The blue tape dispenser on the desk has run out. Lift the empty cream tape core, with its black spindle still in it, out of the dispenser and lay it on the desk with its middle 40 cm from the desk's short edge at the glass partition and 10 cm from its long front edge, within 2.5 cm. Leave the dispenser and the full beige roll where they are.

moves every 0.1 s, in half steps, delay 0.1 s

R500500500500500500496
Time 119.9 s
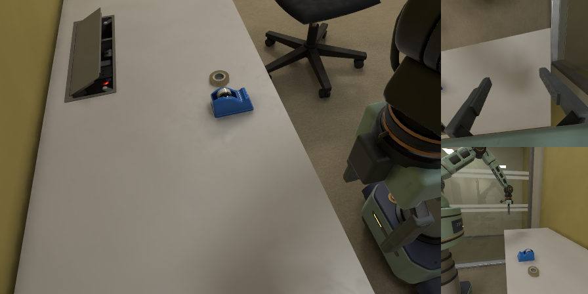C552 R538582291498600500519501402080e590452326

R500500503
R498502507500500500491
R493504517
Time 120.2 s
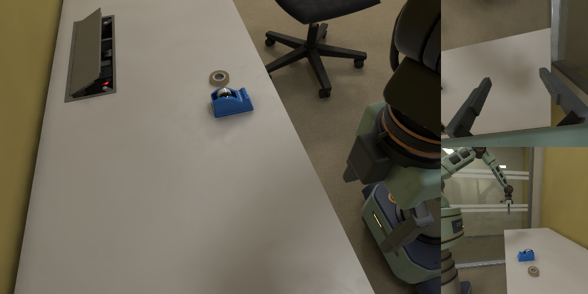C552 R538582291498600500519501402080e590453326

R489508526500500500487
R484510539
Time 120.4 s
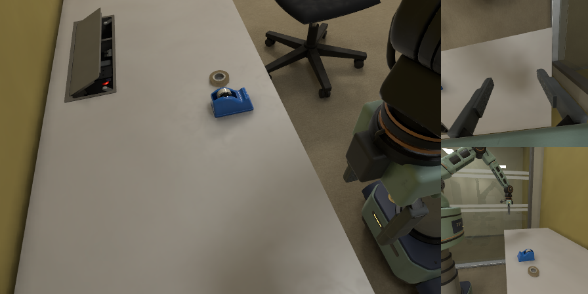C552 R538583292498600500519501402068e589453327

R479514551500500500496
R476516560
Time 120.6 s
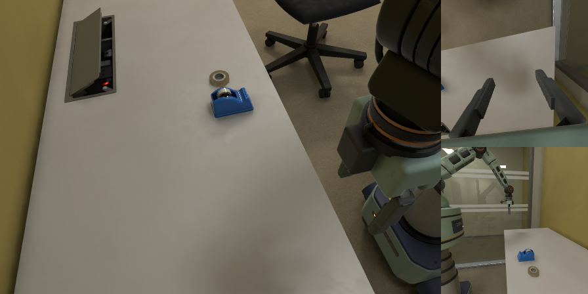C552 R536584295499600500519501402063e588453328

R474518569500500500495
R470520578
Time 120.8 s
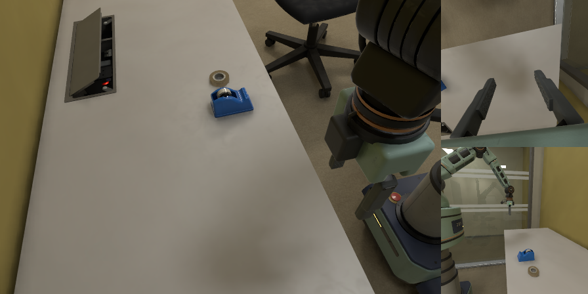C552 R534585300499600500519501402059e587453330

R465522587500500500496
R462524596
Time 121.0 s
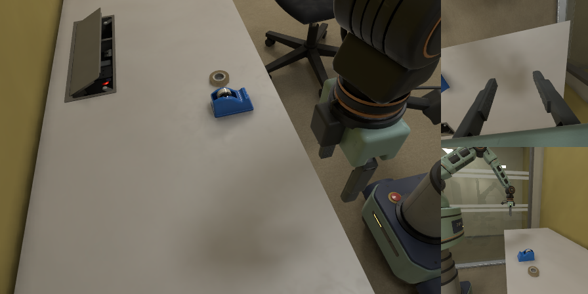C552 R532587306499600500519501402054e585454333

R459524601500500500495
R459528604
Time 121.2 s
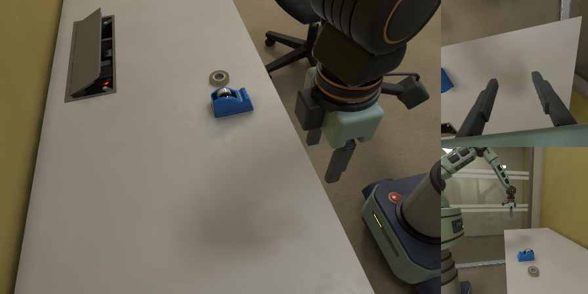C552 R529589314499600500519501402050e582455337

R459530607500500500496
R457532608
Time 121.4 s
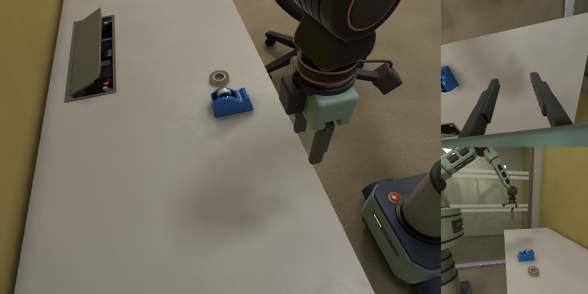C552 R526591322499600500519501402045e579456342

R456530607500500500495
R457530605
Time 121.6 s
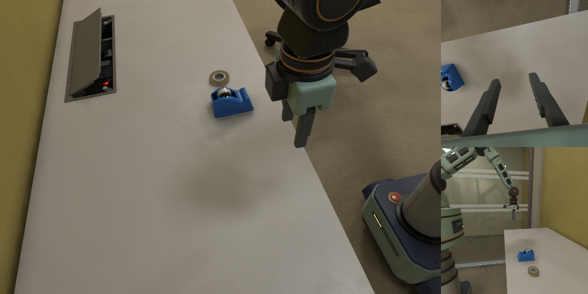C552 R522594331499600500519500402041e576458347

R457528605
R459528604
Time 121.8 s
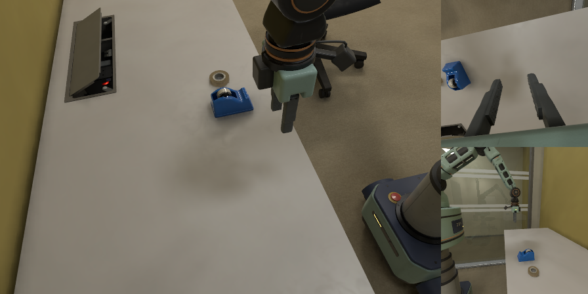C552 R519596339499600500519500402039e574460352

R461526600
R462524593
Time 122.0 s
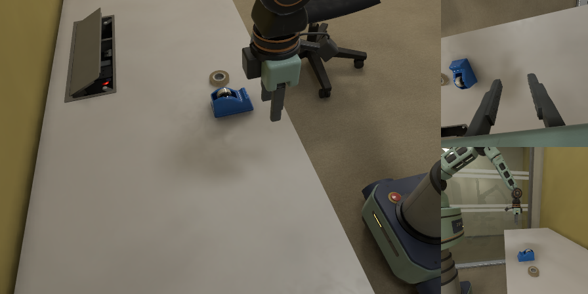C552 R516598348499600500519500402039e571463357

R464524586
R466520579
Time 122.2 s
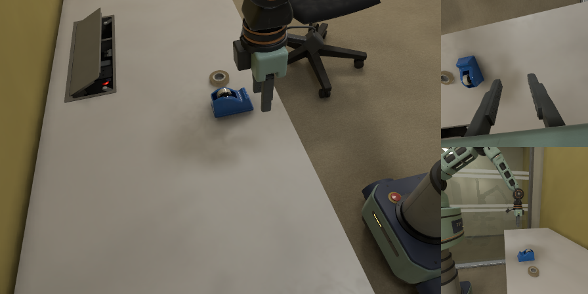C552 R513600355499600500519500402039e569465362

R468520572
R473516562
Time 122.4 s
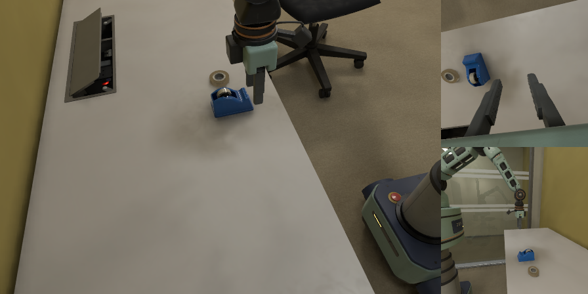C552 R510602362499600500519500402039e568468366

R479514554
R484510542
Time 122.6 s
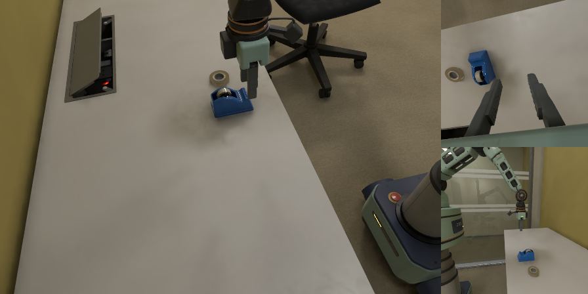C552 R508604367499600500519500402039e566470370

R488508529
R493506517
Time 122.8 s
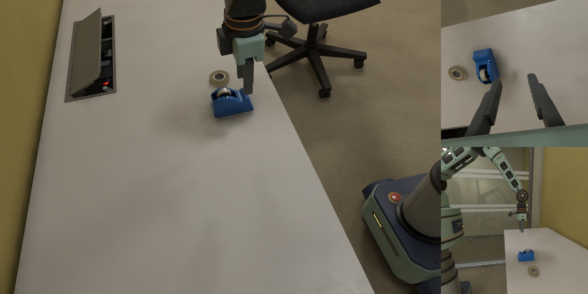C552 R507604369499600500519500402039e566471372

R497502508
hold
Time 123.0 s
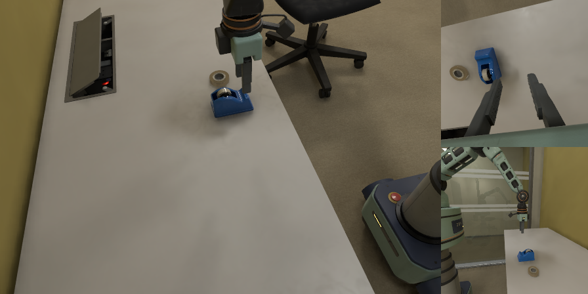C552 R506605371499600500519500402039e565472373

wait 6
R501498501500502500500
R501500501499504501500
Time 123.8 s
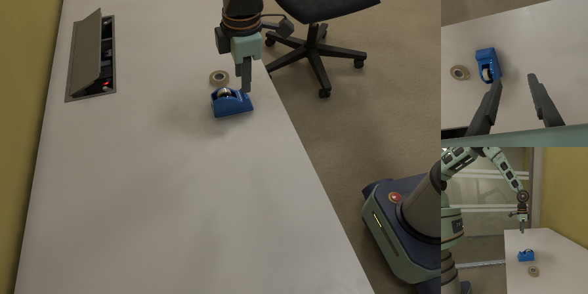C552 R506605372499600500519501402039e565473373

R500502503499508501500
R498504504499512501500
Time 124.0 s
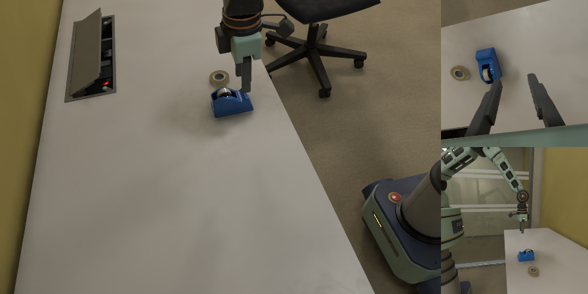C552 R506605372499600500518500402039e565472373

R497506505499516501500
R497506508499518501500
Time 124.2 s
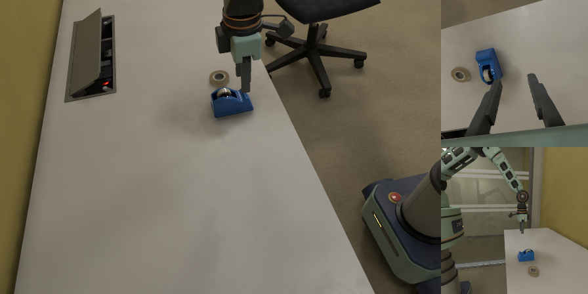C552 R506605372498600500514500401039e565473374

R497508508499522501500
R497508511499526501500
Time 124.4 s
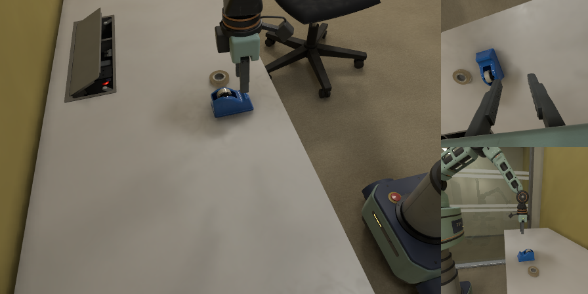C552 R506606373498600499509500400039e565473374

R494510511499530501500
R494512514497534503500
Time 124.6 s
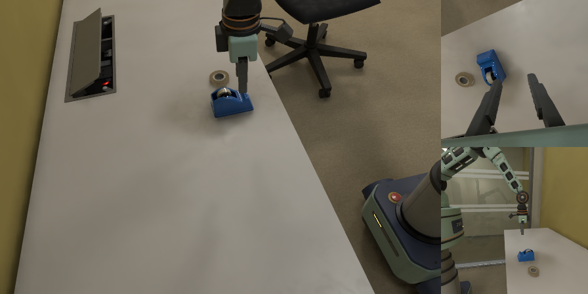C552 R505607373497600499502499400039e565474374

R492514515497536503500
R492514515496538501500
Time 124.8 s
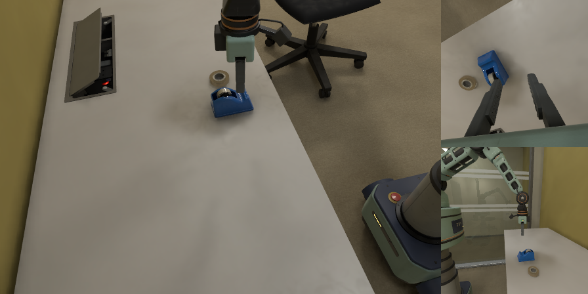C552 R505608374497600499492498400039e564474374

R491516516496540501500
R492516518497542503500
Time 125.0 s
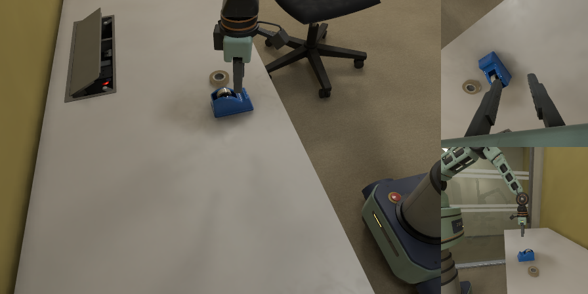C552 R504609376496600498482497402039e564475374

R490516519497544503500
R492516518497544503500
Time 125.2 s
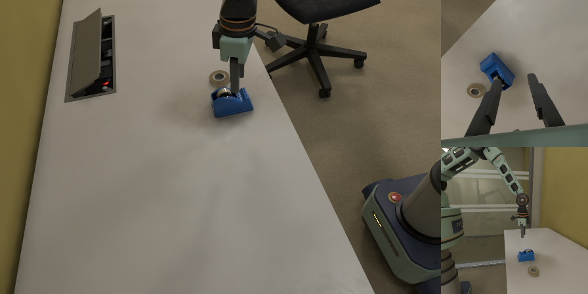C552 R503611377495600498471496405039e563477374

R491518516497546503500
R490518519497546503500
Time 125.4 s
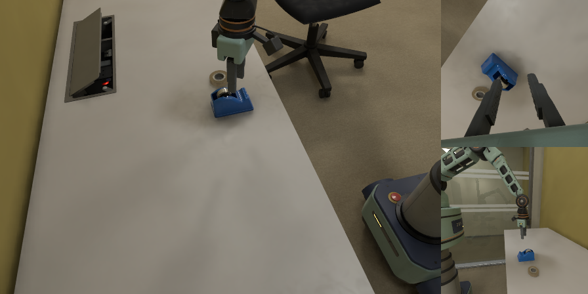C552 R503612378495600497462495408039e563478374

R490518519497548503500
R490518522496546504500
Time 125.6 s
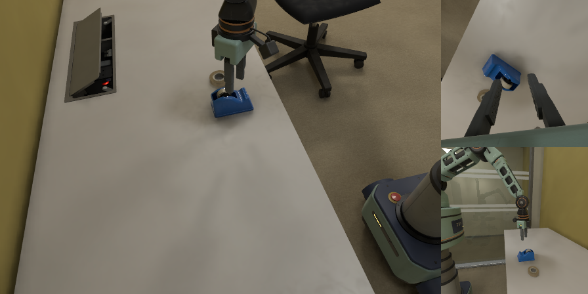C552 R502613380493600497448494415039e562479374

R490518522496546504500
R490518519494546503500
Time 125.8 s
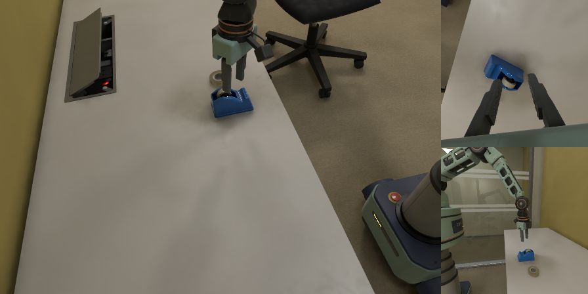C552 R501615381492600497437493423039e562480374

R489516518496546501500
R489516518497544503500
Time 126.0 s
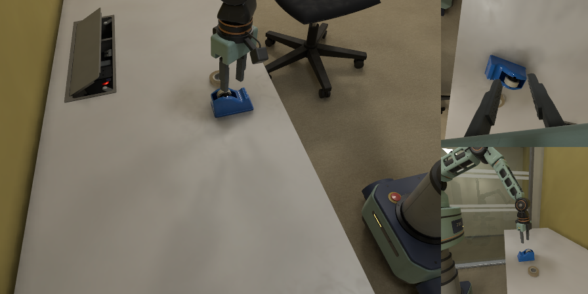C552 R501616382491600497430492429039e561482375

R491516516497542503500
R491516516497540503500
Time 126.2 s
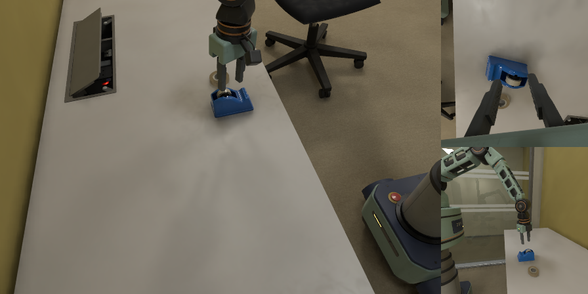C552 R500618384490599497420490441039e561483375

R492514515497540503500
R492514515497538503500
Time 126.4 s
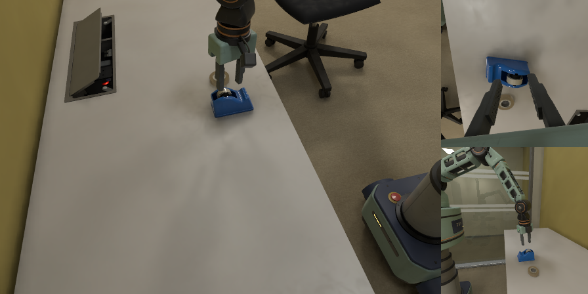C552 R499619385489599497414489451039e560485374

R494512514497534503500
R495512512499532501500
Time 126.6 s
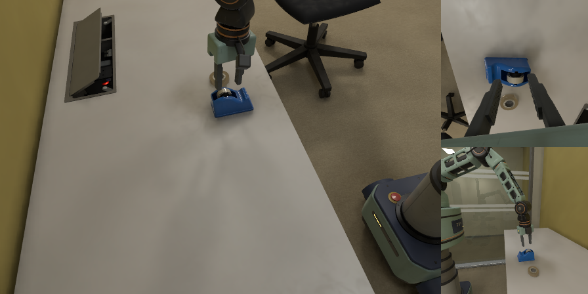C552 R498620386488599498409488460039e560486374

R495510512499528501500
R495508512499524501500
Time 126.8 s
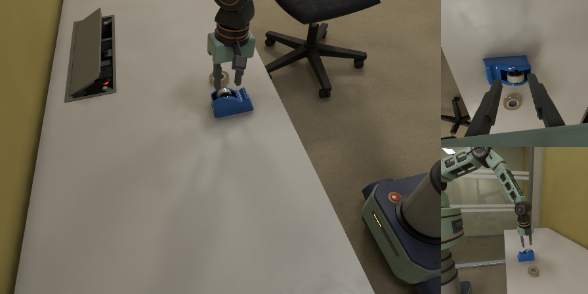C552 R498621387488599498406488469039e559487374

R495506510499520501500
R497506508499516501500
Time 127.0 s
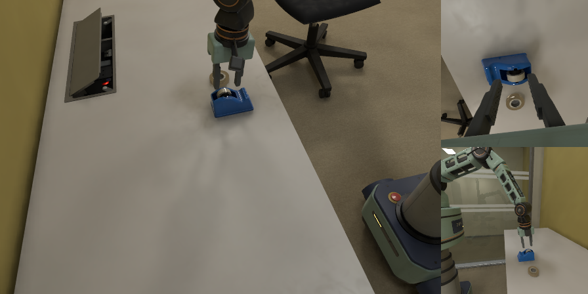C552 R497622388487599499404487475039e559488373

R500504506499512501500
R500502503499508501500
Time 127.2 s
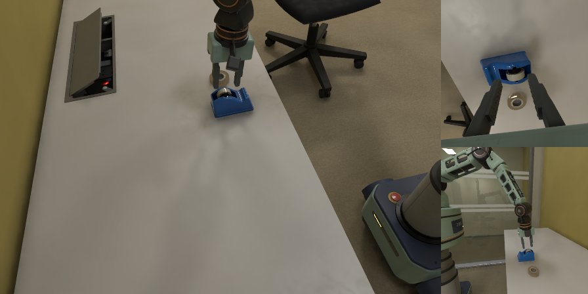C552 R497623389487599499403487479039e559488373

R500500503
hold
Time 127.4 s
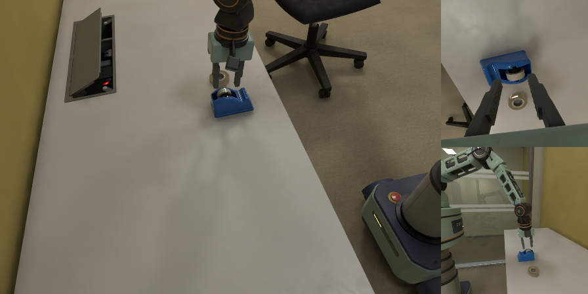C552 R497623389486599499403486482039e559489374

R500500500500502500500
hold
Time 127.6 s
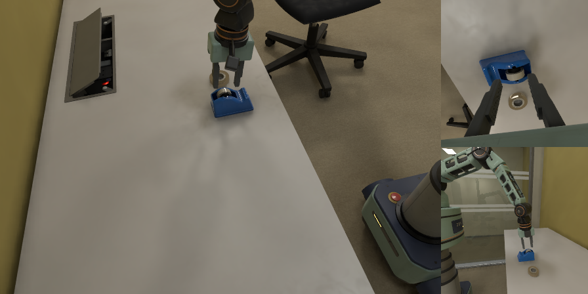C552 R497623389486599498403486482039e559489374

hold
hold
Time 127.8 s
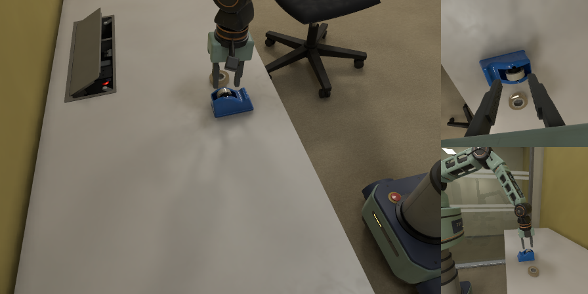C552 R497623389486599499402486483039e559489374

hold
R500502500500498500500
R500506500
R499508501
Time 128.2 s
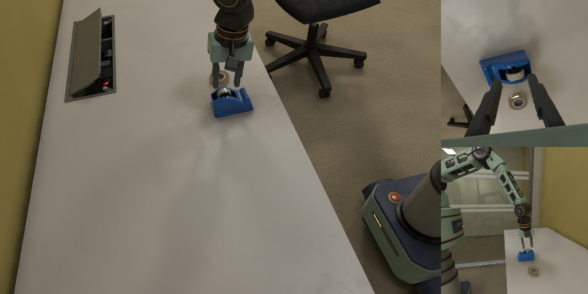C552 R497623389486599499402486483039e559489373

R499510501
R497510500
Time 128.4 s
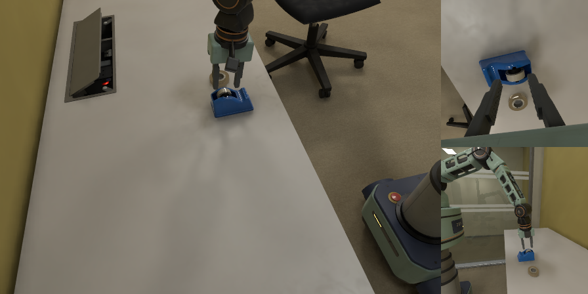C552 R497624389487599499403487482039e558490374

R499512499
R499512499
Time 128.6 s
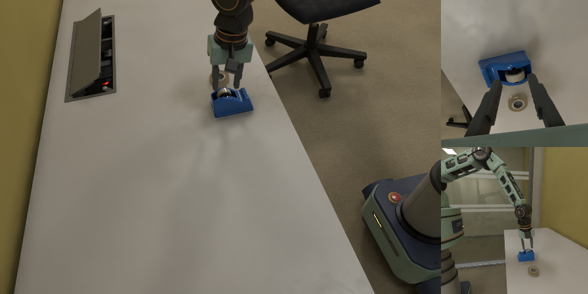C552 R496625389487599499403487482039e558490374

R499510499
R499510499
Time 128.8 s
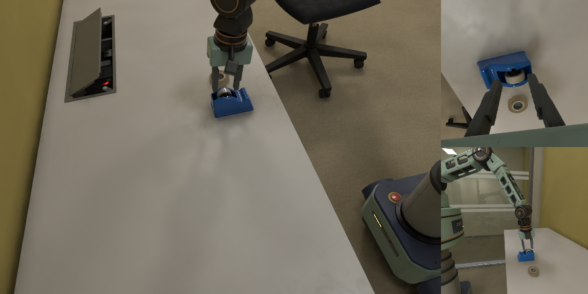C552 R496626389487599499403486482039e558491374

R500510500
R500510500
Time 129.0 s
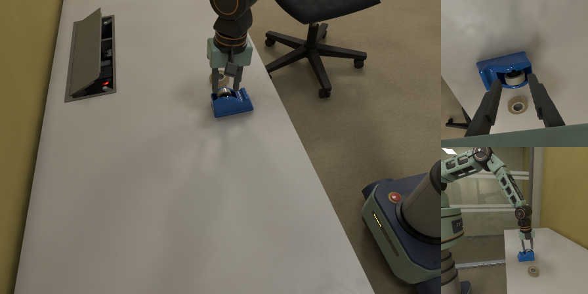C552 R496627389487599498403486482039e558492374

R500508500
R499508499
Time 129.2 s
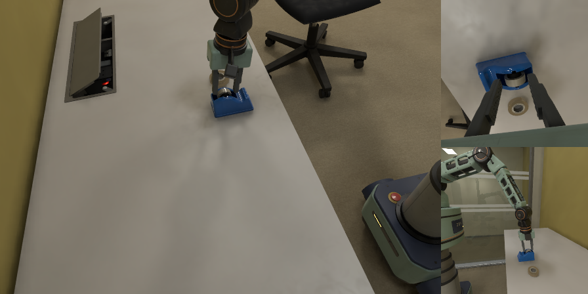C552 R496627389487599498403487482039e557493374

R499506499
R499506499
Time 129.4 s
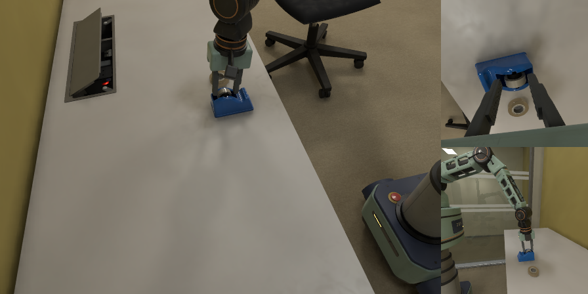C552 R496628389487599498403487482039e557494374

R499506499
R499506499
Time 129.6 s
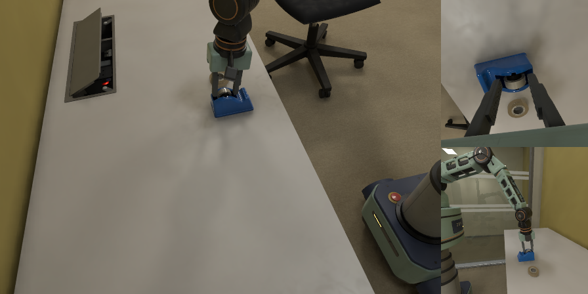C552 R496629389487599498403486482039e557494374

R500506500
R500506500
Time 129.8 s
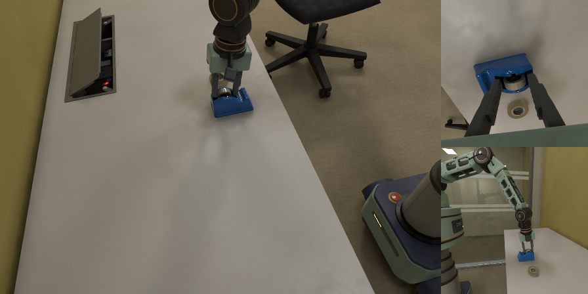C552 R496629389486599498403486482039e557495374

R501504501
R501504501
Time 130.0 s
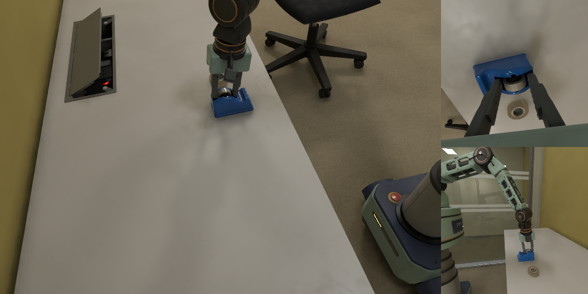C552 R496630389487599499403486482039e557495374

hold
R501502501
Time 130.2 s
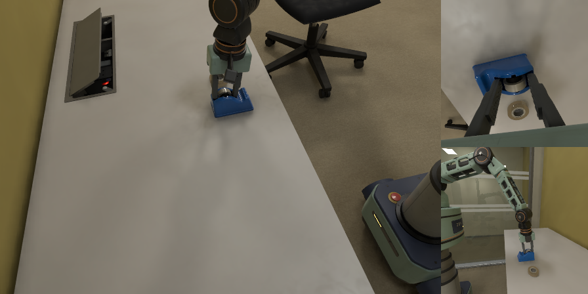C552 R496630389487599499403486482039e557495374

R499502501
R499502501
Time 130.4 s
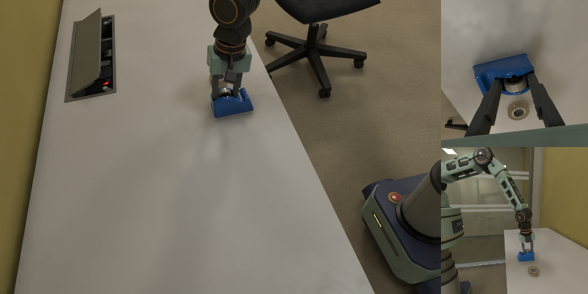C552 R496631389487599498403486482039e557496374

R500502500
R500502500
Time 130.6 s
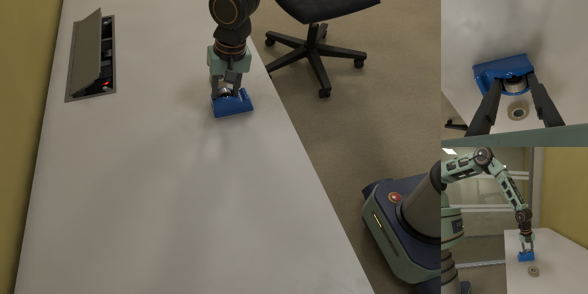C552 R496631389487599498403486482039e557496374

R500502500
hold
R500500500
hold
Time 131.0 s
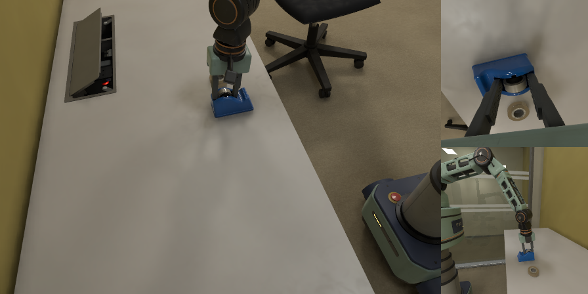C552 R496631389487599499403487482039e557496374

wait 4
R500500500500500500496
hold
hold
R500500500500500500505
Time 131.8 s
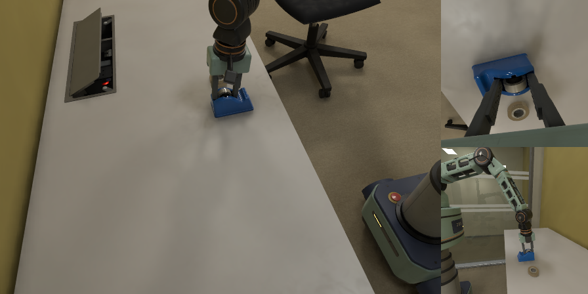C552 R495631389487599499403487482039e557496374

R500498500500500500514
hold
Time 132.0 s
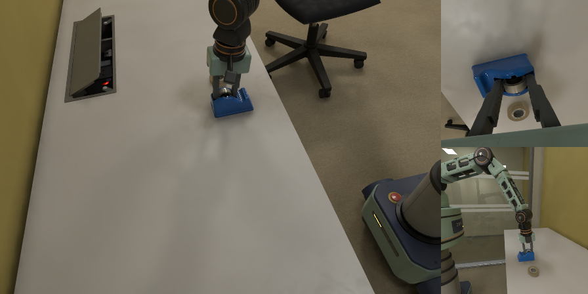C552 R495631389487599499403487482034e557496374

R500500500
hold
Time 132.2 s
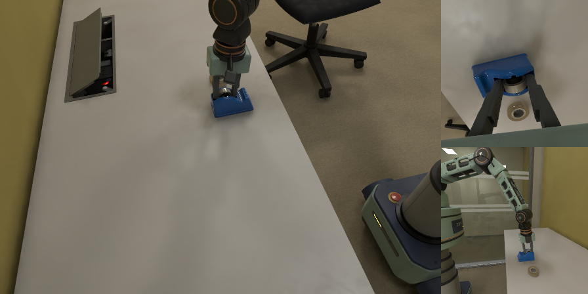C552 R495631389487599499403487482034e557496374

R500500500500500500496
hold
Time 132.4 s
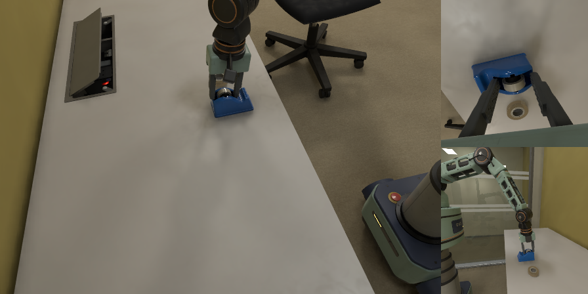C552 R495630389487599499403487482048e557496374

hold
hold
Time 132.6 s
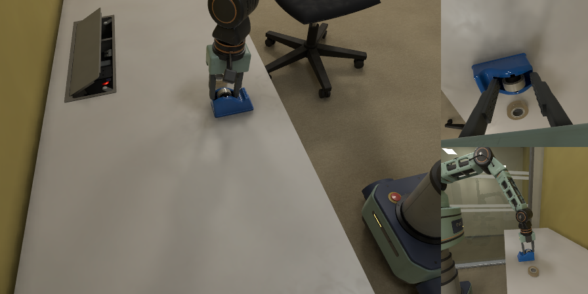C552 R495630389487599499403487482048e557496374

hold
hold
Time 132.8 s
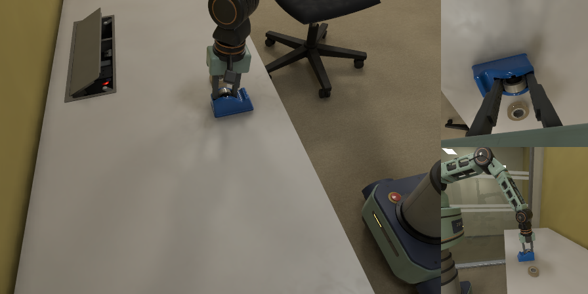C552 R495631389487599499403487482035e557496374

R501498501500500500494
hold
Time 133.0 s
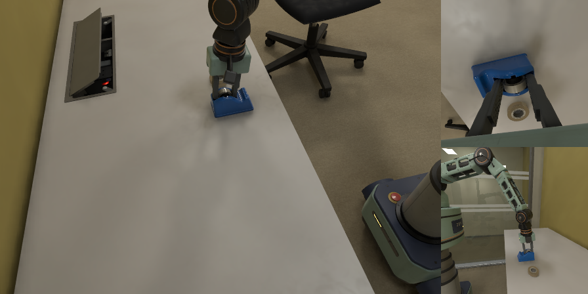C552 R495631389487599499403487482034e557496374

hold
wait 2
R500498500
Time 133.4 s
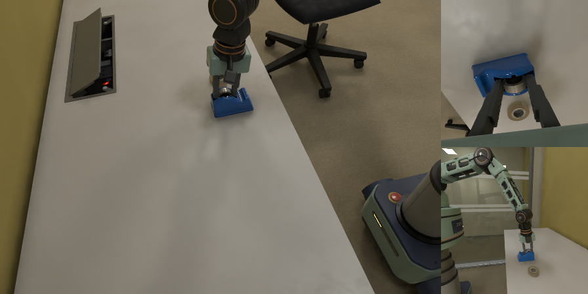C552 R495631389487599499403487482033e557496374

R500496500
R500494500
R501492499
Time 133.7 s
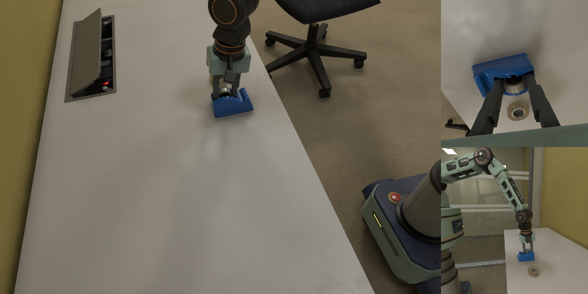C552 R495631389487599499403487482033e557496374

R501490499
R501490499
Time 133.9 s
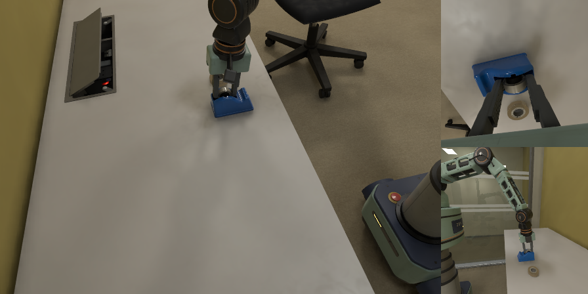C552 R495630389487599499403487482033e557496374

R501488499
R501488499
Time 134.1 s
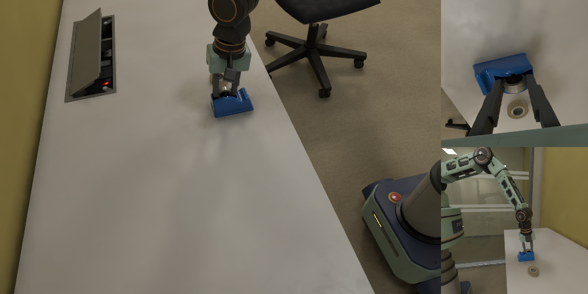C552 R495630389487599499403487482034e557495374

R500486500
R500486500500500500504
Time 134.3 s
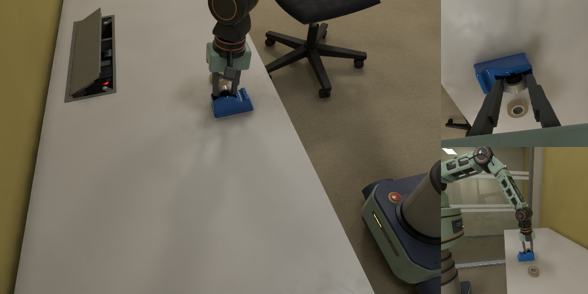C552 R496629389487599499403487482034e557494374

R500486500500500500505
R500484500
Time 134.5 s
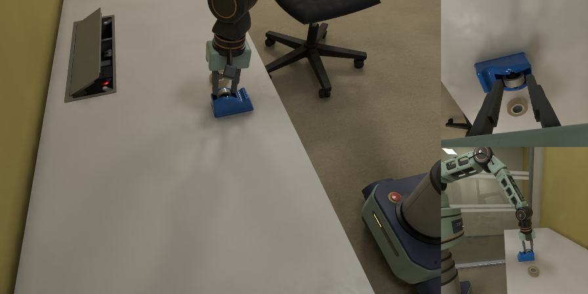C552 R495628389487599499403487482034e557494373

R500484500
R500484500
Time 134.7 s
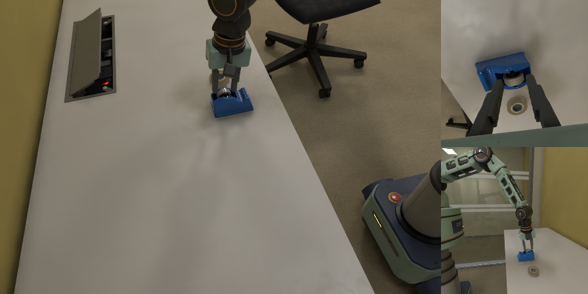C552 R495626389487599499403487482034e558493373

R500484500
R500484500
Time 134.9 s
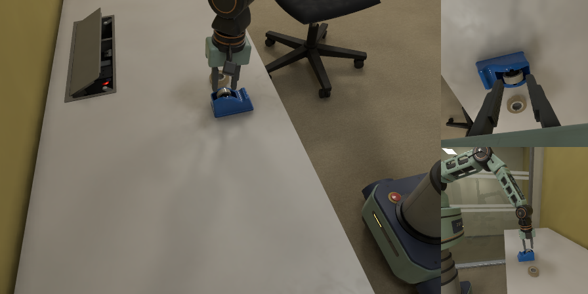C552 R495625389487599499403487482030e558492373

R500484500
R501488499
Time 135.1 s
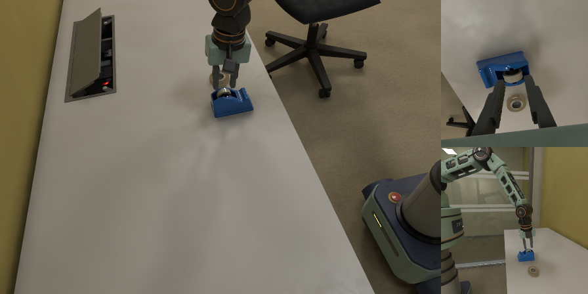C552 R495624389487599499403487482029e558491373

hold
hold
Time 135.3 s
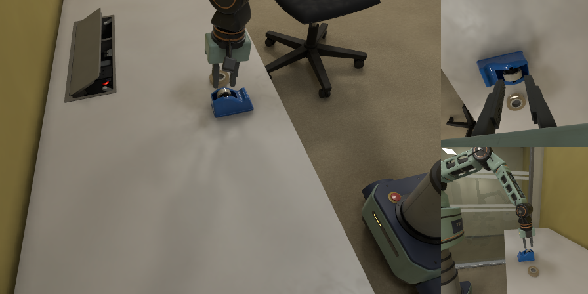C552 R495623389487599499403487482029e558490373

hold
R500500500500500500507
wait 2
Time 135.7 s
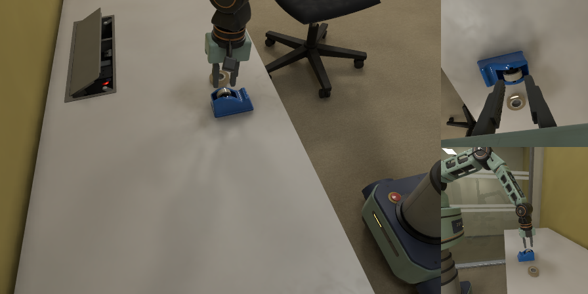C552 R495623389487599499403487482029e558490373

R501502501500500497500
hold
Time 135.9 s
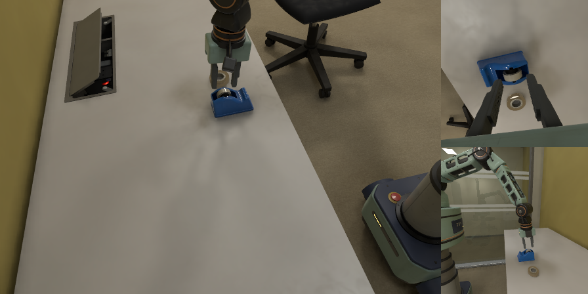C552 R495623389487599499403487482036e558490373

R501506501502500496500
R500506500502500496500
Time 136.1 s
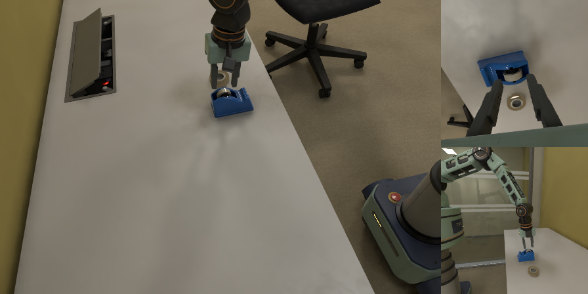C552 R496623389488599499402488482036e558490373

R501508501502500496500
R503508500502500493500
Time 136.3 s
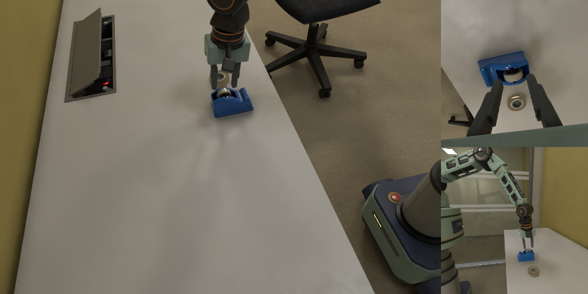C552 R495624389489599499402489482036e558491372

R504510502502500493500
R503510500502500493500
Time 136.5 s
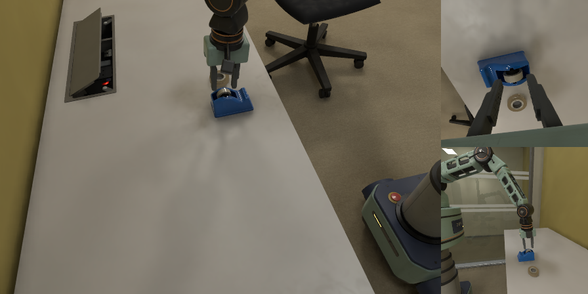C552 R495624389490599499402490482036e558492371

R500512500502500493500
R501510501502500493500
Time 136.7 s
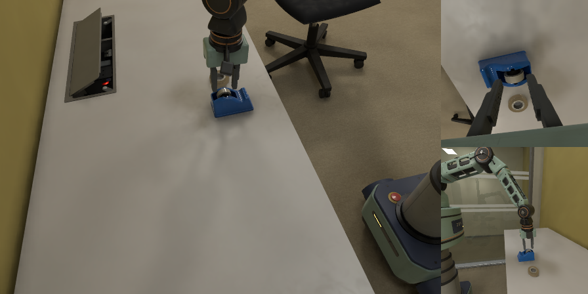C552 R496625389492600500402493482036e557494370

R501512501502500493500
R501510501502500493500
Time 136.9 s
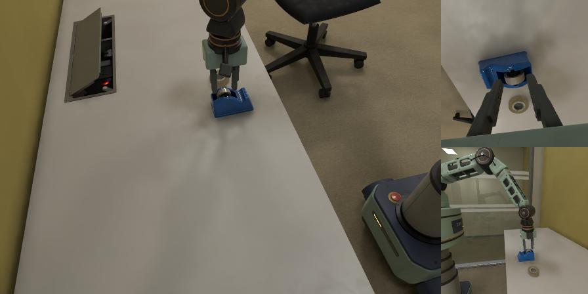C552 R496626389494600500402495482036e557495370

R501510501500500494500
R501508501500500494500
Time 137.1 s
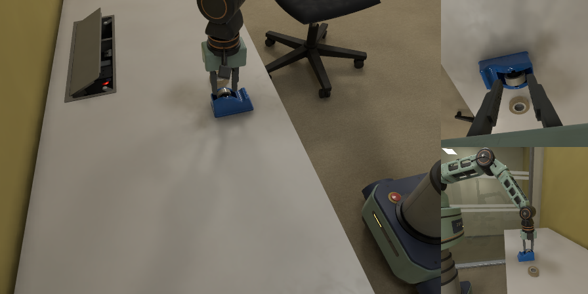C552 R496627389496600501402497482036e556497369

R503508500502500496500
R501506501502500496500
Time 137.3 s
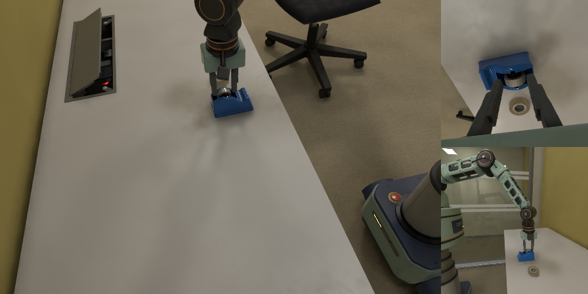C552 R496628389498600501402498482036e556498369

hold
R500502500
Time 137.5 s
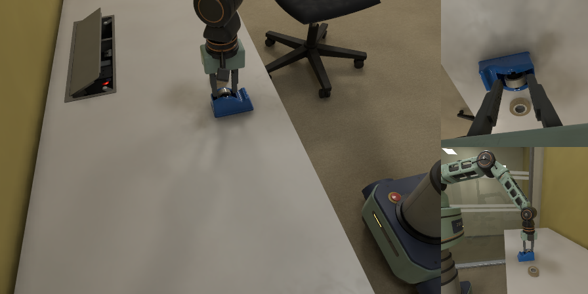C552 R496629389499600501402499482036e556499368

hold
hold
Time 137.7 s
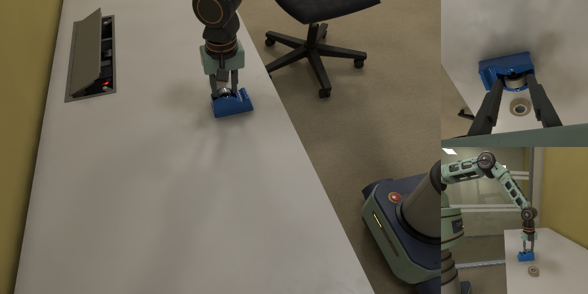C552 R496629389500600502402500482036e556500368

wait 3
R500500500
R500502500
R500504500
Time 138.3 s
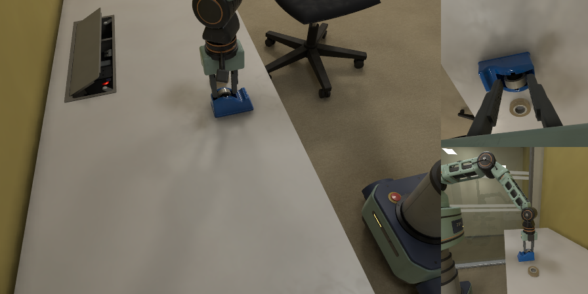C552 R496629389500600502402500482036e556500368

R500506500
hold
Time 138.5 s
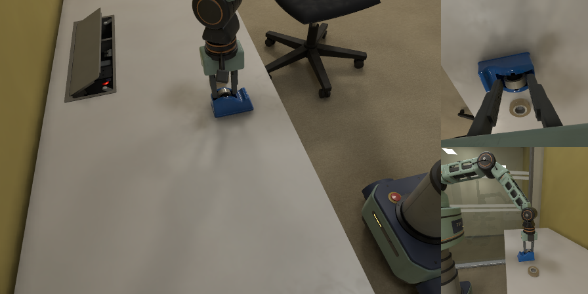C552 R496630389500600502402500482036e556500368

R500504500
R500504500
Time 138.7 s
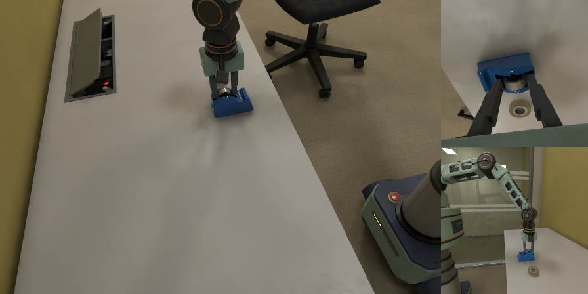C552 R496630389500600502402500482036e555501368

R500504500
R500504500
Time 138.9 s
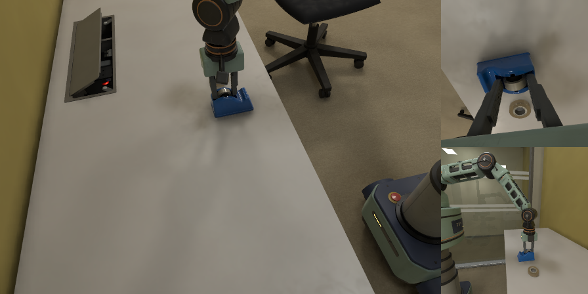C552 R496630389500600502402500482036e555501368

R500504500
hold
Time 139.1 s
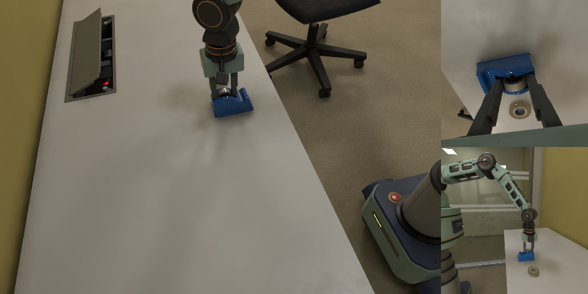C552 R496631389500600502402500482036e555502368

R501502499
R501502499
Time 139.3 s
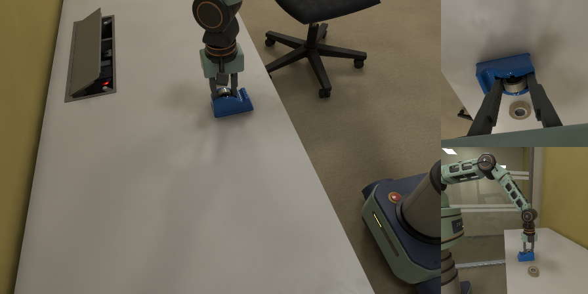C552 R496631389500600502402500482036e555502368

R500502500
R500504500
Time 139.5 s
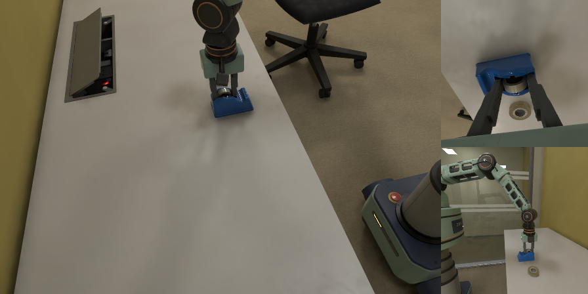C552 R496631389500600502402500482036e555502368

hold
R501502501
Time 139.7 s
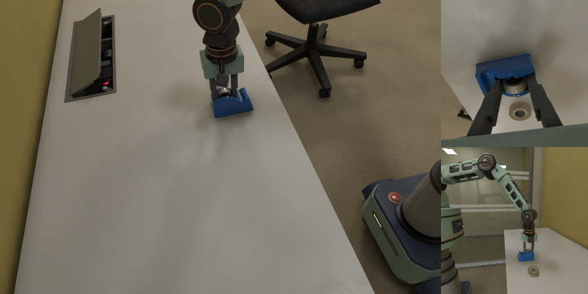C552 R496632389500600502402500482036e555502368

R501502501
R500502500
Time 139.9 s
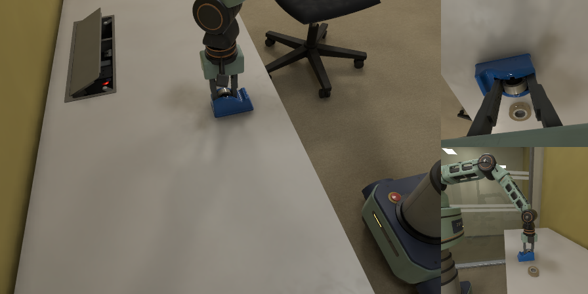C552 R496632389500600502402500482036e555503368

R500502500
hold
R500502500
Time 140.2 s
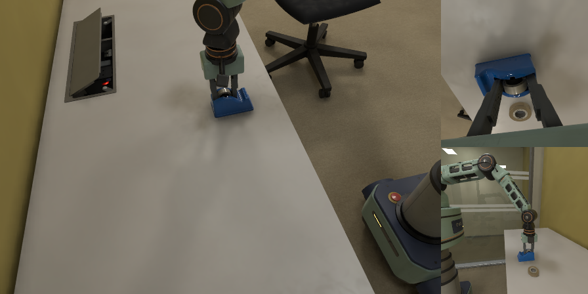C552 R496632389500600502402500482036e555503368

hold
R500502500500500500500
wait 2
R500502500500500500494
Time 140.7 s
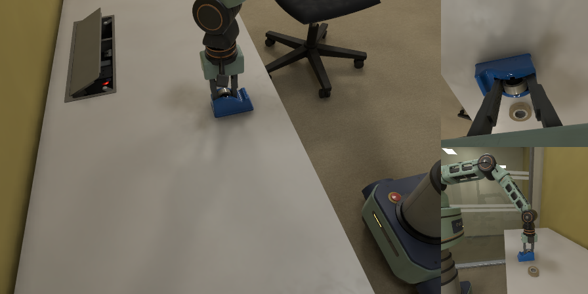C552 R496632389500600502402501482036e555503368

hold
hold
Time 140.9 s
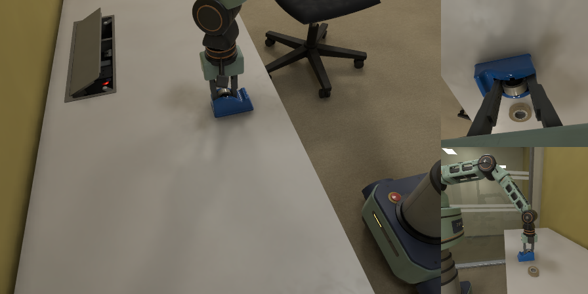C552 R496633389500600502402501482036e555503368

hold
hold
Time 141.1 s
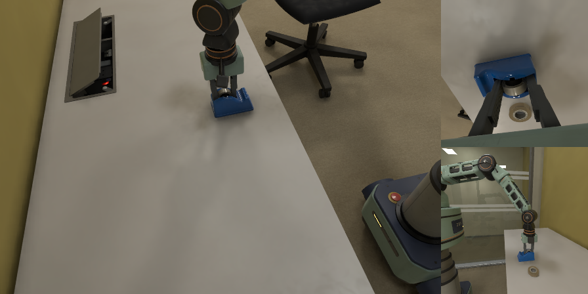C552 R496633389500600502402501482034e555503368

R501498499500500500496
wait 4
R501496499
R501494499
R499490499
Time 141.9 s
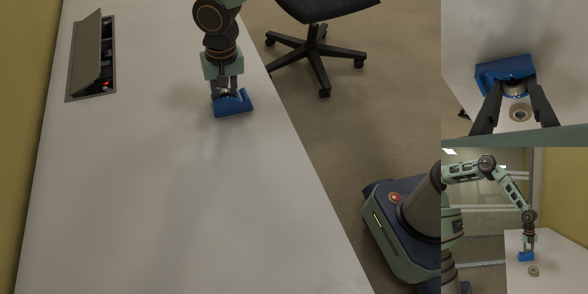C552 R496633389500600502402501482034e555503368

R499490499
R499488499
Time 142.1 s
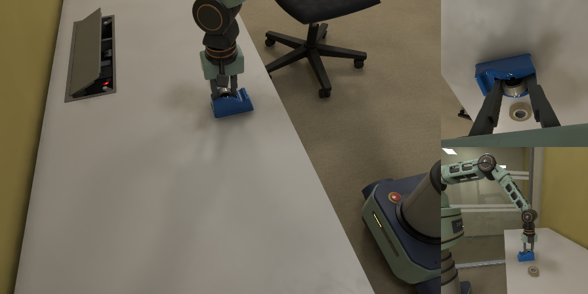C552 R496632389500600502402501482034e555503368

R501488499
R503486500
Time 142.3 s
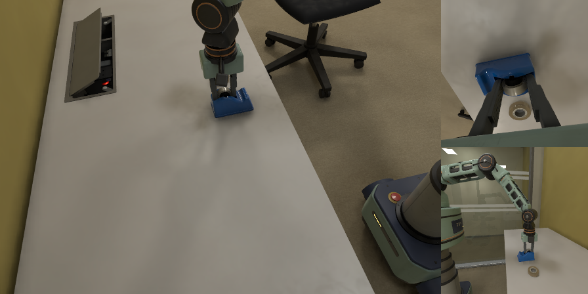C552 R496631389500600502402501482034e555502368

R501486501
R500484500
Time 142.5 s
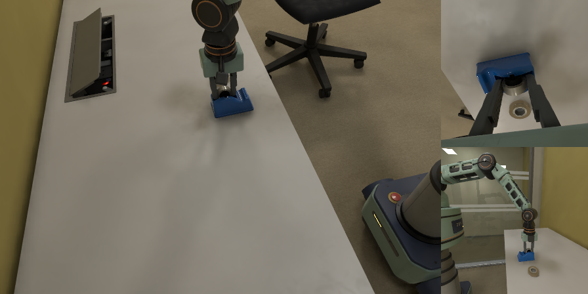C552 R496630389500600502402501482034e555501368

R500484500
R500482500
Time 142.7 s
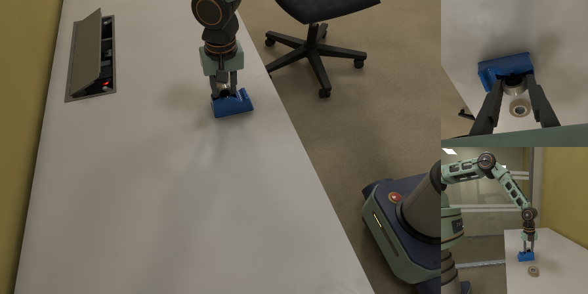C552 R496629389500600502402501482034e556500368

R500482500
R500482500
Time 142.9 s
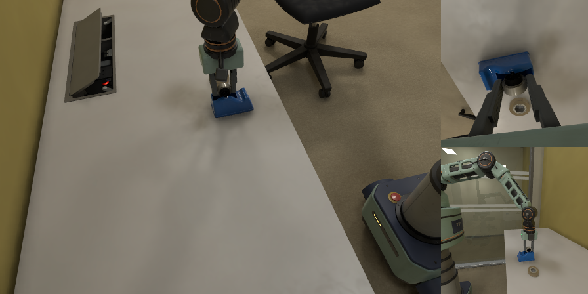C552 R496628389500600502402501482034e556499368

R501484501
R503486500
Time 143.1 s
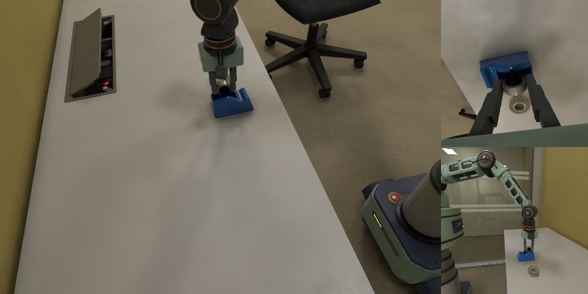C552 R496626389500600502402501482034e556498368

R501486501
R501484501
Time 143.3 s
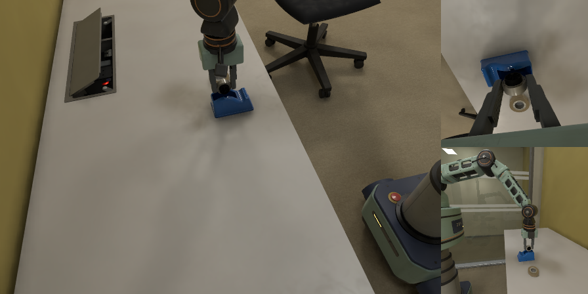C552 R496625389500600502402501482034e556497367

R500482500
R500482500
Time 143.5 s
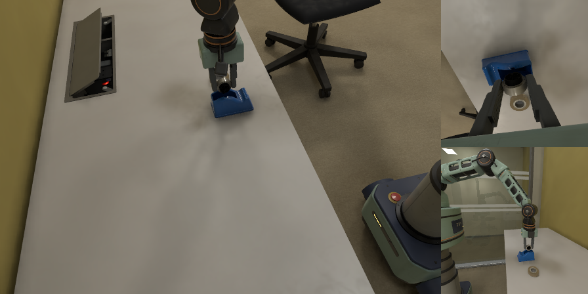C552 R496624389500600502402501482034e556496367

R500482500
R500486500
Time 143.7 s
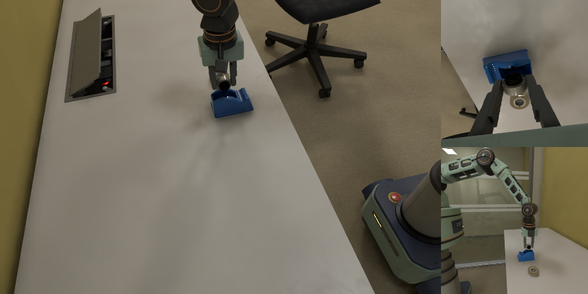C552 R496623389500600502402501482034e557495367

hold
hold
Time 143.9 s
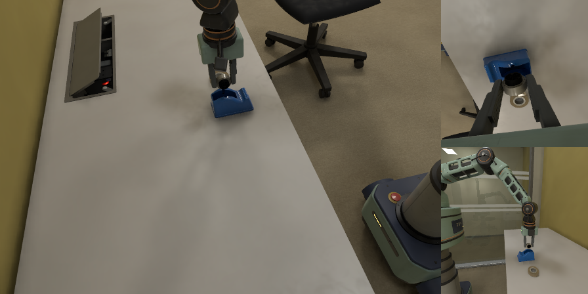C552 R496622389500600502402501482034e557494367

hold
R503498497
R503498492
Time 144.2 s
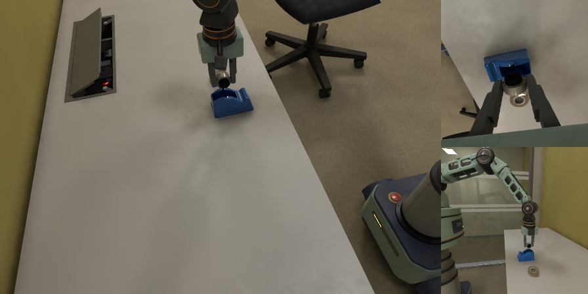C552 R496621389500600502402501482034e557494367

R507496483
R510494475
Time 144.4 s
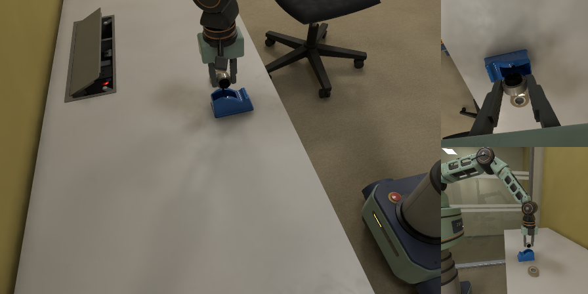C552 R496621389500600502402501482034e557494367

R515494465
R515494457
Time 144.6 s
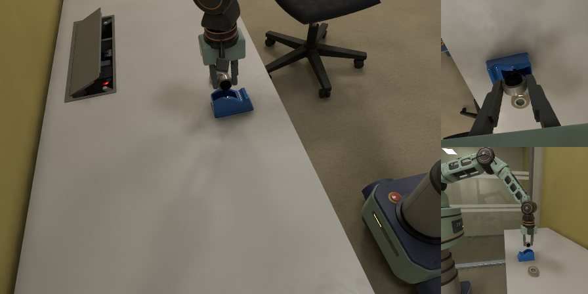C552 R497621387500600502402501482034e557493366

R521496449
R523496445
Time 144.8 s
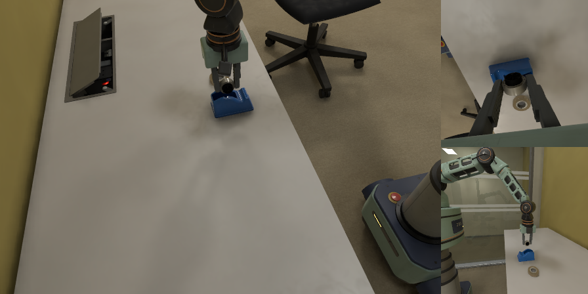C552 R498620383500600502402501482034e558491364

R527498441
R526500436
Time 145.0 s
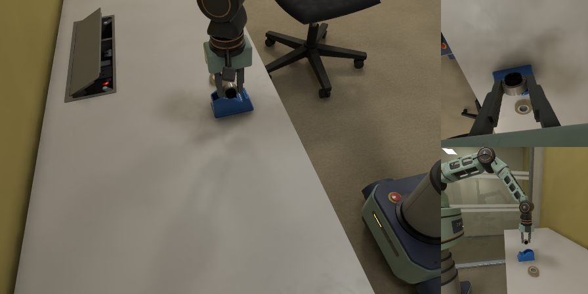C552 R499620380500600502402501482034e558490361

R529504434
R531506432
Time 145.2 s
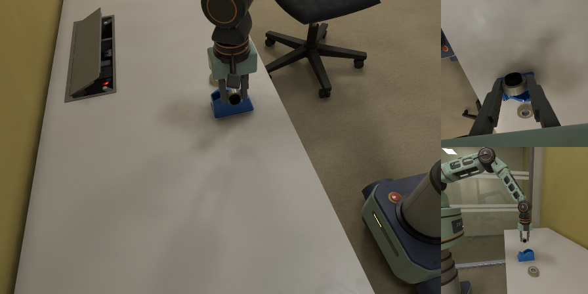C552 R502620373500600502402501482034e559488358

R532508434
R532510437
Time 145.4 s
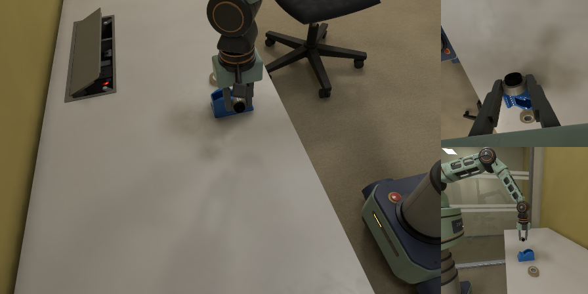C552 R504621368500600502402501482034e560487354

R530514441
R531518445
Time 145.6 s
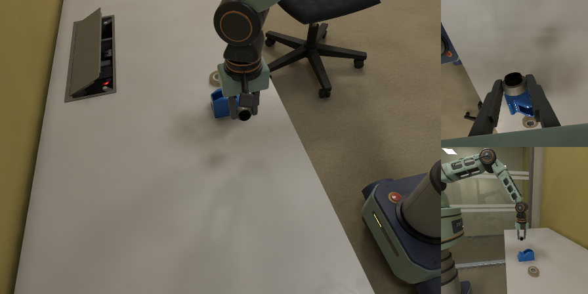C552 R507622362500600502402501482034e560486351

R530522449
R528526456
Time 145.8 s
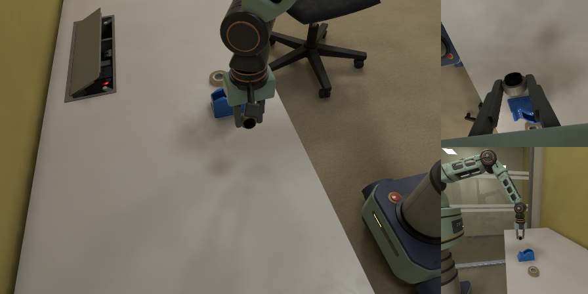C552 R509623358500600502402501482034e561486348

R523528463
R523532469
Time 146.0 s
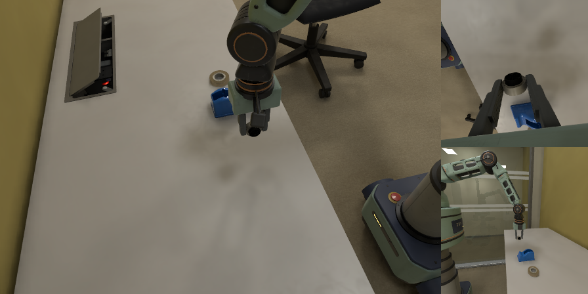C552 R511625354500600502402501482034e561487345

R518532476
R515532478
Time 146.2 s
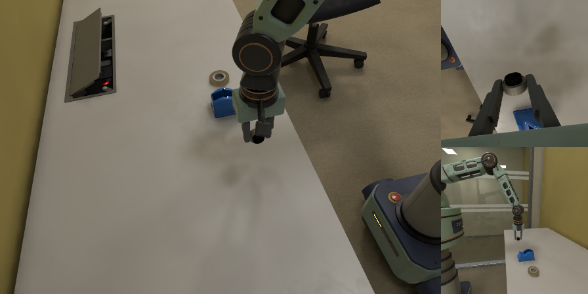C552 R512627353500600502402501482034e561488344

R512530484
R508528488
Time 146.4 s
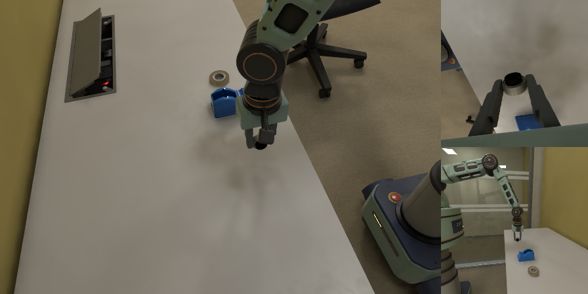C552 R514631350501600502402501482034e561490343

R505526493
R502524496
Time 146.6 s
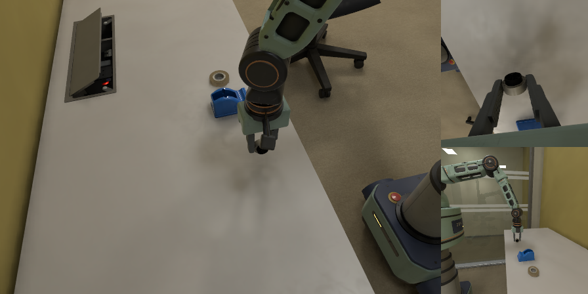C552 R514633349500600502402501482034e561491342

R501520499
R500512500
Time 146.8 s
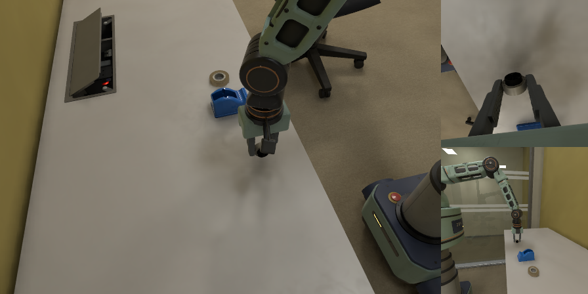C552 R514635349501600502402501482034e560493342

R500506500
hold
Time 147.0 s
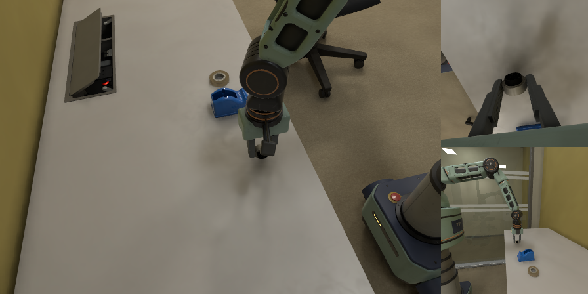C552 R514636349500600502402501482034e560494342

hold
hold
hold
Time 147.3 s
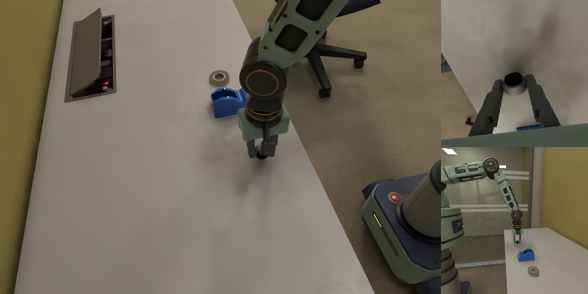C552 R514636349500600502402501482034e560495342

R501502499
R503504500
hold
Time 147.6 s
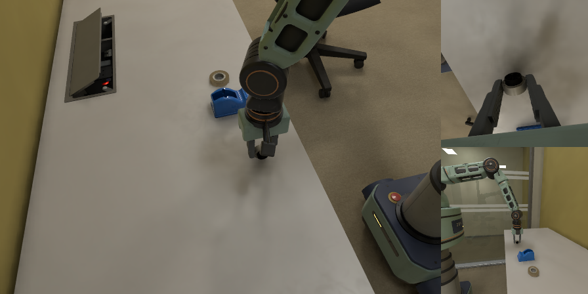C552 R514637349500600502402501482034e560495342

R500504500
R500504500
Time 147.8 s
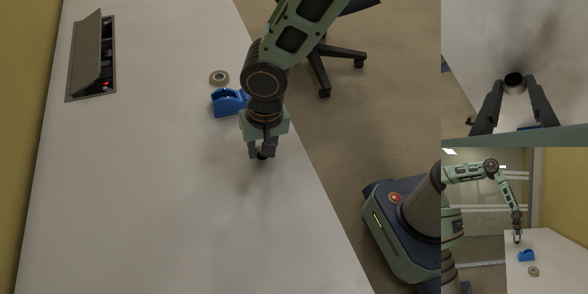C552 R515637349500600502402501482034e560495342

R500504500
hold
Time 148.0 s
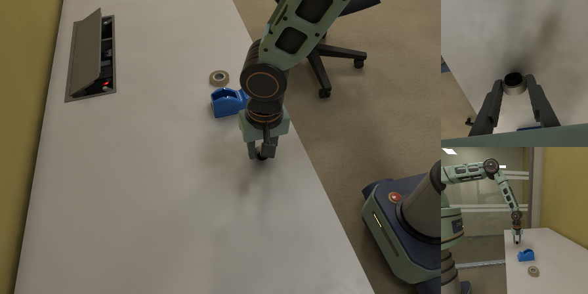C552 R515637349501600502402501482034e560495342

R500502500
hold
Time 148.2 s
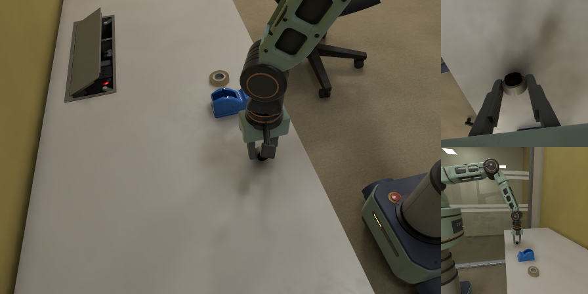C552 R515638349500600502402501482034e560496342

R499502501
hold
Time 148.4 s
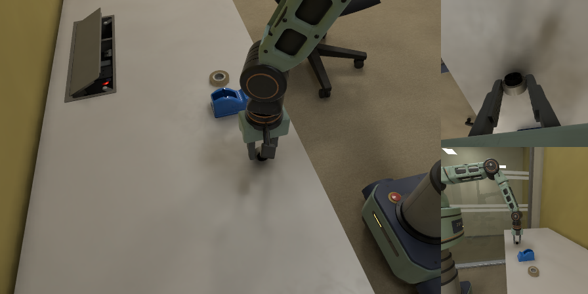C552 R515638349500600502402501482034e560496342

hold
hold
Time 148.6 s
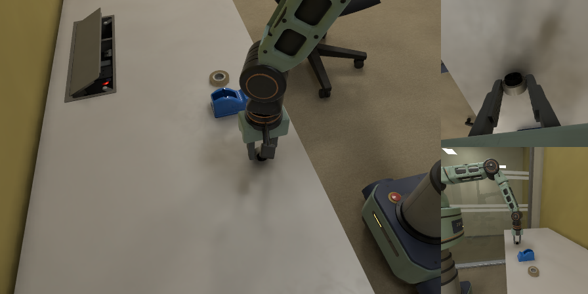C552 R514638349500600502402501482034e559496342

R500500500
R500502500
hold
R500502500
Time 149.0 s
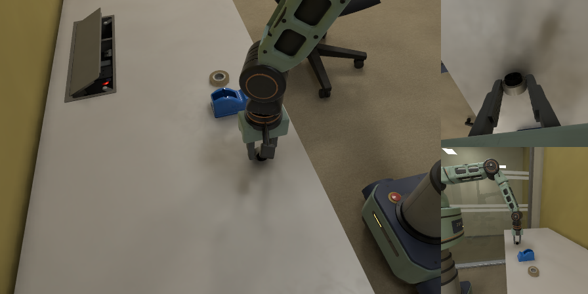C552 R514638349500600502402501482034e559496342

R500502500
hold
R500504500
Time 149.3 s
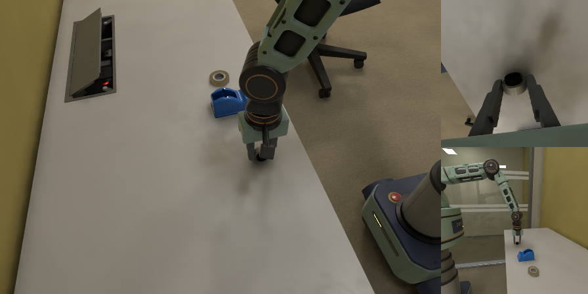C552 R514639349500600502402501482034e559497342

R500500500
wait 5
R501500499500500500514
hold
R501500499500500500503
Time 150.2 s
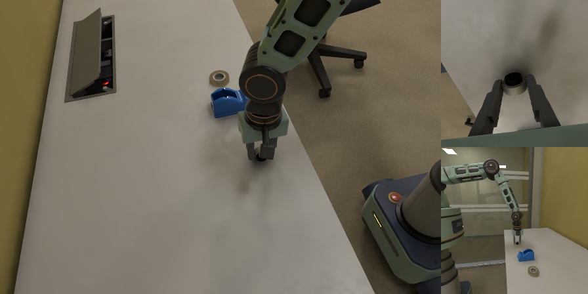C552 R514639349500600502402501482034e559497342

hold
hold
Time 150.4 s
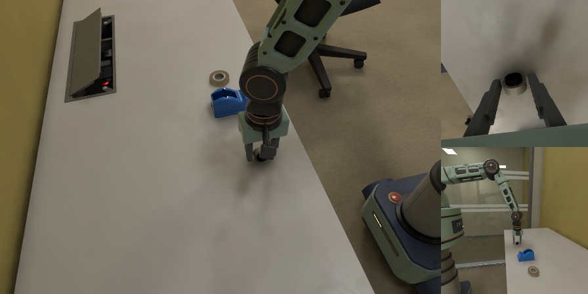C552 R514639349500600502402501482047e559497342

R501498501500500500496
R501498501500500500513
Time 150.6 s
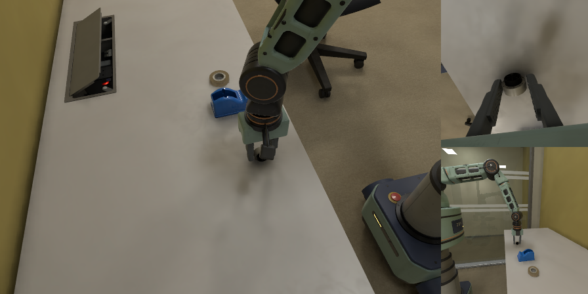C552 R514639349500600502402501482037e559497342

hold
hold
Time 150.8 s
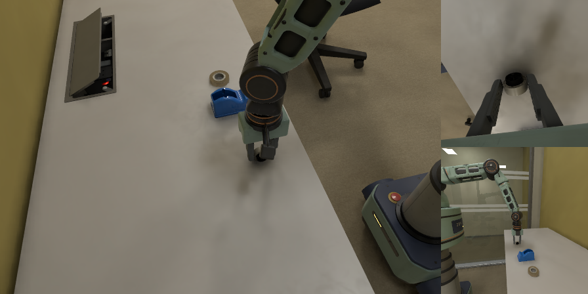C552 R514639349501600502402501482037e559497342

hold
hold
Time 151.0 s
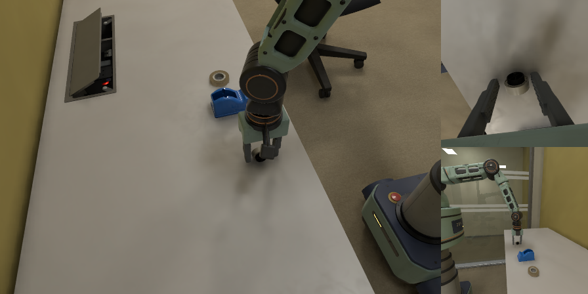C552 R514639349501600502402501482050e559497342

hold
hold
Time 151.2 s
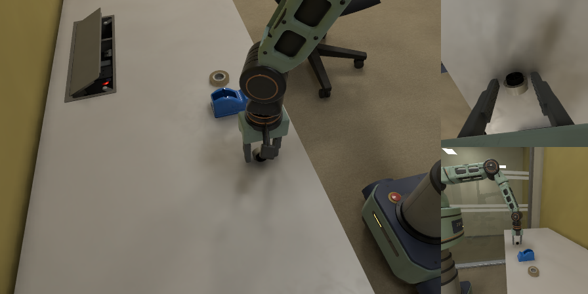C552 R514639349501600502402501482050e559497342

hold
hold
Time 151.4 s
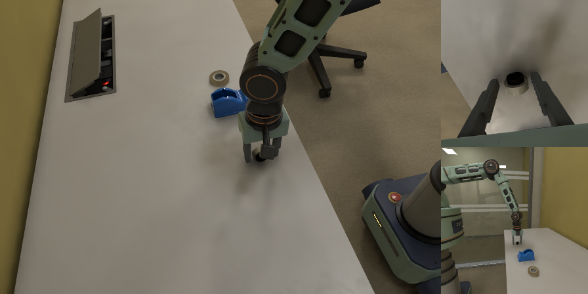C552 R514639349501600502402501482050e559497342

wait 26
R500494500
R500488500500500500503
R500478500
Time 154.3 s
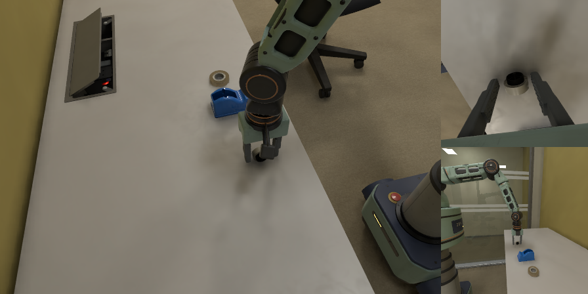C552 R514638349501600502402501482050e559497342

R500470500500500500509
R500460500
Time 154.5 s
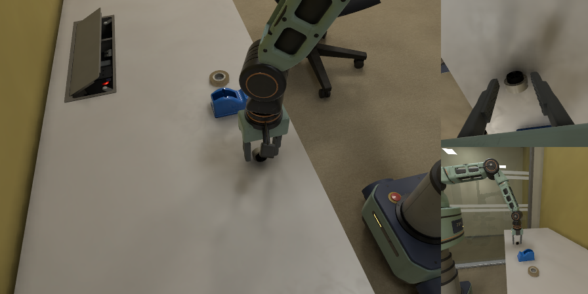C552 R514637349501600502402501482051e560495342

R500454500500500500509
R499446501
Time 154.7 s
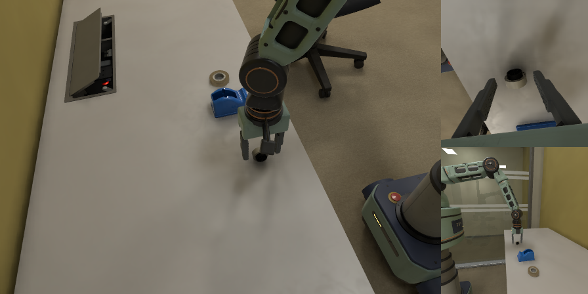C552 R514634349500600502402501482059e560493342

R500442503500500500509
R499438501
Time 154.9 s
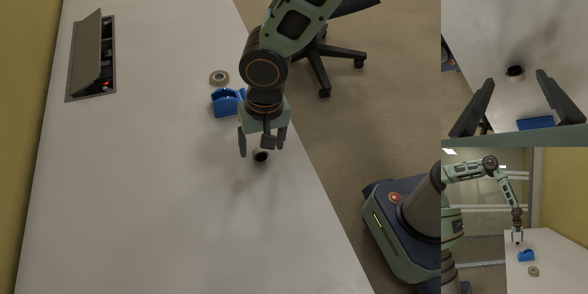C552 R514630349500600502402501482068e561490342

R500434500500500500504
R500432497
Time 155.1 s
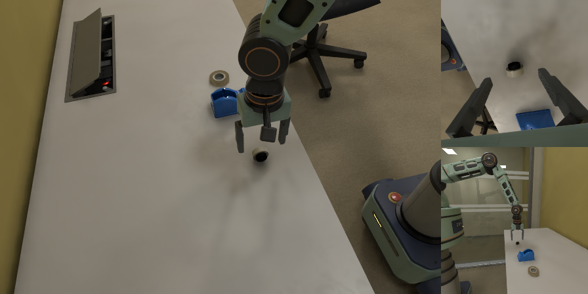C552 R514627349500600502402501482076e563486342

R503430497
R504432499
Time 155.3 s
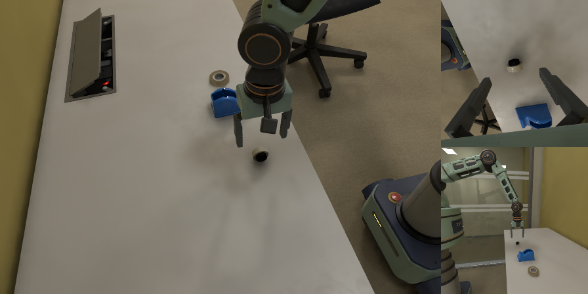C552 R514620349500600501402500482080e564481341

R503432500
R503438500
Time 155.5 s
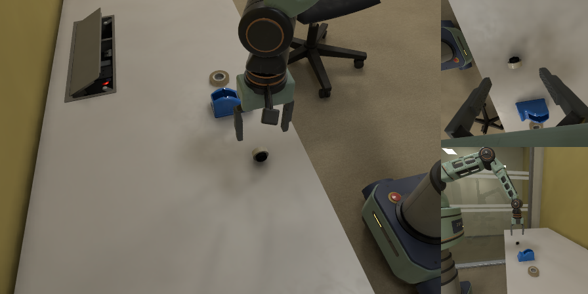C552 R514615349500600501402500482080e566477341

R503444500
R503452500
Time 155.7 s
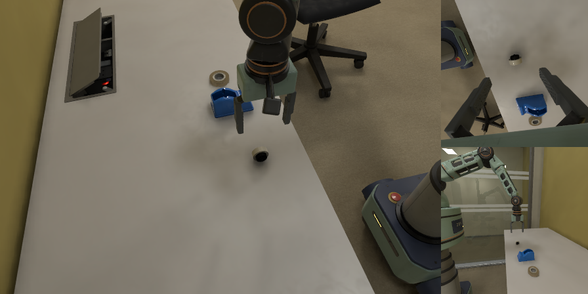C552 R514609349500600502402500482080e568473341

R500460500
R500470500
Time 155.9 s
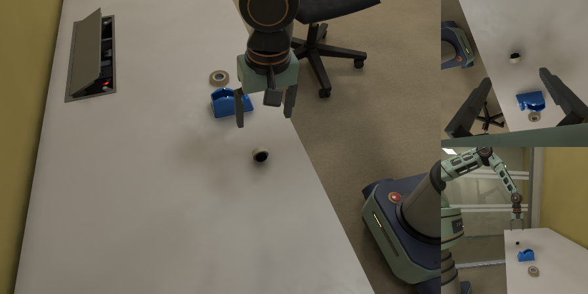C552 R515605349500600501402500482080e570470340

R499478501
hold
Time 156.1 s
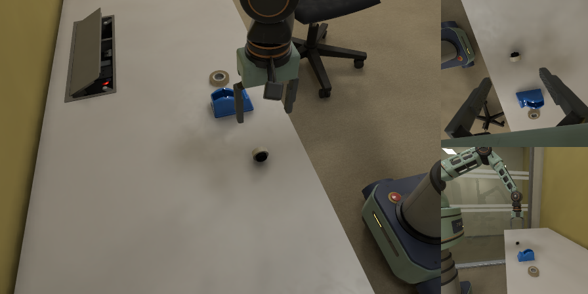C552 R515603349500600502402500482080e571468340

hold
R500496500
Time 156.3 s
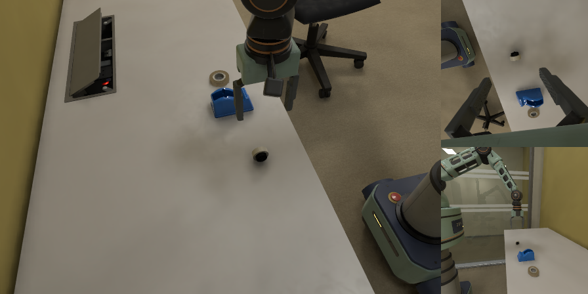C552 R514601349500600502402500482080e572468340

hold
R500498500
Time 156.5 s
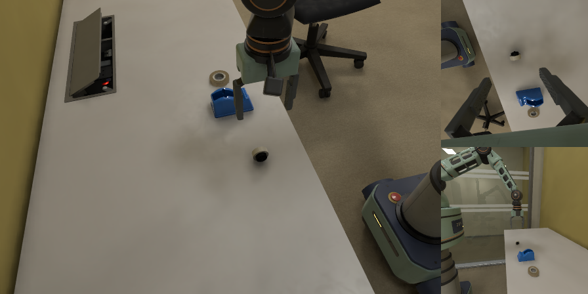C552 R514601349500600502402501482080e572468340

hold
hold
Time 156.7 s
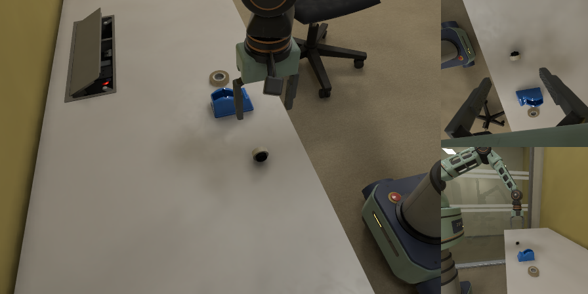C552 R514601349500600502402501482080e572467340

hold
hold
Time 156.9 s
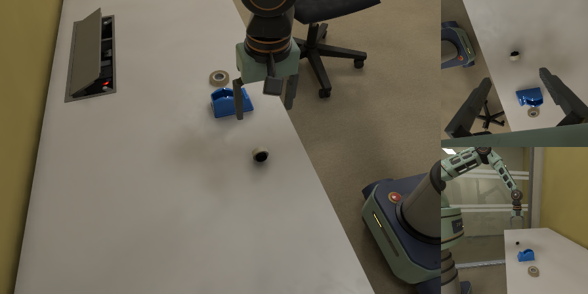C552 R514601349500600502402501482080e572467340

hold
hold
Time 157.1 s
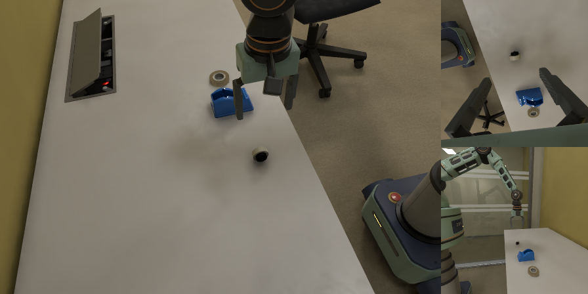C552 R514601349500600502402501482080e572467340

hold
hold
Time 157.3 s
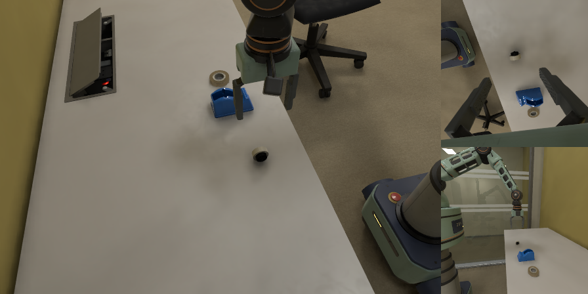C552 R514601349500600502402501482080e572467340

done
